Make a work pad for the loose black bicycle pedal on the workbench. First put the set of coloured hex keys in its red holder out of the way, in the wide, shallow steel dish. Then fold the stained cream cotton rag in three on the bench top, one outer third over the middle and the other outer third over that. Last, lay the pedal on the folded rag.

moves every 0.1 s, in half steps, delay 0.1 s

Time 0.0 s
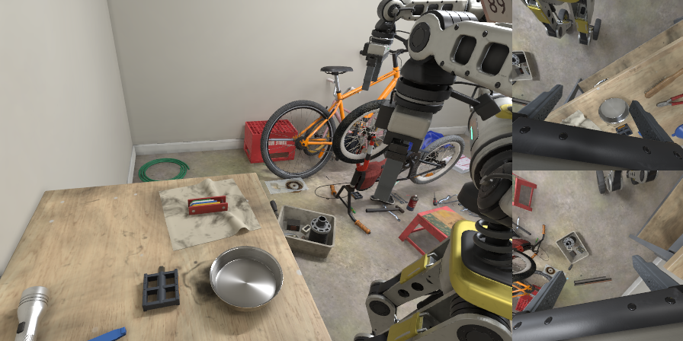C533 R600566492500600500449500414110e672508484 L562564351500600500449500414110e578513281

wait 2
L496498500502498499500
L491496500506494499500
L485494501510492498500
L478494501514490496500e497522484
L472492502518486496500e500526480
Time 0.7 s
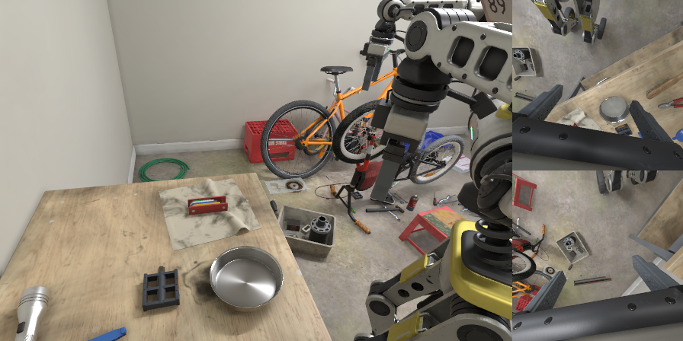C533 R600566492500600500449500414110e672508484 L559563351502600507454507411110e577516278

L467490500522482494500e497534479
L459490497523480493500e493544477
L452494496525478493500e489550476
L447498496528478489500e485556478
L443502496529476486500e483562482
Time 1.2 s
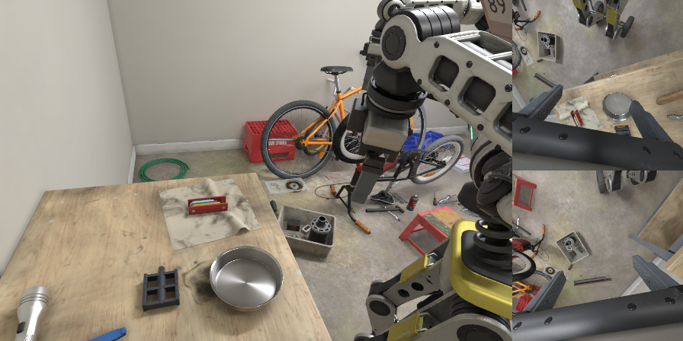C533 R600566492500600500449500414110e672508484 L547561351506595531473531409110e575529272

L438508496528476485500e478566486
L435516498529476482500
L435526502527478478500e466576498
L434536509525480477500e461574507
L433548518522480476500e458572513
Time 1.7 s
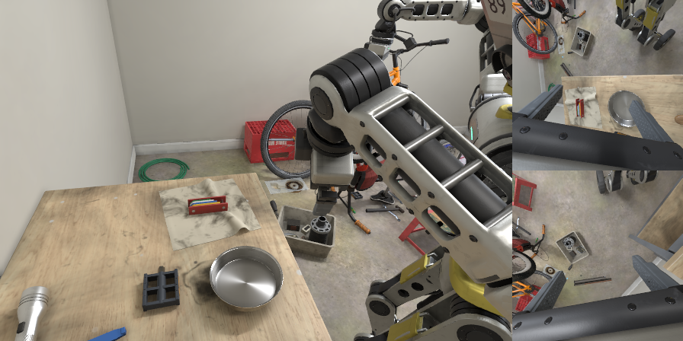C533 R600566492500600500449500414110e672508484 L529566351514581557501557418110e567549271

L437556530519484474500e454576524
L441564543516486473500e446572536
L447572556510490473500e445560548
L455574570503494474500e443554558
L465578581500498476500e441540567
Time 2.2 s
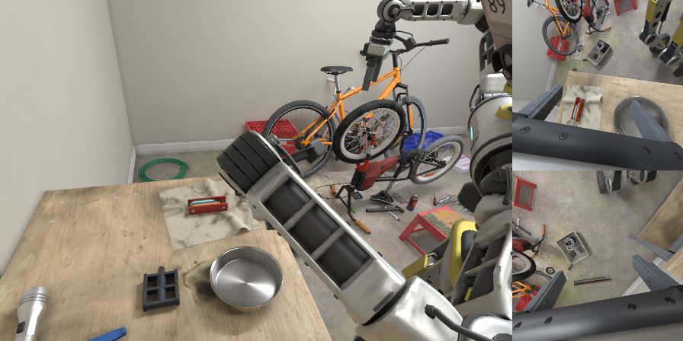C533 R600566492500600500449500414110e672508484 L514584364527568568526563427110e552568282

L474578590492500479500e443532576
L481576595486502484500e444522584
L488572596481504489500e448514591
L493568594478506495500e453500593
L495562588473506499500e458486595
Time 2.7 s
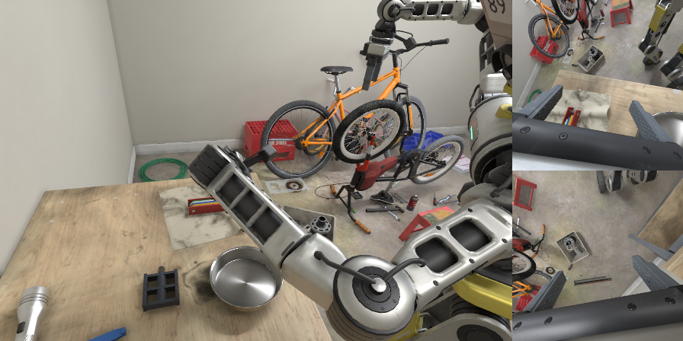C533 R600566492500600501449500414110e672508484 L510605390539572557531547418110e537573307

L495556580471506505500e464478597
L490548569470506512500e473470592
L485538558469506519500e481462586
L477528546468504522500e488456583
L466518531470500525500e492456577
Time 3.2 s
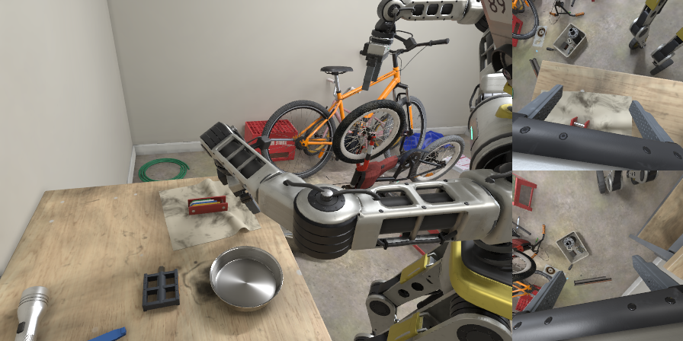C533 R600566492500600501449500414110e672508484 L507618408532590531522524406110e531564332

L455508517472498529500e498456563
Re500500500 L447500505474496530500e503458554
L443490500477496531500e505458548
L441482497481496529500e507460543
L445476495482494528500e508466536
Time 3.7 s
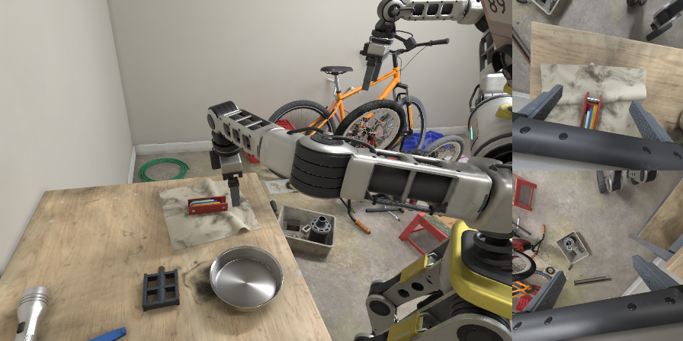C533 R600566492500600500449500414110e672508484 L492617410505599509521508403110e532553347

L448470493484494527500e508468532
L455468494487496524500e508472527
L460470495490496520500e508478523
L467474496491498518500e509480518
L476478496493498512500e507486514
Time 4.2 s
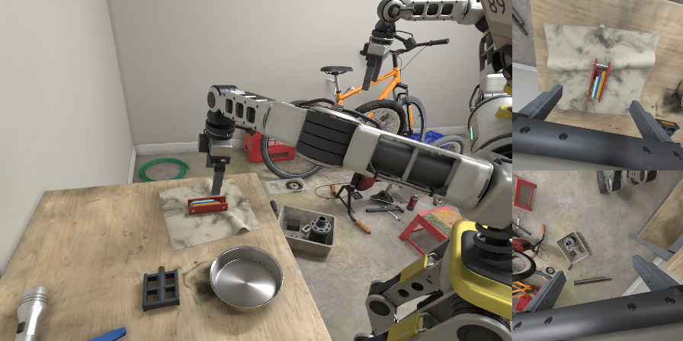C533 R600566492500600500449500414110e672508484 L480609409484599497524501403110e534546354

L486484498495498509500e504490509
L493492499e504494503
hold
hold
L500520500500500500485
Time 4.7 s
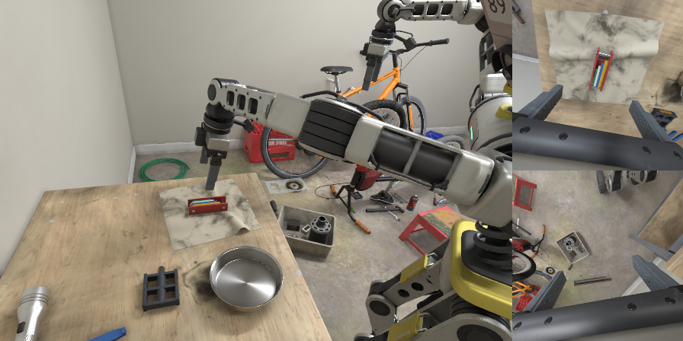C533 R600566492500600500449500414110e672508484 L478606408480598495525500403110e535545356

L497544499500500500461
L496570497
L497582499501502502494
L500578500
L500566500500500500500
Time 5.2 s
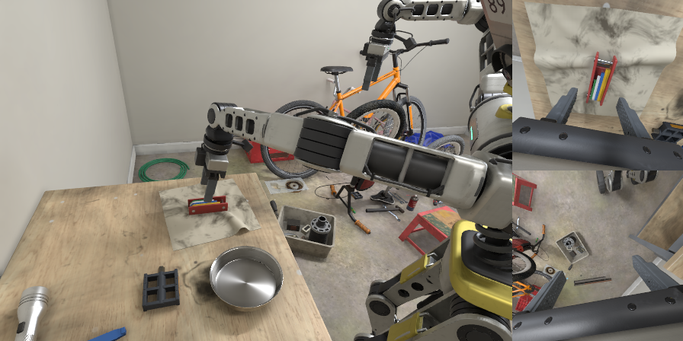C533 R600566492500600500449500414110e672508484 L478624408479598495524500403065e534554357

L500552500
L500538500
L499520498
L500506500
hold
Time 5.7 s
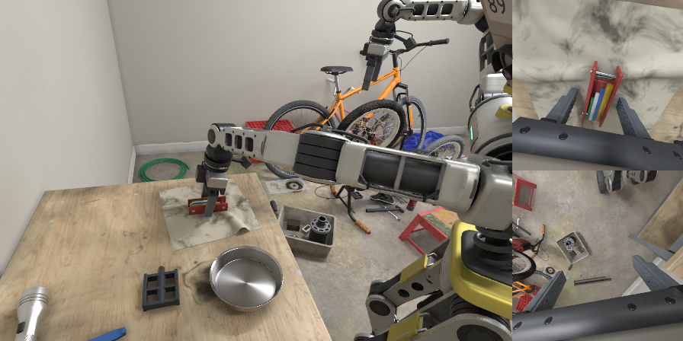C533 R600566492500600500449500414110e672508484 L478633408480598495524500403065e534559358

L500500500500500500460
L500500500500500500460
L500500500500500500460
L500500500500500500490
L500500500500500500490
L500500500500500500490
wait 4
L500482500
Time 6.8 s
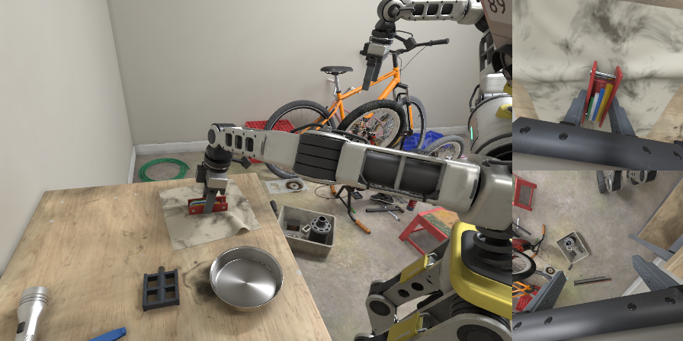C533 R600566492500600500449500414110e672508484 L478633408480598495524500403035e534559359

L500460500
L502434495
L508422483
L520430458
L533452434
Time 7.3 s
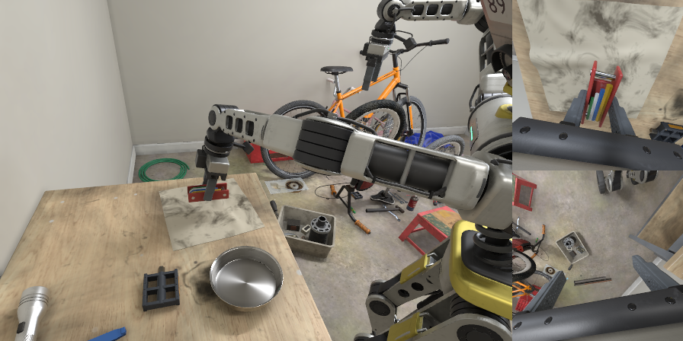C533 R600566492500600500449500414110e672508484 L480617403479598495524500403035e532548349

L540476420e497454400
L542492412e503466399
L543500409e510478398
L543500409
L543500409e520504398
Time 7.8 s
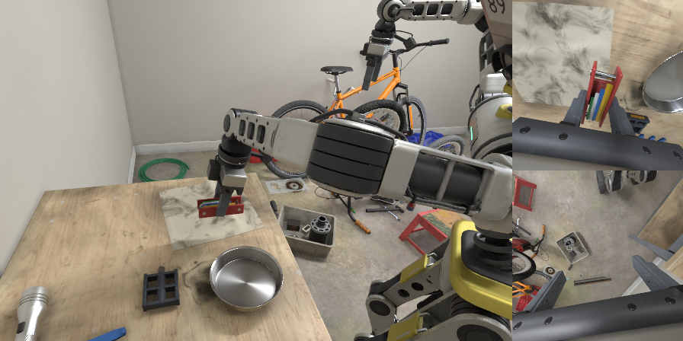C533 R600566492500600500449500414110e672508484 L491614380479598495524500403035e534539321

L543500409e525520398
L543502409e533520401
L542502412
L542506416e544532411
L536510426
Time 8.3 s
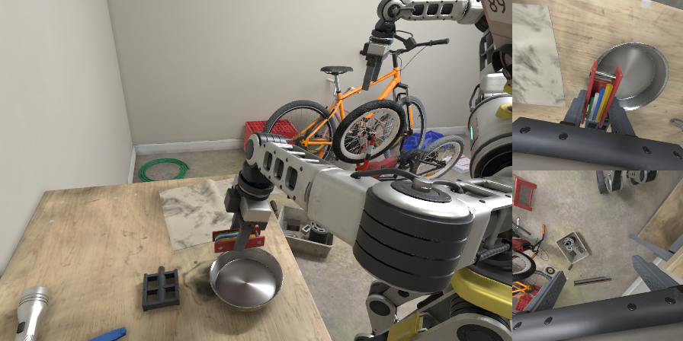C533 R600566492500600500449500414110e672508484 L502614356479598495524501403035e543546294

L523520450
L511526477
L504520494
hold
hold
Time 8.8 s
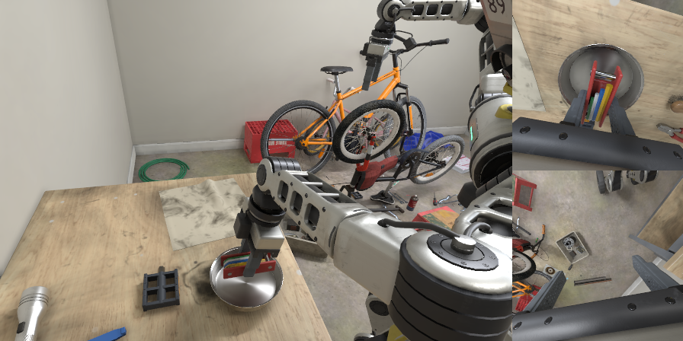C533 R600566492500600500449500414110e672508484 L505619349480598495524500403035e547549288

L500498500
L500500500
L499512498
L501526497
L501536497
L502540499
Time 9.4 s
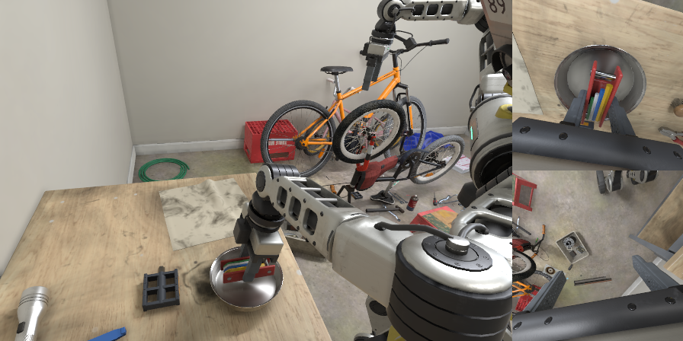C533 R600566492500600500449500414110e672508484 L505624348480598495524500403035e546551288

L502532499
L502522499e499514498
L500510500
hold
L500500500
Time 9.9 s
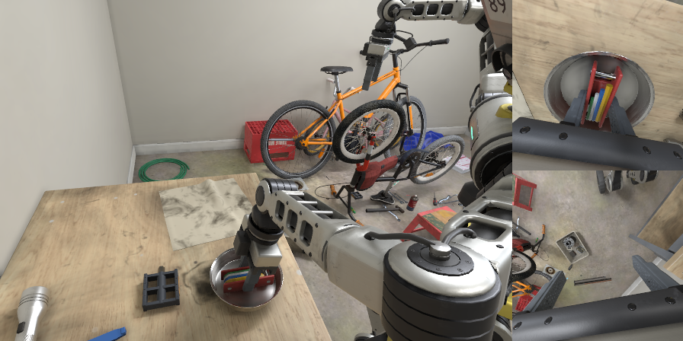C533 R600566492500600500449500414110e672508484 L506629348480598495524500403035e546553289

hold
L500502500500500500516
hold
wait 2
L500496500
L500480500
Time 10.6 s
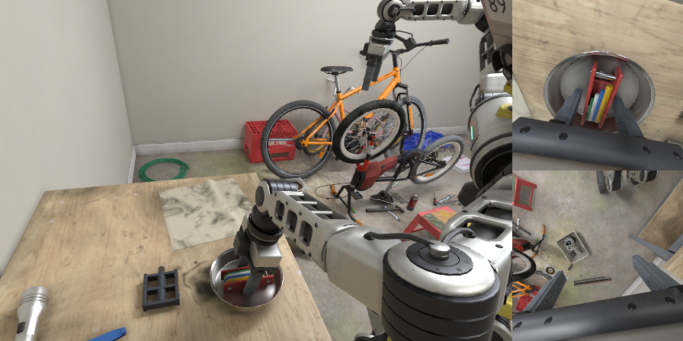C533 R600566492500600500449500414110e672508484 L506630348480598495524500403051e546553289

L500462500
L503442505502496499500
L503432516502490499496
L507450534503480496500
L510476550504472494497
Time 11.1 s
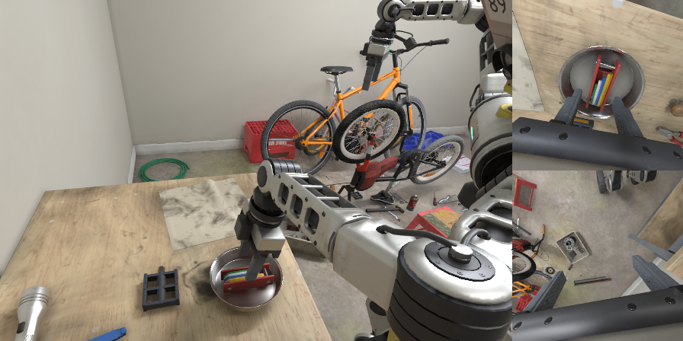C533 R600566492500600500449500414110e672508484 L506616351480598495530501405047e546550290

L511492557504468494500
L513500556506466493497e471484551
L513504556506466493500
L511502557506466495497
L512502558506466495500
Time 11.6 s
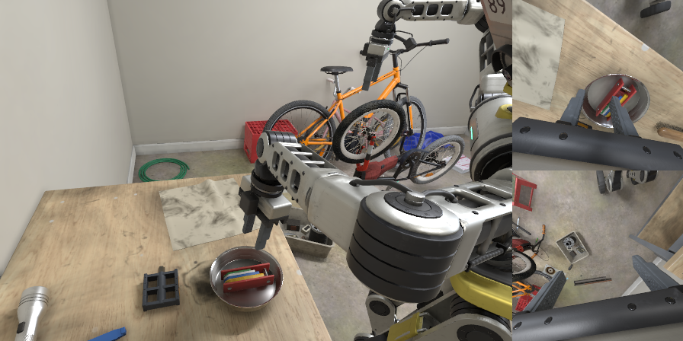C533 R600566492500600500449500414110e672508484 L510615366488599494558502418038e538546303

L514504558506468493496
L512502558506468493500
L511504557505466496497
L512502558505466496500
L512504558506468495497
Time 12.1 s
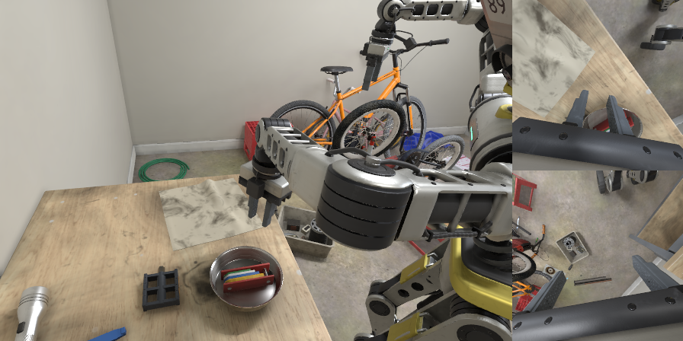C533 R600566492500600501449500414110e672508484 L513616382495600496581502441031e533546317

L510516555506468495500e490504544
L510528549505472496500e492504544
L508534532503482496500
L504534514502492499500
L499522503
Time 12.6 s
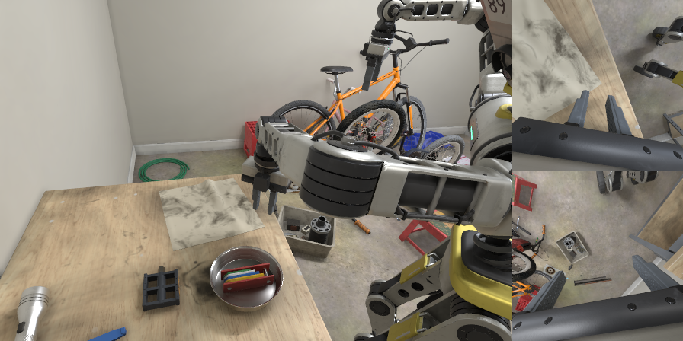C533 R600566492500600500449500414110e672508484 L516622394500600499593500462028e531548326

hold
hold
hold
L500516500
L500532500
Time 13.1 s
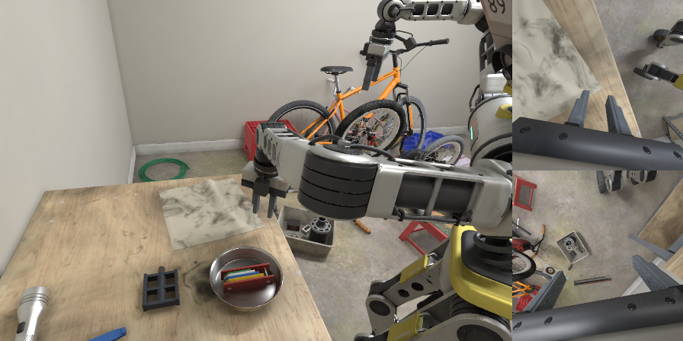C533 R600566492500600500449500414110e672508484 L516625394499600500593500462028e531549327

L501544502
L501544502
L500536500
L498522501500500500493
L498512501
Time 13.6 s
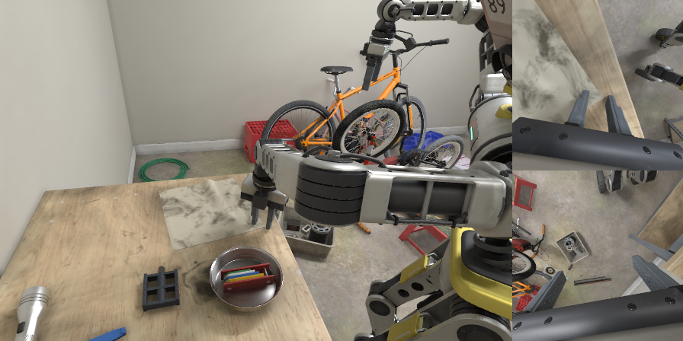C533 R600566492500600500449500414110e672508484 L516634394499600500593500462024e531554329

L496506502500500500489
L494506501
L492506502499500498494
L490506502499500498494
L490506502500500500495
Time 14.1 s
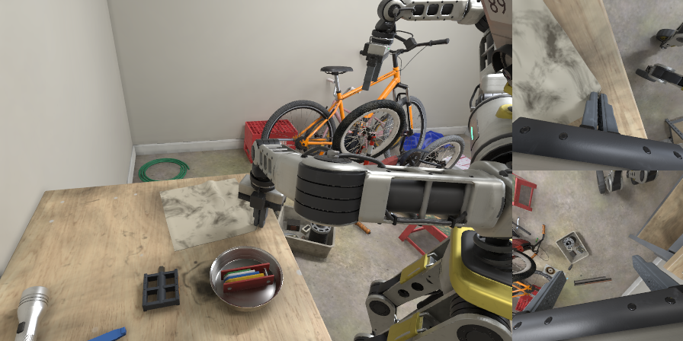C533 R601566492500600500449500414110e672508484 L514634395500600500593500463003e531555330

hold
hold
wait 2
L479476508500482500500
L455452517500464500500
L438458523500454500500
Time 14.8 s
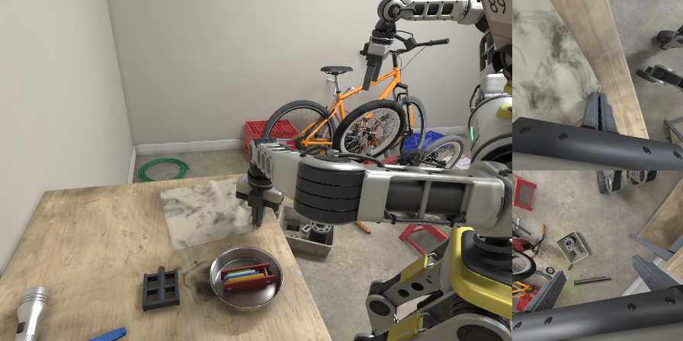C533 R600566492500600500449500414110e672508484 L510631397499600500596501471002e530553332

L429484518500452500500
L423498501500448500500
L424500478500448500500
L435498431504454498500
L451500395506458495500
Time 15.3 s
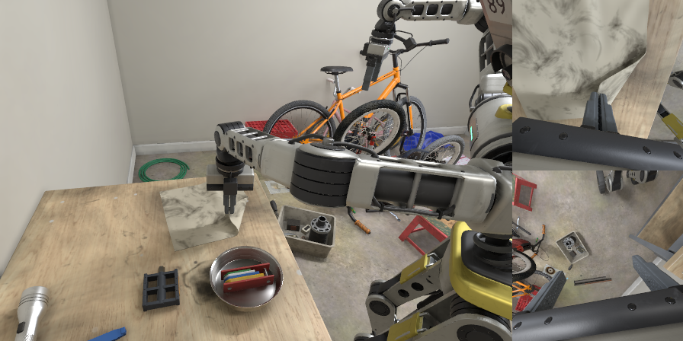C533 R600566492500600500449500414110e672508484 L491627396501600500598499517002e530555336

L467506420517454485500
L484516475524450476500
L492516502523456474500
L495512503520464477500
L497506499513478485500
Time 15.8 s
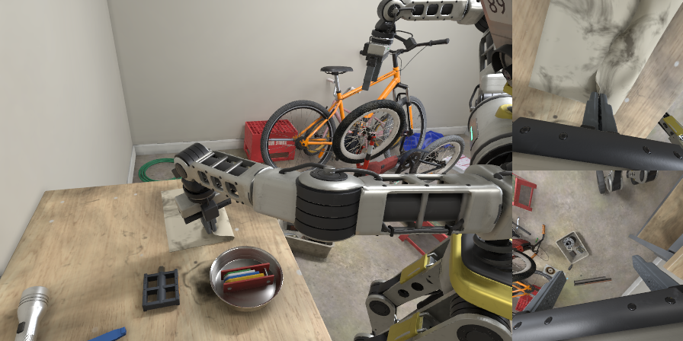C533 R600566492500600500449500414110e672508484 L484630383515597520581476554002e531562328

hold
hold
L500500500
hold
L500500500500500500526
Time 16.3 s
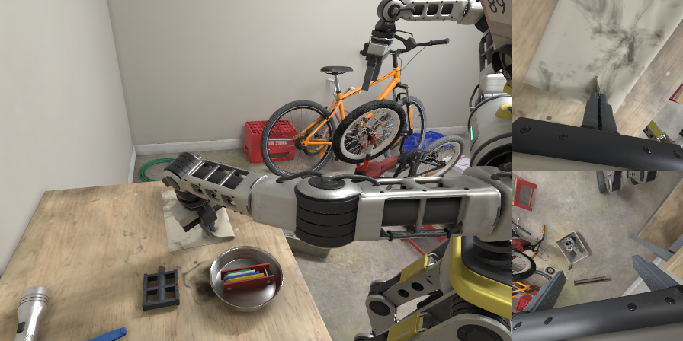C533 R600566492500600500449500414110e672508484 L484630383518595525576471558002e531562328

L500500500
hold
hold
L499492498
L497474499
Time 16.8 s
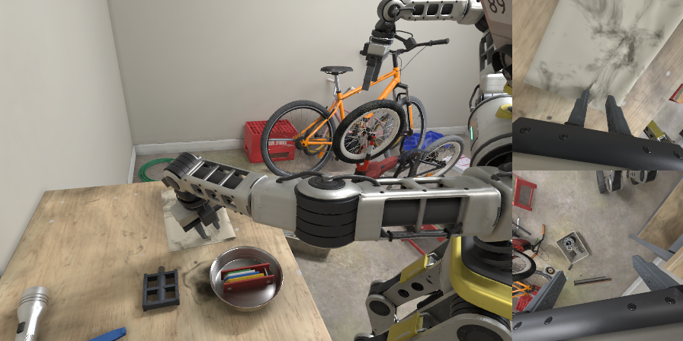C533 R600566492500600500449500414110e672508484 L484630383518595525576471558028e531562328

L487466495498492505500e497472495
L472470487494482511500e500470491
L460480481492476515500
L455492479490474516500
L454500477491472518500
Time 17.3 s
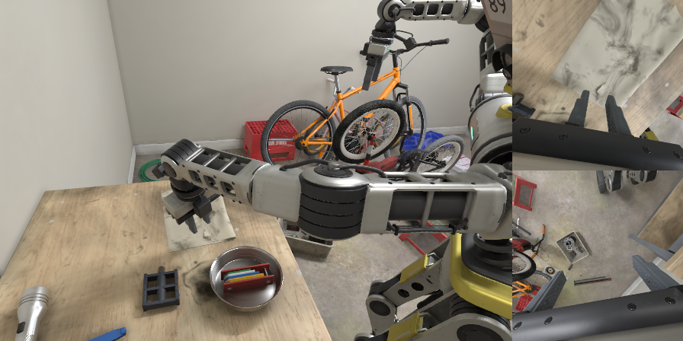C533 R600566492500600500449500414110e672508484 L475623379504598521568482571028e531556326

L454502477491472518500
L454500477491474518500
L457498478492474517500
L463498482493478514500
L472500487494484510500
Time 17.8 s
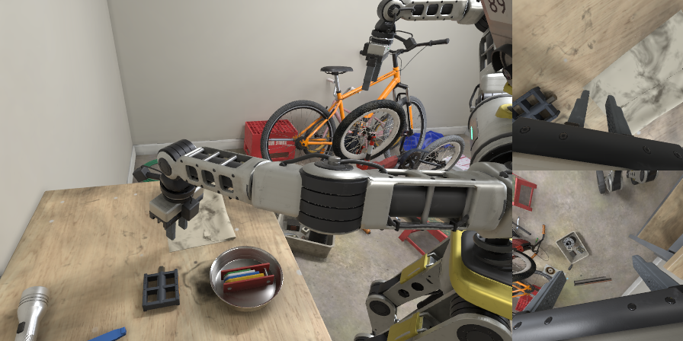C533 R600566492500600500449500414110e672508484 L464623373485598512550497587028e531555327

L483500492494490507500
hold
hold
hold
L499518498
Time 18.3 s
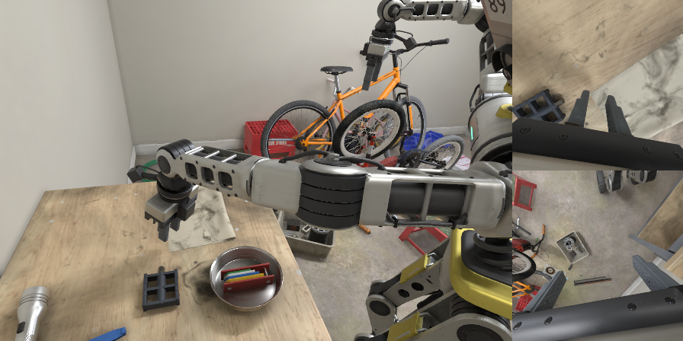C533 R600566492500600500449500414110e672508484 L461623372481598509546500589028e531555328

L498534496
L498544496
L499544498
L500536500
L500522500500500500493
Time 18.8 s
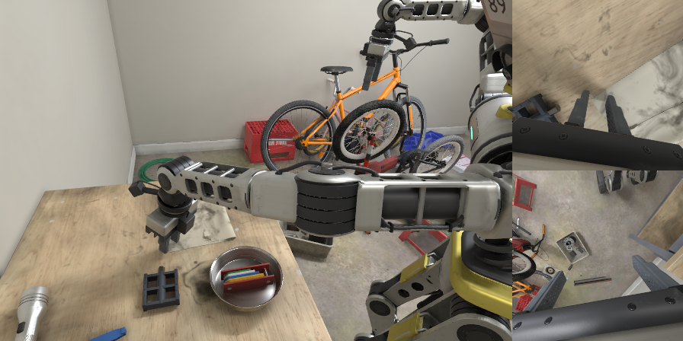C533 R600566492500600500449500414110e672508484 L461634372482598509546500589028e530560330

L501510502
L504508503500500500492
L505508506
L505508506499500498493
L506508508499500498493
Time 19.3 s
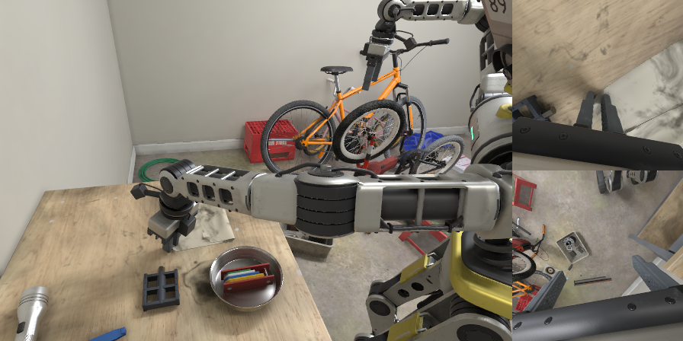C533 R601566492500600500449500414110e672508484 L462634373481598510546500589003e530561330

L506508508499500498495
hold
hold
hold
hold
L515478526489518492500
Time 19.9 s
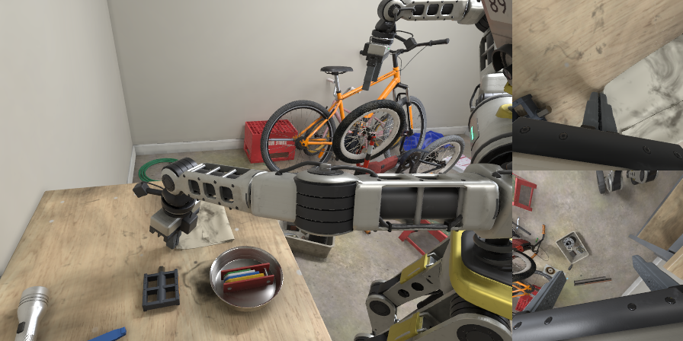C533 R601566492500600500449500414110e672508484 L462634374481598509546500589002e530561331

L528454551481536483500
L542458566483544482500
L557484564490548483500
L569498552494552487500
L577500537496552491500
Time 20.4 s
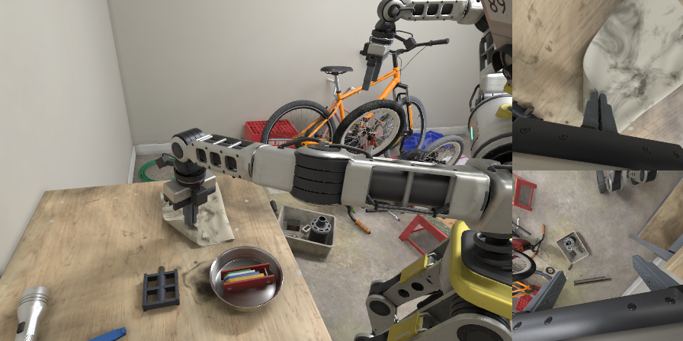C533 R600566492500600500449500414110e672508484 L475627389498600501578501563002e531558343

L576498502496540497500
L573498472498526501500
L573500457502518504500e506470409
L568502461503520507500
L542508480502534519500
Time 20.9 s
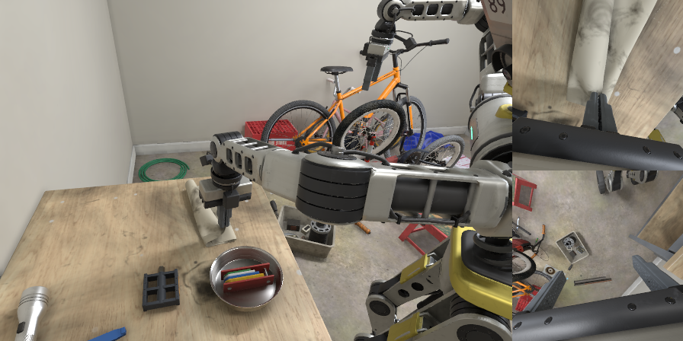C533 R600566492500600500449500414110e672508484 L495627384495600501592504538002e531551323

L515516499500546533500
L505516506499544536500
L504512505499536531500
L503506501500520518500
hold
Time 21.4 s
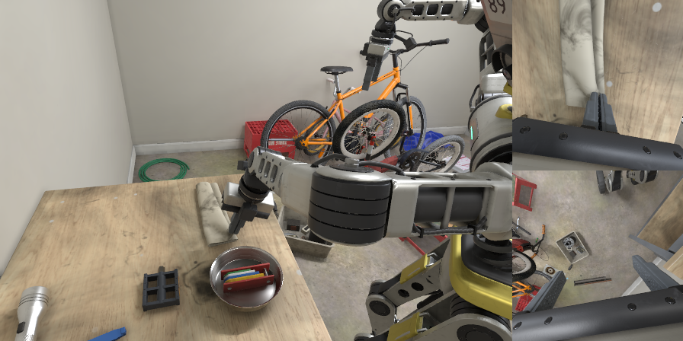C533 R600566492500600500449500414110e672508484 L498630384470595507595530505002e533550316

hold
hold
L489494501501490493500
L477486502499482485500
L468480506500476480500
L466478507501472478500
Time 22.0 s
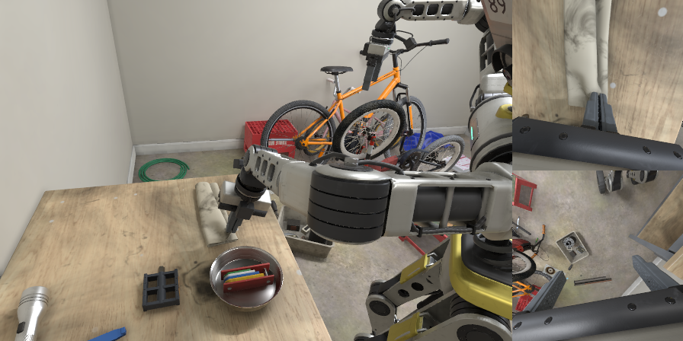C533 R600566492500600500449500414110e672508484 L494628384476597504596523514002e532550320

L463478506501472478500
L463482506501470478500
L463488506500468482500
L462494504501466488500
L463504502502464495500
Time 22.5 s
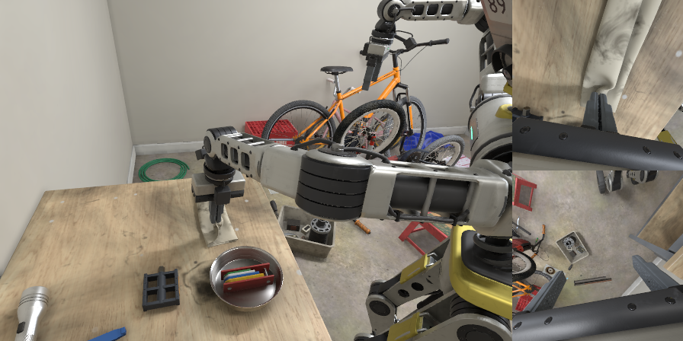C533 R600566492500600500449500414110e672508484 L484624386495600501591504542002e531552332

L462510500502464499500
L458512495503464501500
L456510487504464503500
L455510475503464507500
L453510465505466511500
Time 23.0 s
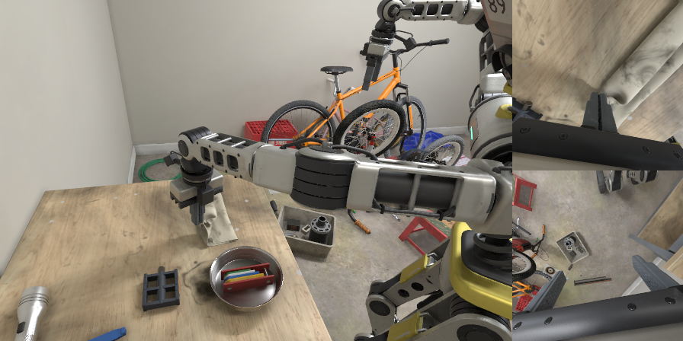C533 R600566492500600500449500414110e672508484 L473626384496600502571502570002e530557339

L457516456508468512500
L464518455510470513500
L472518460512474512500
L483516468511480510500
L492510484505490506500
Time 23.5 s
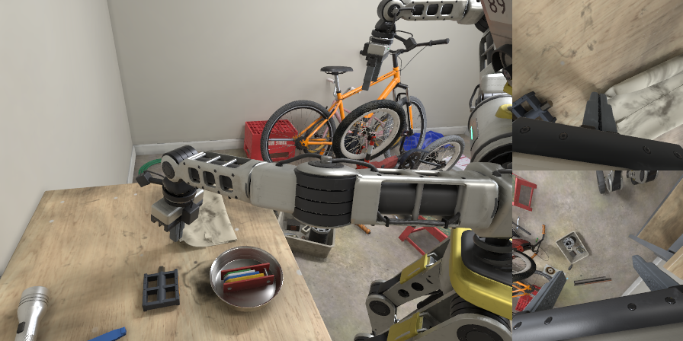C533 R600566492500600500449500414110e672508484 L463630374484598508549501587002e530559329

L497504495
L500500500500500500500
L500500500
hold
hold
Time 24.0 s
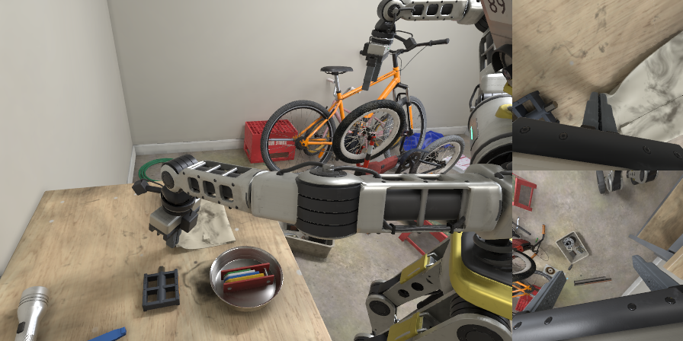C533 R600566492500600500449500414110e672508484 L463631372482598509546500589002e531559328

L513486523489516490500
L526474545480534481500
L537472560484544481500
L546480556491548485500
L552480549495552489500
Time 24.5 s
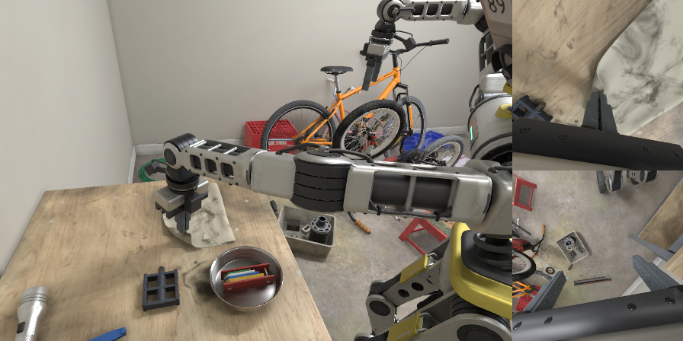C533 R600566492500600500449500414110e672508484 L470626383496600501571502570002e531558342

L556478540497552493500e498472496
L563482512498538496500
L570492485500522500500
L572498470501514502500
L572500470501512502500
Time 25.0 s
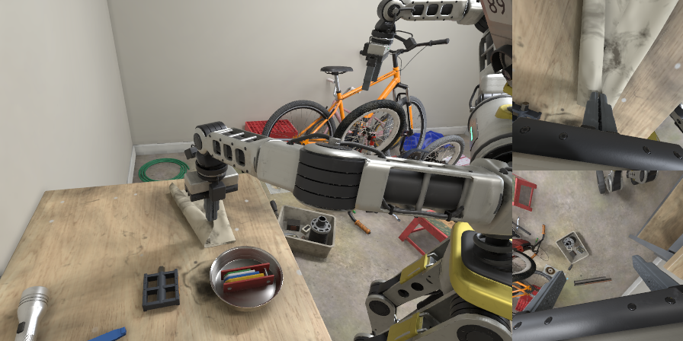C533 R600566492500600500449500414110e672508484 L488623385498600500590502544002e531550328

L571498473501512502500
L551512482501522513500
L515532499502540528500
L495538509501546535500
L496532506499542536500
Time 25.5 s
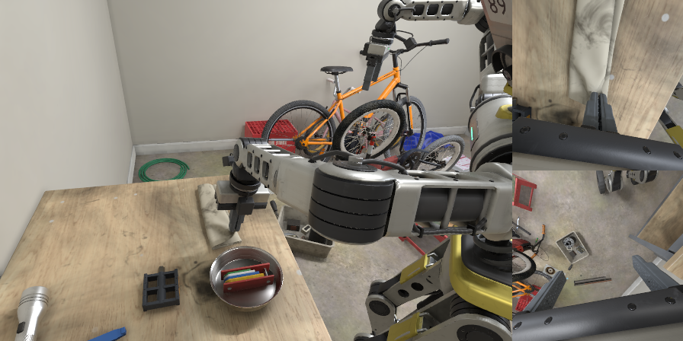C533 R600566492500600500449500414110e672508484 L498628382480598504597519518002e533550316

L499520503498528525500
hold
L500502500501502502500
hold
hold
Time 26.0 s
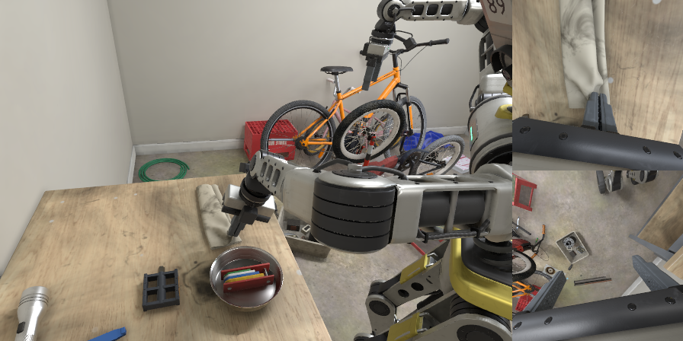C533 R600566492500600500449500414110e672508484 L498630382470595507595530505002e533550314

L497498499499498498500
L490494502499492494500
L483488506499484487500
L477482508500478482500
L474480510501474479500
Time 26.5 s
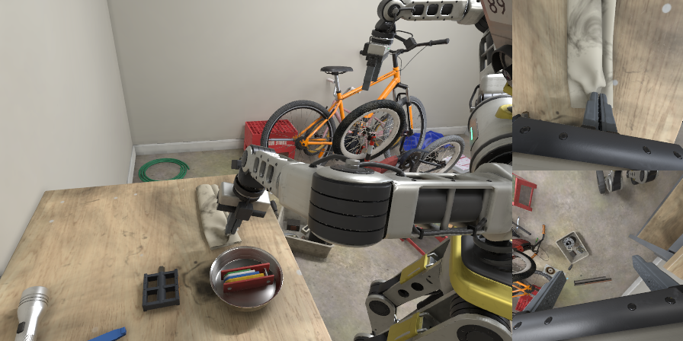C533 R600566492500600500449500414110e672508484 L494628383478597504596521516002e532550318

L474480510499472478500
L474480510499472478500
L471486509500472482500
L469492506500470487500
L468498502500468491500
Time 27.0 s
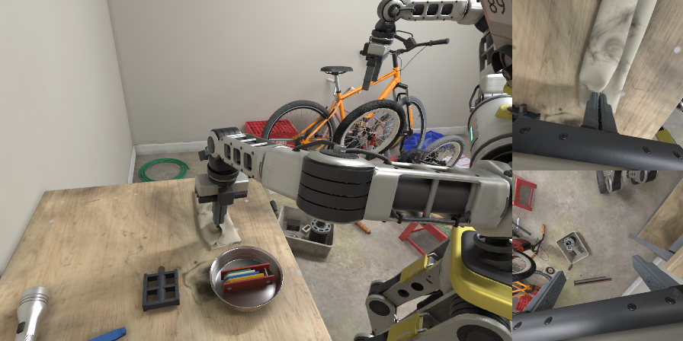C533 R600566492500600500449500414110e672508484 L486624386495600500591504542002e531552329

L469506499501466493500
L467510496500466496500
L464512490499466498500
L462510480500466500500
L461510470500466500500
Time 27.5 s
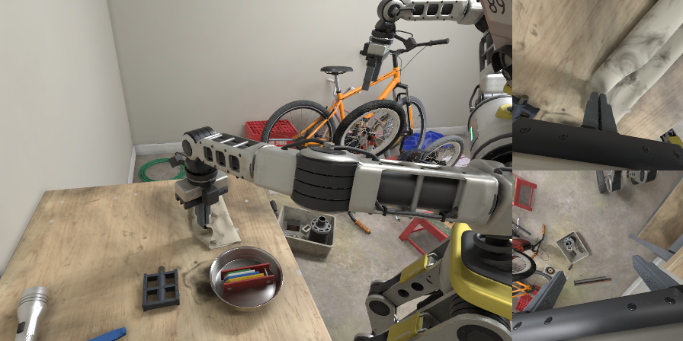C533 R600566492500600500449500414110e672508484 L477626383500600500573500569002e530556337

L461512463504468503500
L463514460506472508500
Re498500501 L469514462509474515500e499494456
L474514468512476521500
L480514476511482519500
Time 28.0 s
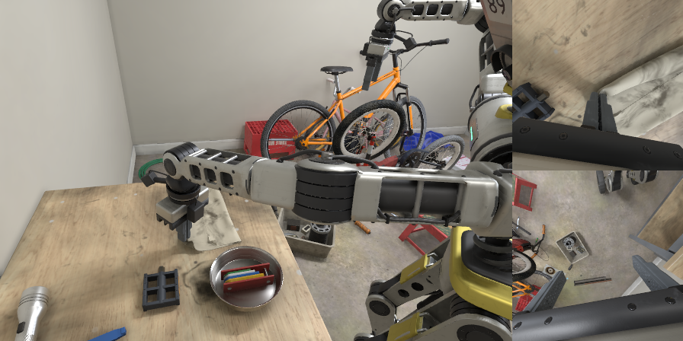C533 R600566492500600500449500414110e672508484 L468630374489599506552501586002e530557330

L485512483509486515500
L493506490506492508500
hold
hold
hold
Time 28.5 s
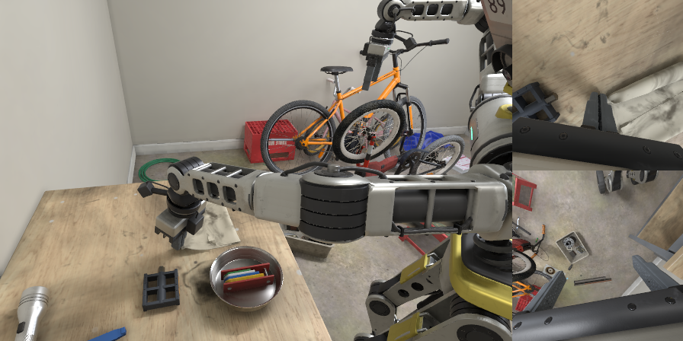C533 R600566492500600500449500414110e672508484 L466631371482598509546500589002e531557324

hold
L508494503496506495500
L517486508492512488500
L524480513490518483500
L528478513489522481500
L531480514488528484500
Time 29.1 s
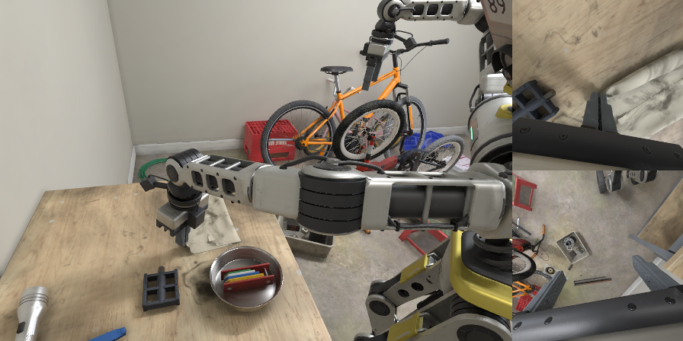C533 R600566492500600500449500414110e672508484 L470628373492600505555500583002e530555329

L531482514490530489500
L528486513495532494500
L528488513498534496500
L526492514500534500500
L526494514500534504500
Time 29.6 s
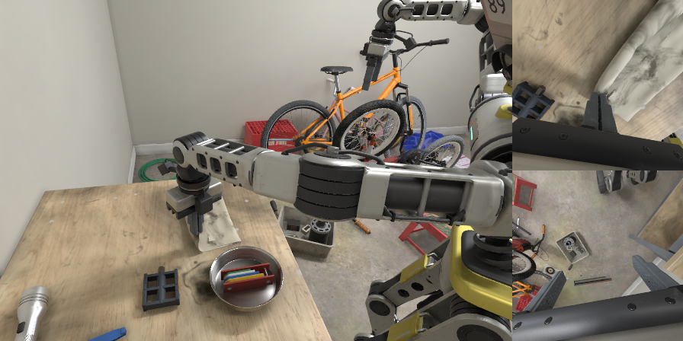C533 R600566492500600500449500414110e672508484 L478624377500600500578501563002e531553329

L527498516501534506500
L529502515500532509500
L529506515499532512500
L527508516501530515500
L527512516501530517500
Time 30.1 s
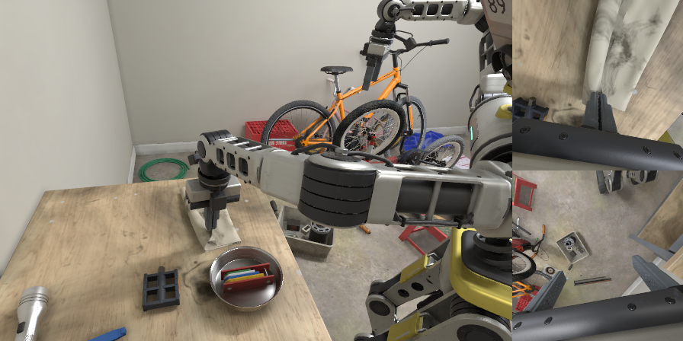C533 R600566492500600500449500414110e672508484 L486624381491600501593509536002e531550323

L526514514500530518500
L526518512498528519500e503492488
L523520511498526519500e503490492
L519518507499520516500e503494492
L513514505500514513500e502502490
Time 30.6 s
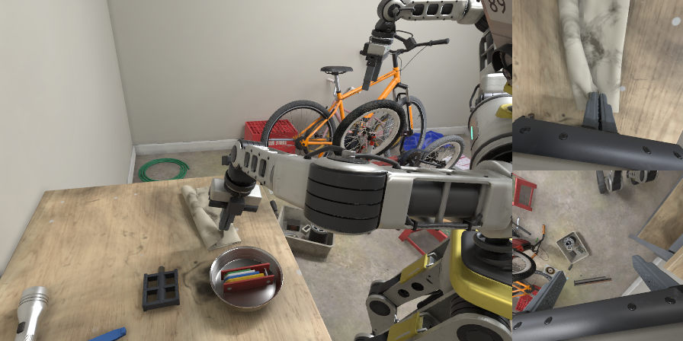C533 R600566492500600500449500414110e672508484 L493629384474596505596526510002e532549320

L508508503499508507500
L503502501499504503500
hold
hold
hold
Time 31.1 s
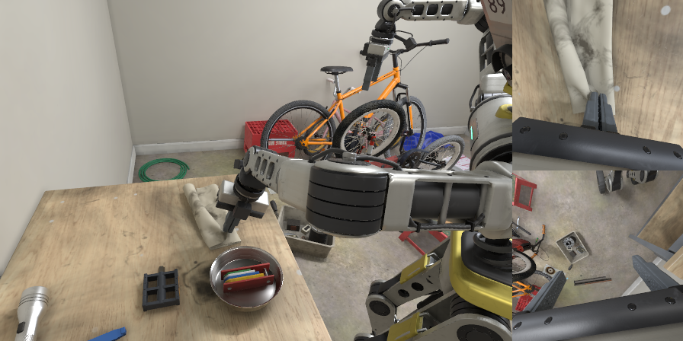C533 R600566492500600500449500414110e672508484 L494630385469595506595530505002e532549319

hold
L500500500500500500526
hold
hold
hold
L500498500
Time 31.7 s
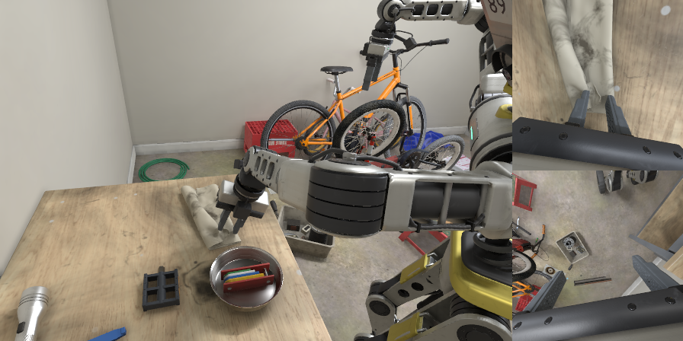C533 R600566492500600500449500414110e672508484 L494630385469595506595530505028e532549319

L500480500
L497462504502498499500
L487458519509488500500
L476468533514476502500
L468482544519472502500
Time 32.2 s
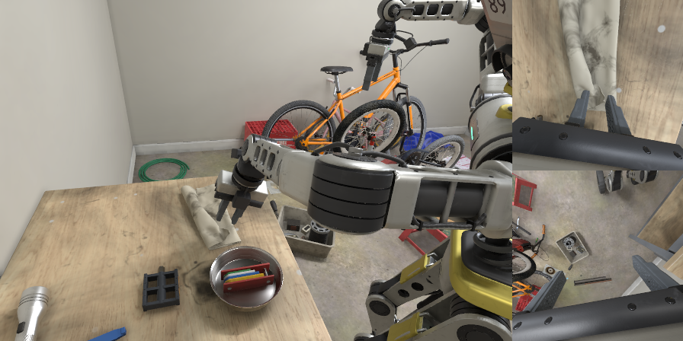C533 R600566492500600500449500414110e672508484 L491622389468594509594530516028e532547320

L467494547521470501500
L468498544521470503500
L466498545521470503500
L467498547521470503500
L467498547520470504500
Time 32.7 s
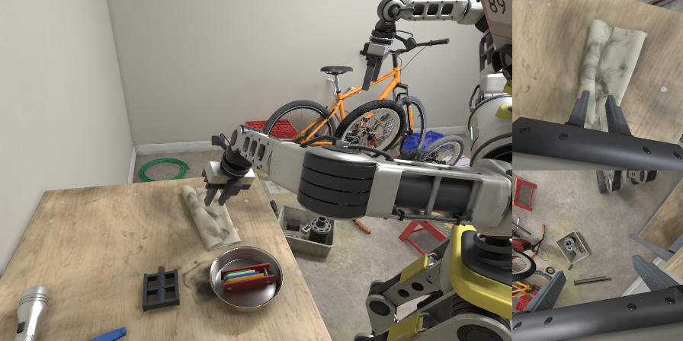C533 R600566492500600500449500414110e672508484 L482621401463591517584525547028e531550329

L466498545519470502500
L466498545521470501500e500504542
L468500544521470503500e500506542
L466496545521470503500
L466498545521470503500
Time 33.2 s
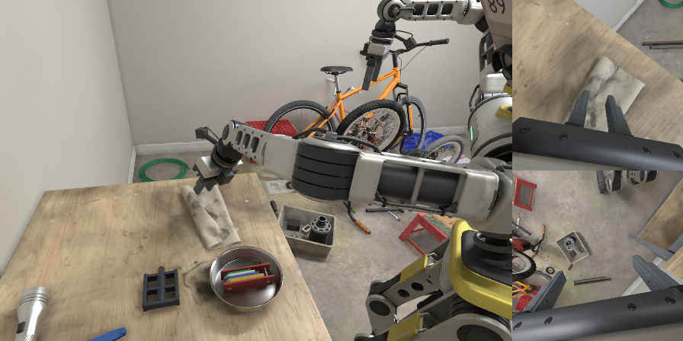C533 R600566492500600501449500414110e672508484 L473620414456587523566515573028e531553341

L466500545520470504500
L467498542520470504500
L471496538519472502500
L478496528514480502500
L485500520510488502500
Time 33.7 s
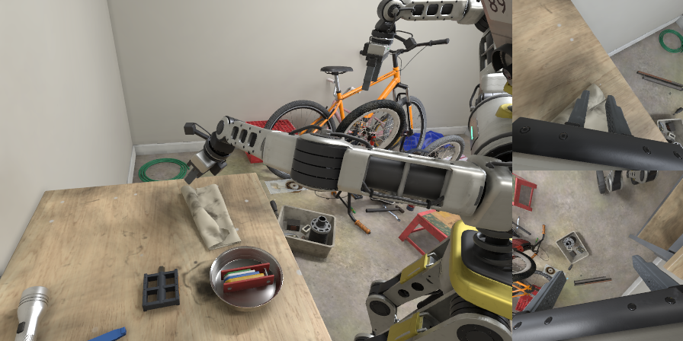C533 R600566492500600500449500414110e672508484 L465620425448582524545502589028e533558353

L492500511505494502500
hold
hold
L501514506500500500503
L501528511500500500506
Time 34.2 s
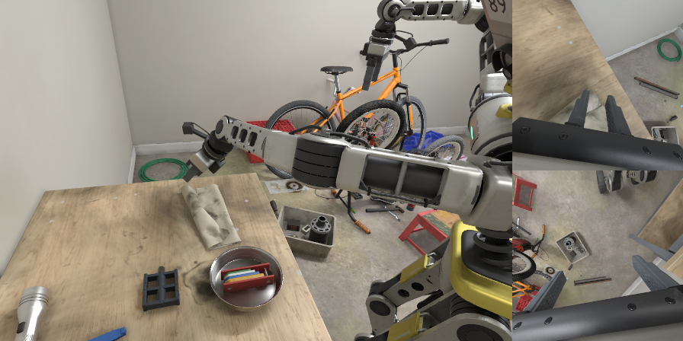C533 R600566492500600500449500414110e672508484 L464621426447581525542500591031e533559355

L501538513
L500538509
L498536505
L493528499
L495520498
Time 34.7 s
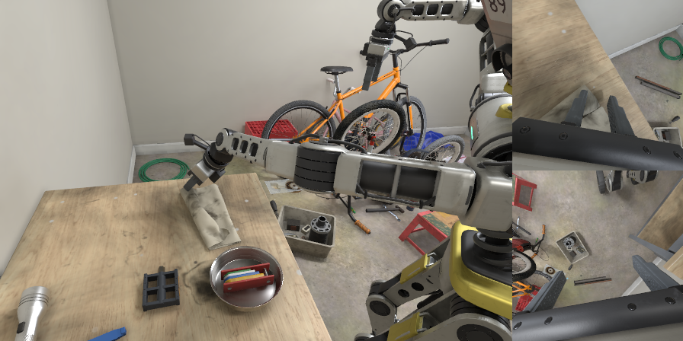C533 R600566492500600500449500414110e672508484 L463631428447581525542500591034e536566360

L496516497500500500493
L496508495
L496502495500500500494
L497500493
L497502493500500500492
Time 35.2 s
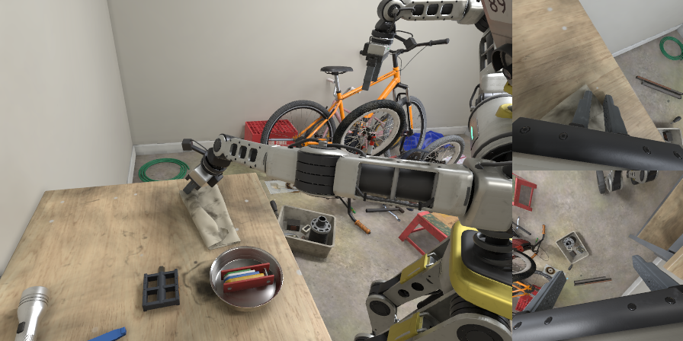C533 R600566492500600500449500414110e672508484 L462633427447581525542500591020e536567360

L497500493
L497500495500500500494
L497500493498500501494
L497502493500500500495
L497500495
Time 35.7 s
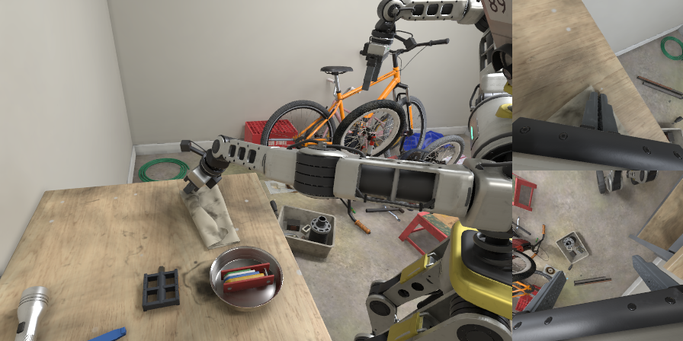C533 R600566492500600500449500414110e672508484 L461633425446581525542500591002e535567359

hold
hold
L499484498
L500464496499500498500
L501450493500500491500
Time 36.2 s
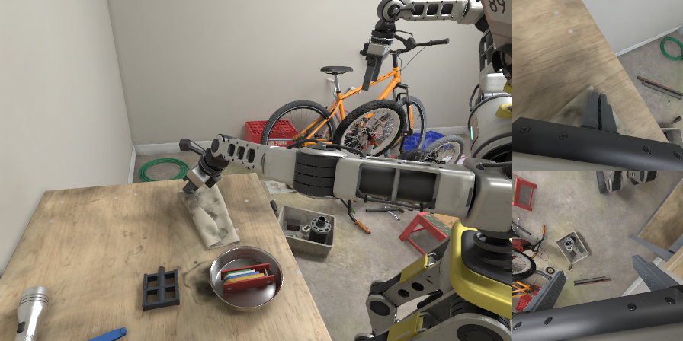C533 R600566492500600500449500414110e672508484 L461629425447581525542500591002e534565357

L502446495502502486500
L503450496501504484500
L503462496500502487500
L502480499500502491500
hold
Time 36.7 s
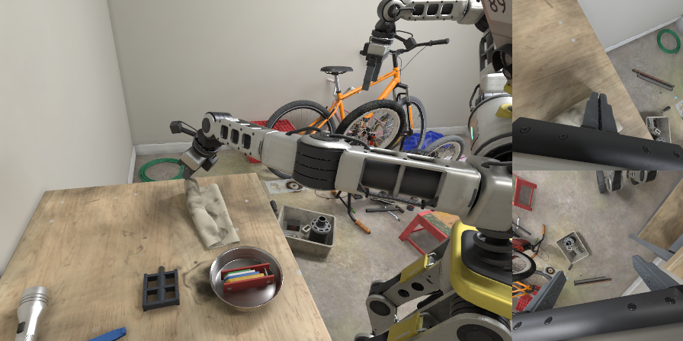C533 R600566492500600500449500414110e672508484 L462618423458587526544494590002e534560357

hold
hold
hold
L513502509497498499500
L528506518496498495500
L546510527491500491500
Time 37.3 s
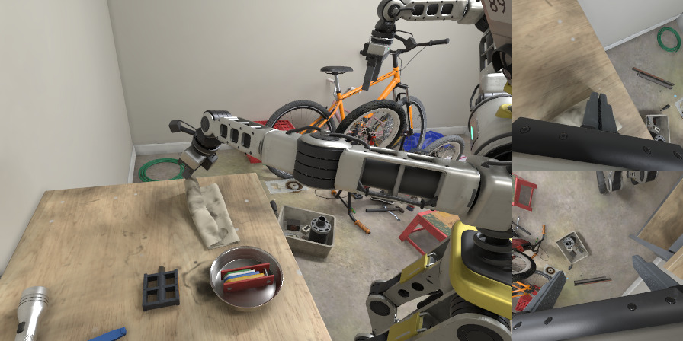C533 R600566492500600500449500414110e672508484 L464618425458587525543495590002e534559358

L555518532489500490500
L549532530489498494500
L536544521487498500500
L523542511490498502500
L513532505495498503500
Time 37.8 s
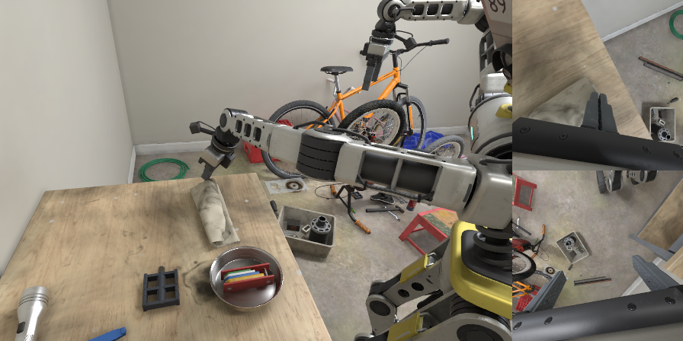C533 R600566492500600500449500414110e672508484 L476626432462591515542502591002e537562366

L505516502
L501504502498500501500
L500500500
hold
hold
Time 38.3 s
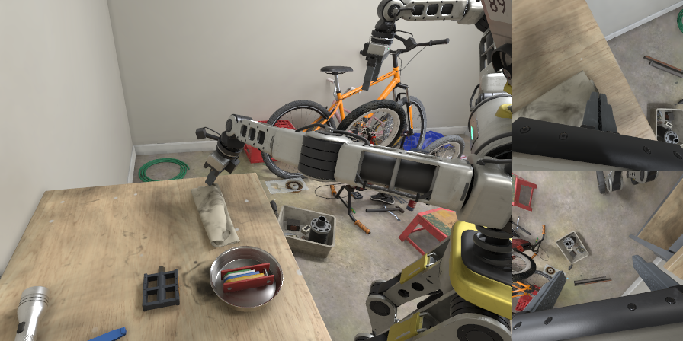C533 R600566492500600500449500414110e672508484 L477629432461591513541505591002e538563367

hold
L500500500501500502526
hold
L500500500500500500500
hold
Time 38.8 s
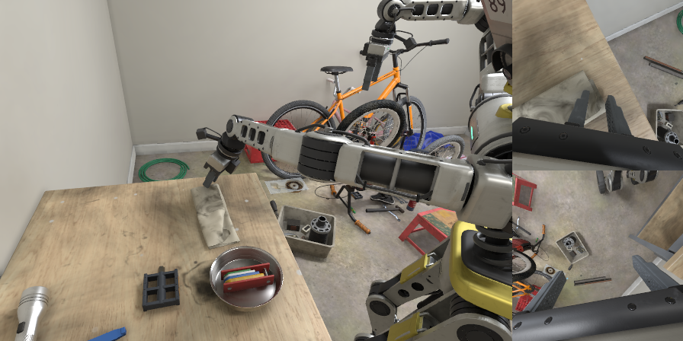C533 R600566492500600500449500414110e672508484 L477629432460591513541505591028e538563366

L500498500
L500482500
L501464497500502500500
L506458484496512497500
L512464470493524494500
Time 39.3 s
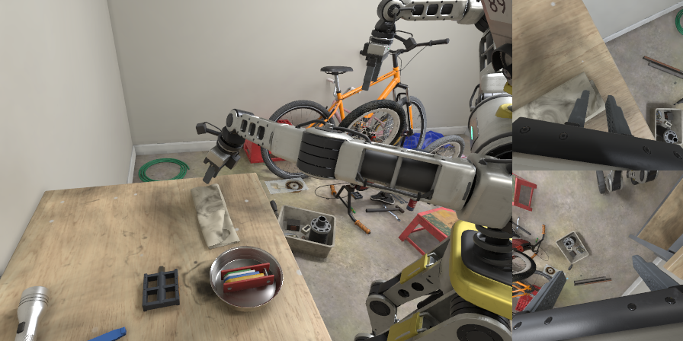C533 R600566492500600500449500414110e672508484 L477623430462591514545505589028e536559363

L515480462490530494500
L518494458490534494500
L517500457490534494500
L517500457489532492500
L515500457489532492500
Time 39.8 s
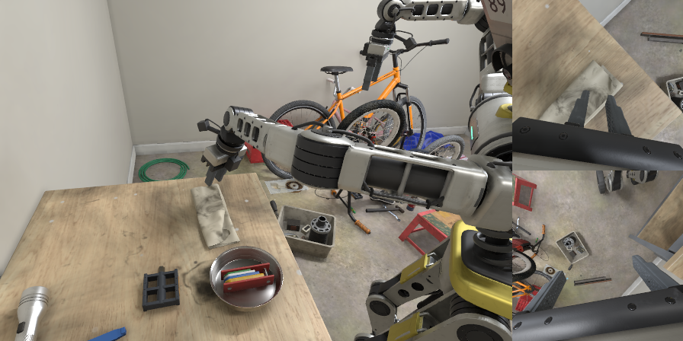C533 R600566492500600500449500414110e672508484 L482620419472595515570509571028e532555349

L515500457490534494500
L517500457490534494500
L517500457490534494500
L517500457489532492500
L517500457489532492500
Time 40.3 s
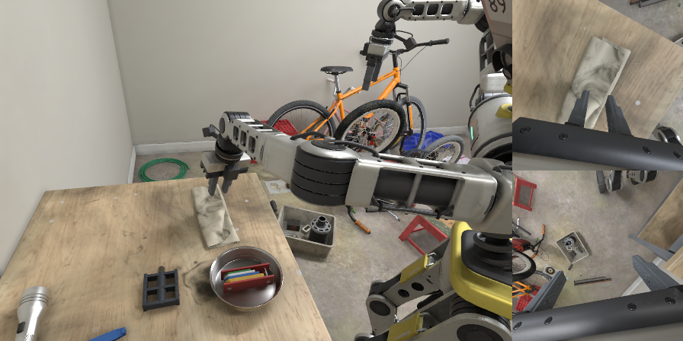C533 R600566492500600500449500414110e672508484 L486620407482597514589510544028e530554338

L517500457490534494500e501488469
L517500457490534494500e502488471
L515498457489532492500e502494472
L516498455489532492500e501500473
L516500455490534494500
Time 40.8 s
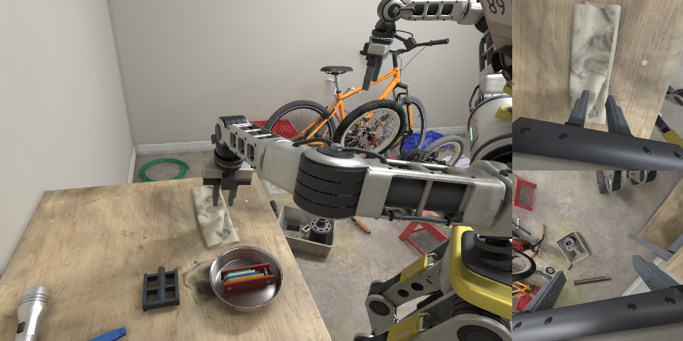C533 R600566492500600500449500414110e672508484 L491620395492599508599506513028e531552329

L516502455490532494500
L515500457490530494500
L513498463490528494500
L511498471493522494500
L508500479495516498500
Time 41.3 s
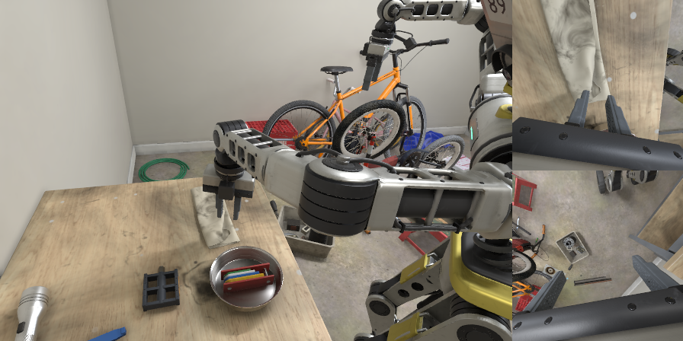C533 R600566492500600500449500414110e672508484 L495620384499600501599501485028e531552323

L504500489497508499500
hold
hold
hold
L498512501500490500500
L499524503500478500496
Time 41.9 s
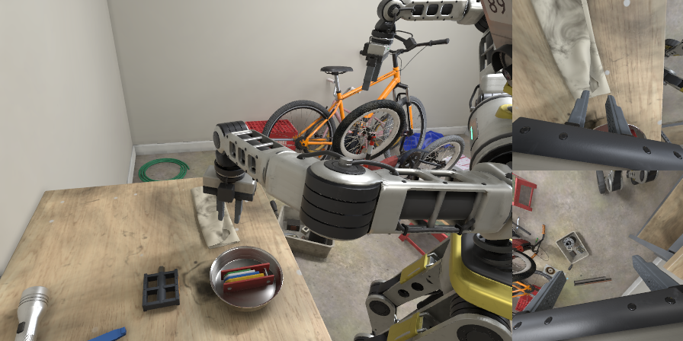C533 R600566492500600500449500414110e672508484 L495620383500600500598500482028e531552322

L500532504500470500500
L500536504500468500500
L499536503500470500500
L499536503500476500500
L500532500500488500500
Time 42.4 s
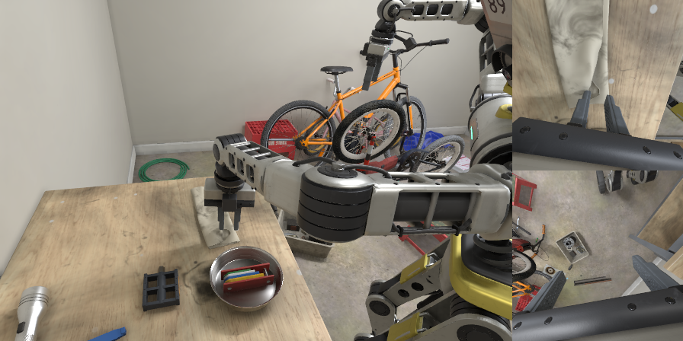C533 R600566492500600500449500414110e672508484 L495629384500600500600500509024e531557324

L500524500500496500490
L497512499
L493504499500500500486
L491500500
L491500500
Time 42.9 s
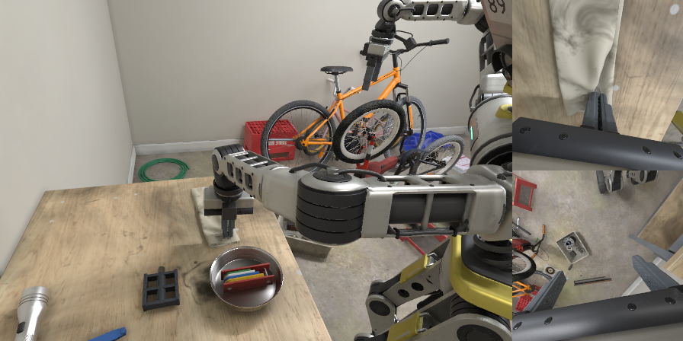C533 R600566492500600500449500414110e672508484 L494633384500600500599500513002e531558325

L493500499
hold
hold
hold
L503484492500510500500
L508468483501518502500
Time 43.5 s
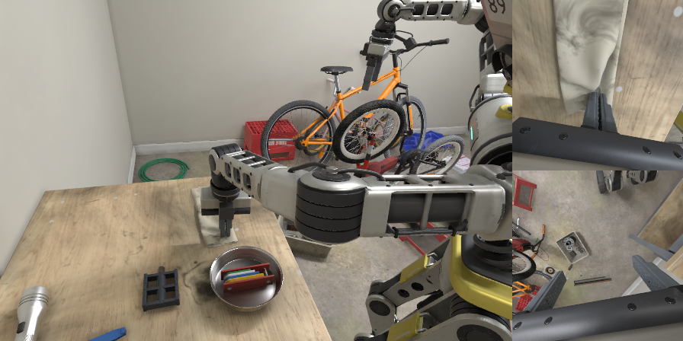C533 R600566492500600500449500414110e672508484 L493633384500600500599500512002e531558325

L516466482499524507500
L523474483496528511500
L522492485495528518500e508478470
L521510488493524523500e507484477
L513520494493516523500e503500488
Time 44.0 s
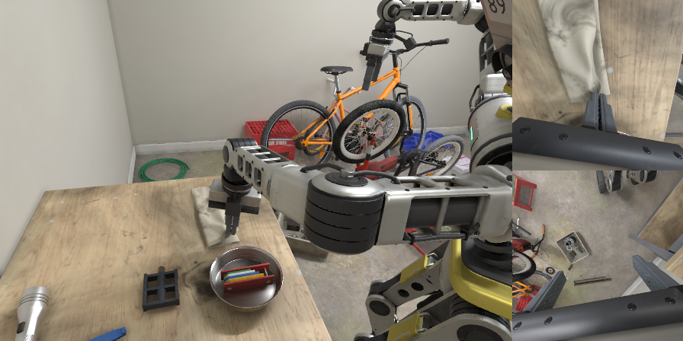C533 R600566492500600500449500414110e672508484 L498627379488599498599511488001e533553316

L504524498497510521500e501506493
L500518500497506512500
L500506500498502505500
hold
hold
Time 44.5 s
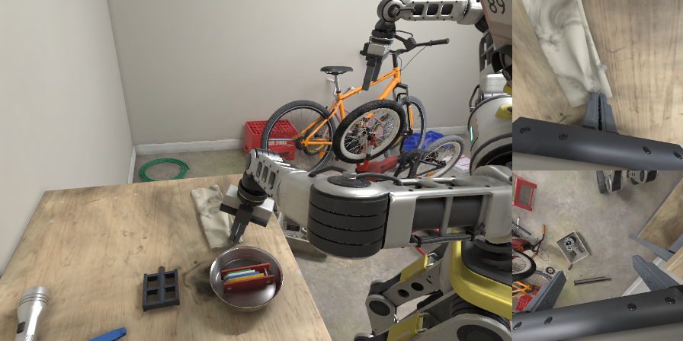C533 R600566492500600500449500414110e672508484 L499631378475597497595524481001e533553316

L500500500502500499526
hold
hold
hold
L502498499
L502482499
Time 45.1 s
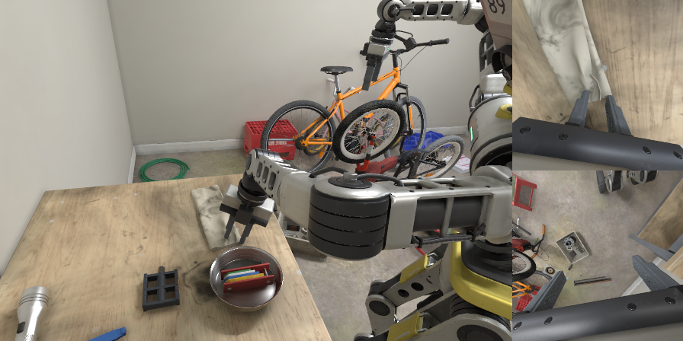C533 R600566492500600500449500414110e672508484 L499631378476597497595523481027e533553315

L499462498
L496444495500498500503
L489434490501496497515
L470446470504492494500
L449466449506486490514
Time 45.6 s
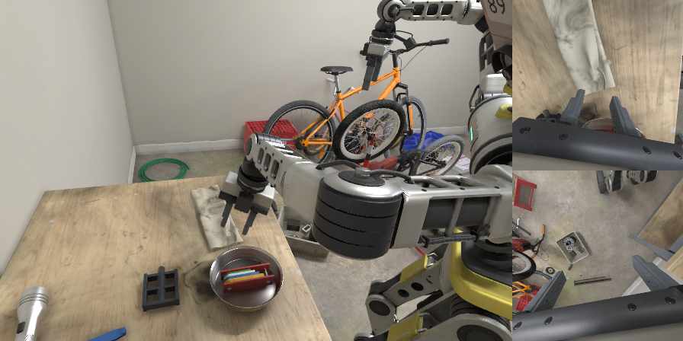C533 R600566492500600500449500414110e672508484 L497618377477597498596522483042e535549311

L437486437507482488500
L434494434507482488514
L435498433507482488500
L435498433509480487514
L434498434509480487500
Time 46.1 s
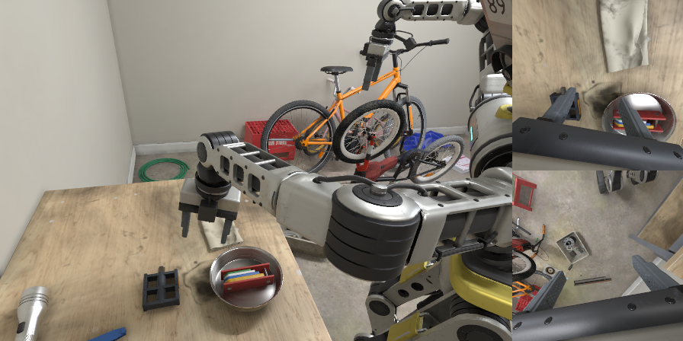C533 R600566492500600500449500414110e672508484 L480615359489599502599511501083e536552307

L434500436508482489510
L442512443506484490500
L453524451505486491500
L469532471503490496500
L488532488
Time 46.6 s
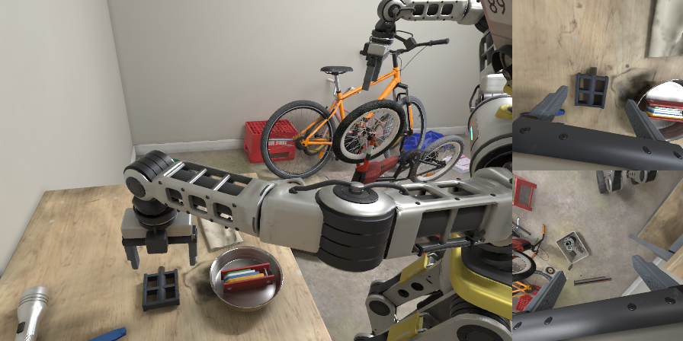C533 R600566492500600500449500414110e672508484 L464618344499600508599500516094e533557316

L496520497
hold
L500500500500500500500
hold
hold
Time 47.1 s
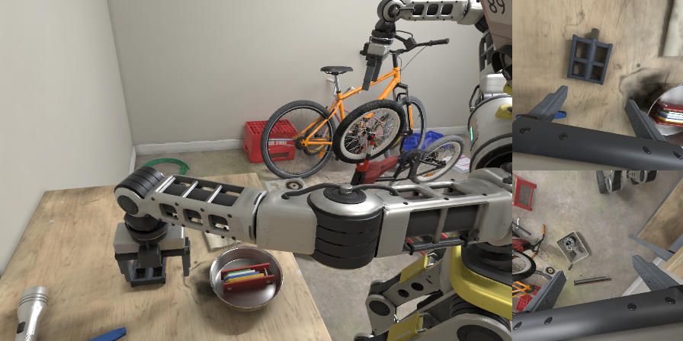C533 R600566492500600500449500414110e672508484 L464622343498600508599500517094e533558316

hold
hold
L497500504501494502500
L495500509501486502500
L494500511504478503500
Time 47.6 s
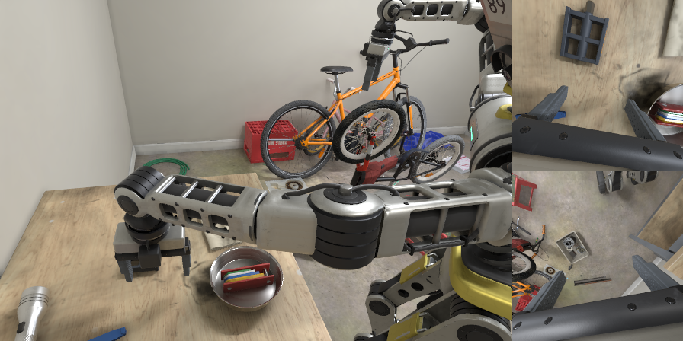C533 R600566492500600500449500414110e672508484 L463622344497600509598501520094e532558316

Re498500501 L493500514504470505500e500490496
L492498515504466505500
L491498518503466505500
L491500519503466507500
L491500518505466506500
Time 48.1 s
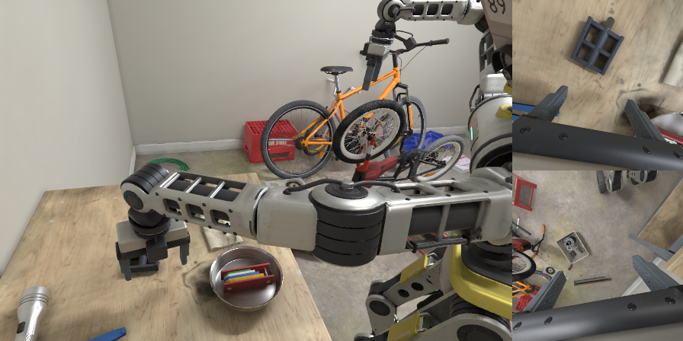C533 R600566492500600500449500414110e672508484 L461622348490599510588504548094e533556315

L492500515504466505500
L492500517504466505500
L491498518503466505500
L490498516503466505500
L492500515504466505500
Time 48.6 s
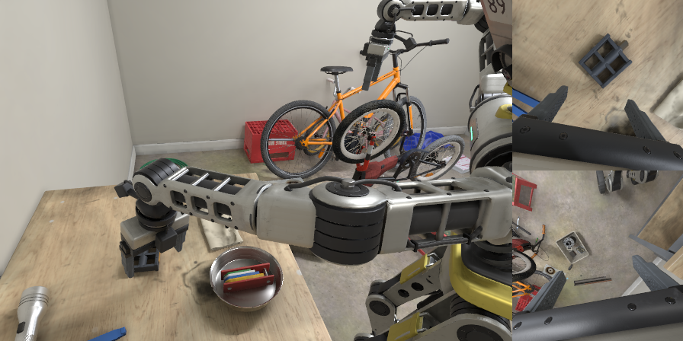C533 R600566492500600500449500414110e672508484 L459621353482598509567506574094e532556317

L492500515505464506500
L492500515505464506500
L492500515503466505500
L492500515503466505500
L492498515504466505500
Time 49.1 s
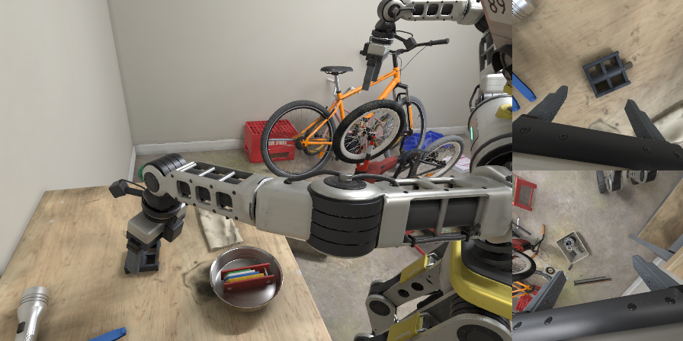C533 R600566492500600500449500414110e672508484 L456621357474596505539505592094e532555319

L492498515504466505500
L492498515503466507500
L492500515503466507500
L492502515504466505500
L493508514504466505500
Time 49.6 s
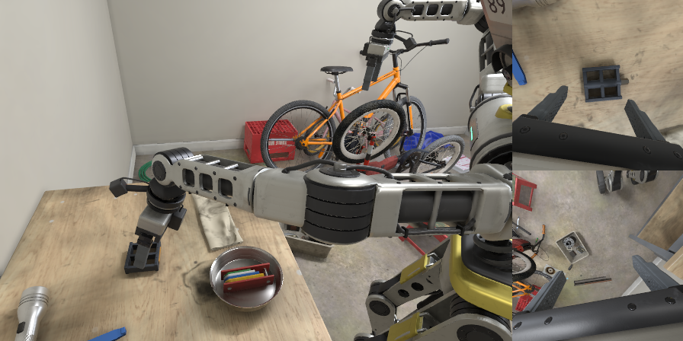C533 R600566492500600500449500414110e672508484 L454621361468595500507502600094e531555324

L494516511503468505500
L497532508502480504500
L499548503
L498548501
L500536500
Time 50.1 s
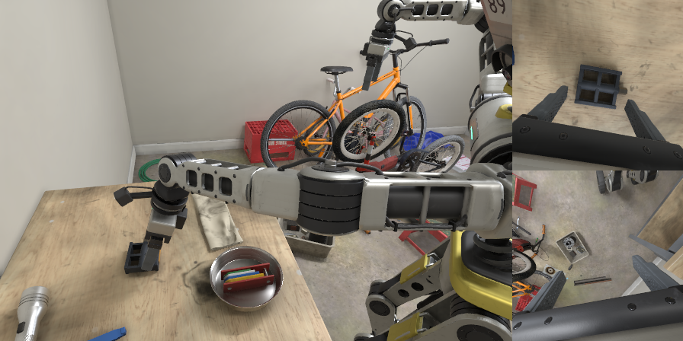C533 R600566492500600500449500414110e672508484 L453629363466594495488500599094e531559329

L500518500
L500506500
hold
L500500500500500500460
L499500498500500500460
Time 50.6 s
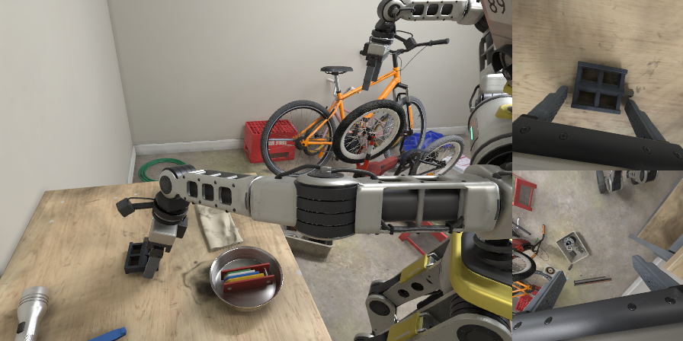C533 R600566492500600500449500414110e672508484 L453633364466594496488500599094e531561329

L500500500500500500460
L500500500500500500490
L500500500500500500490
L500500500500500500490
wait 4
L500478500
L504456503
L515436517500498500500
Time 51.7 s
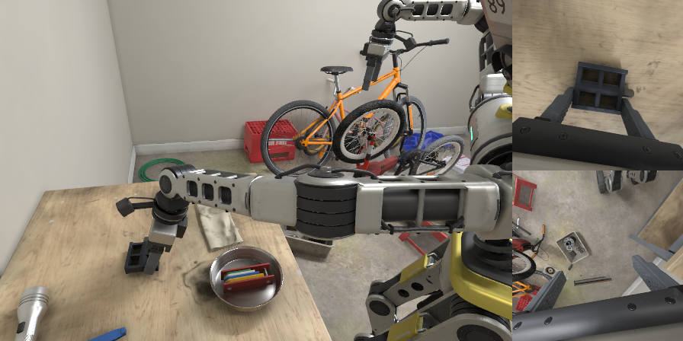C533 R600566492500600500449500414110e672508484 L453630363466594496488500599074e531558328

L530434535500494500500e502452495
L546456556500490500500
L562484575500488500500
L568498583499486498500
L568498583500486500500
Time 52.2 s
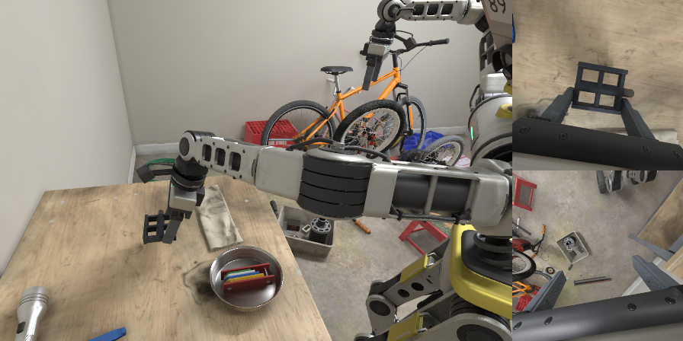C533 R600566492500600500449500414110e672508484 L465619377466594493480500598074e531549331

L570498582500486500500
L570500582500486500500
L567502581500488500500
L561506573500488500500e508494554
L541518549502492499500e505500544
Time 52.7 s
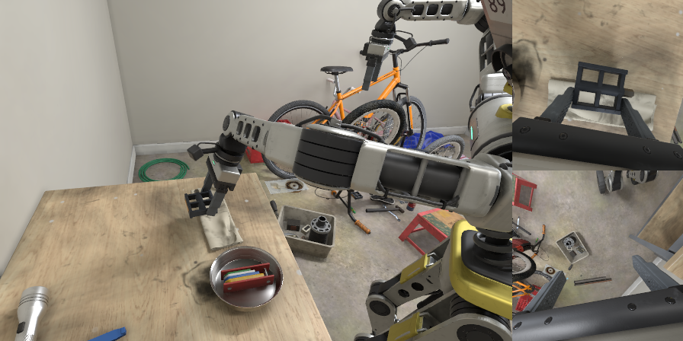C533 R600566492500600500449500414110e672508484 L484619400467594488468501595074e532548345

L520526524
L506520508
L501508502500500500500
hold
L502498499
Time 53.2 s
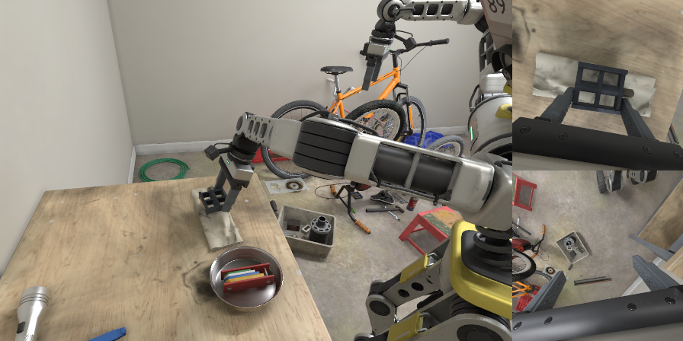C533 R600566492500600500449500414110e672508484 L488624405468594488465500594074e532549348

hold
L499500498
L500510500
L500522500
L500528500
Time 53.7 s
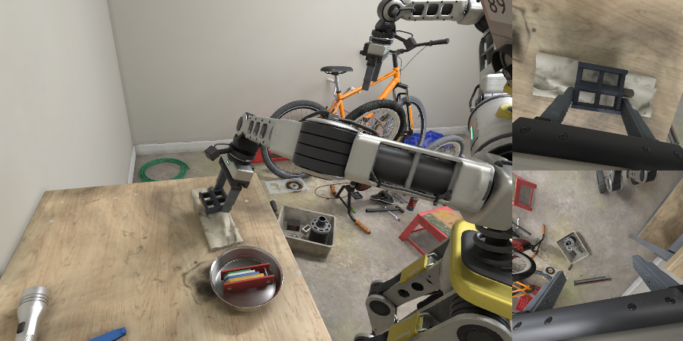C533 R600566492500600500449500414110e672508484 L488625405468594488465500594074e532550348

L500528500
L500524500
L500518500
L500510500
hold
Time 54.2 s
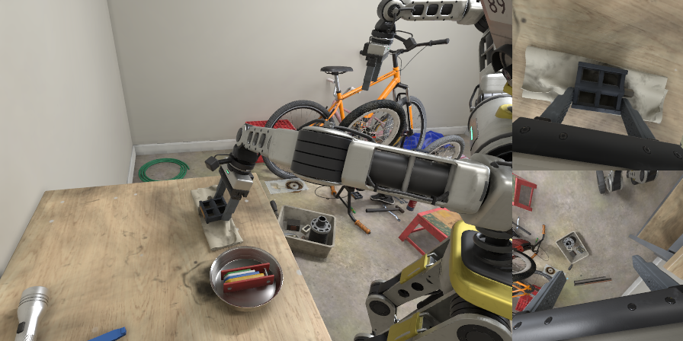C533 R600566492500600500449500414110e672508484 L488632404468594488465500594074e532553349

hold
L500500500500500500514
hold
hold
hold
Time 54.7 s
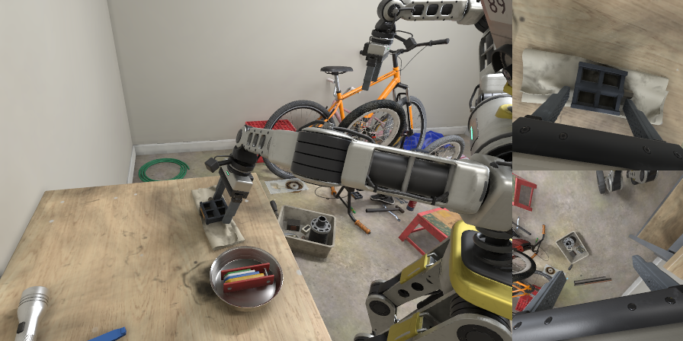C533 R600566492500600500449500414110e672508484 L488632404468594488465500594088e532553349

L501498502
L501482502
L500460500
L503438496
L510424493
L525420484
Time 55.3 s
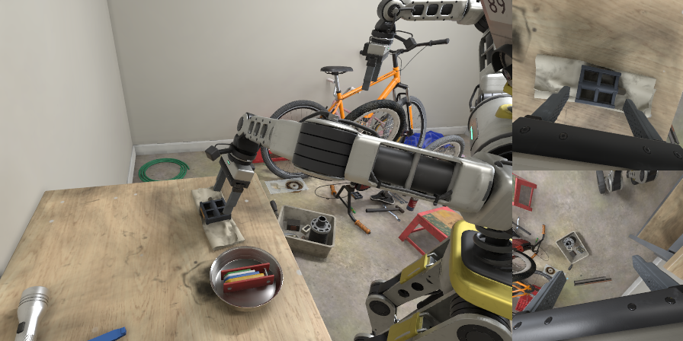C533 R600566492500600500449500414110e672508484 L489619404468594488465500594088e532547346

L541424474
L555430466
L565438460
L567444460
L562450462e514464454
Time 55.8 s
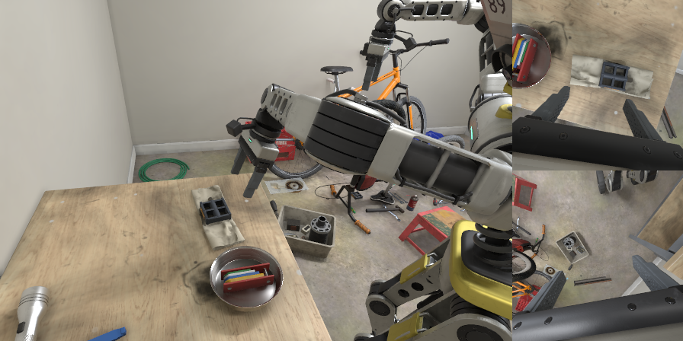C533 R600566492500600500449500414110e672508484 L504601395467594488465500594088e534535331

L545462470
L530474479
L515488491
L505498497
hold
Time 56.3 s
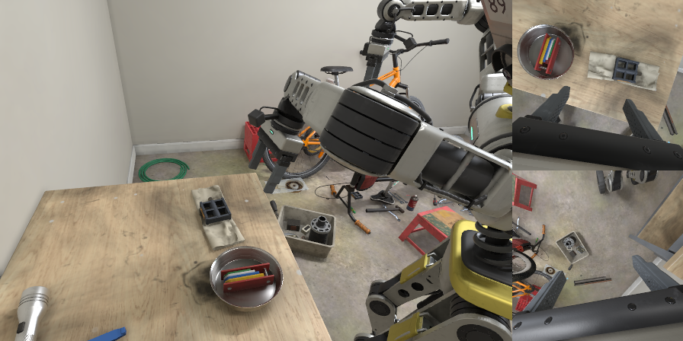C533 R600566492500600500449500414110e672508484 L511594390468594488465500594088e536531326

hold
hold
hold
hold
hold
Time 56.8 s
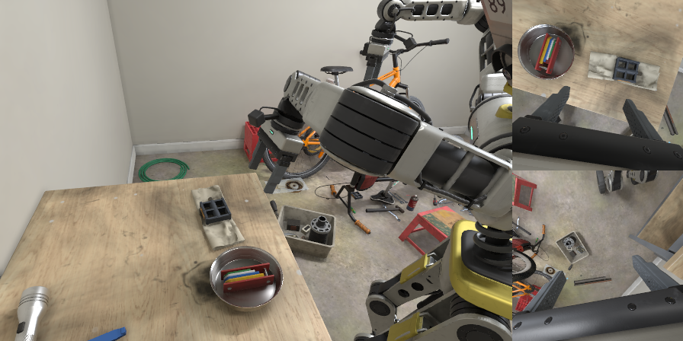C533 R600566492500600500449500414110e672508484 L511595390468594488465500594088e536531326

hold
hold
hold
hold
hold
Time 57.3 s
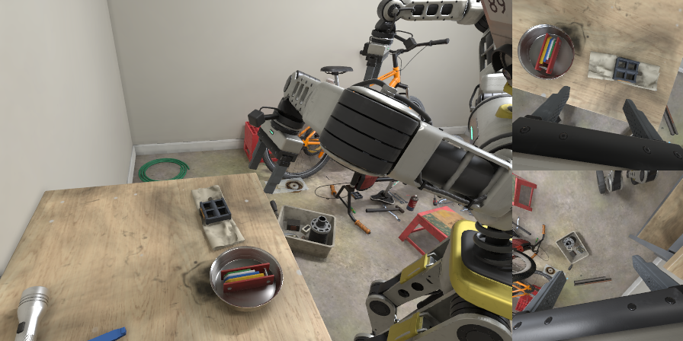C533 R600566492500600500449500414110e672508484 L511595390468594488465500594088e536531326

done
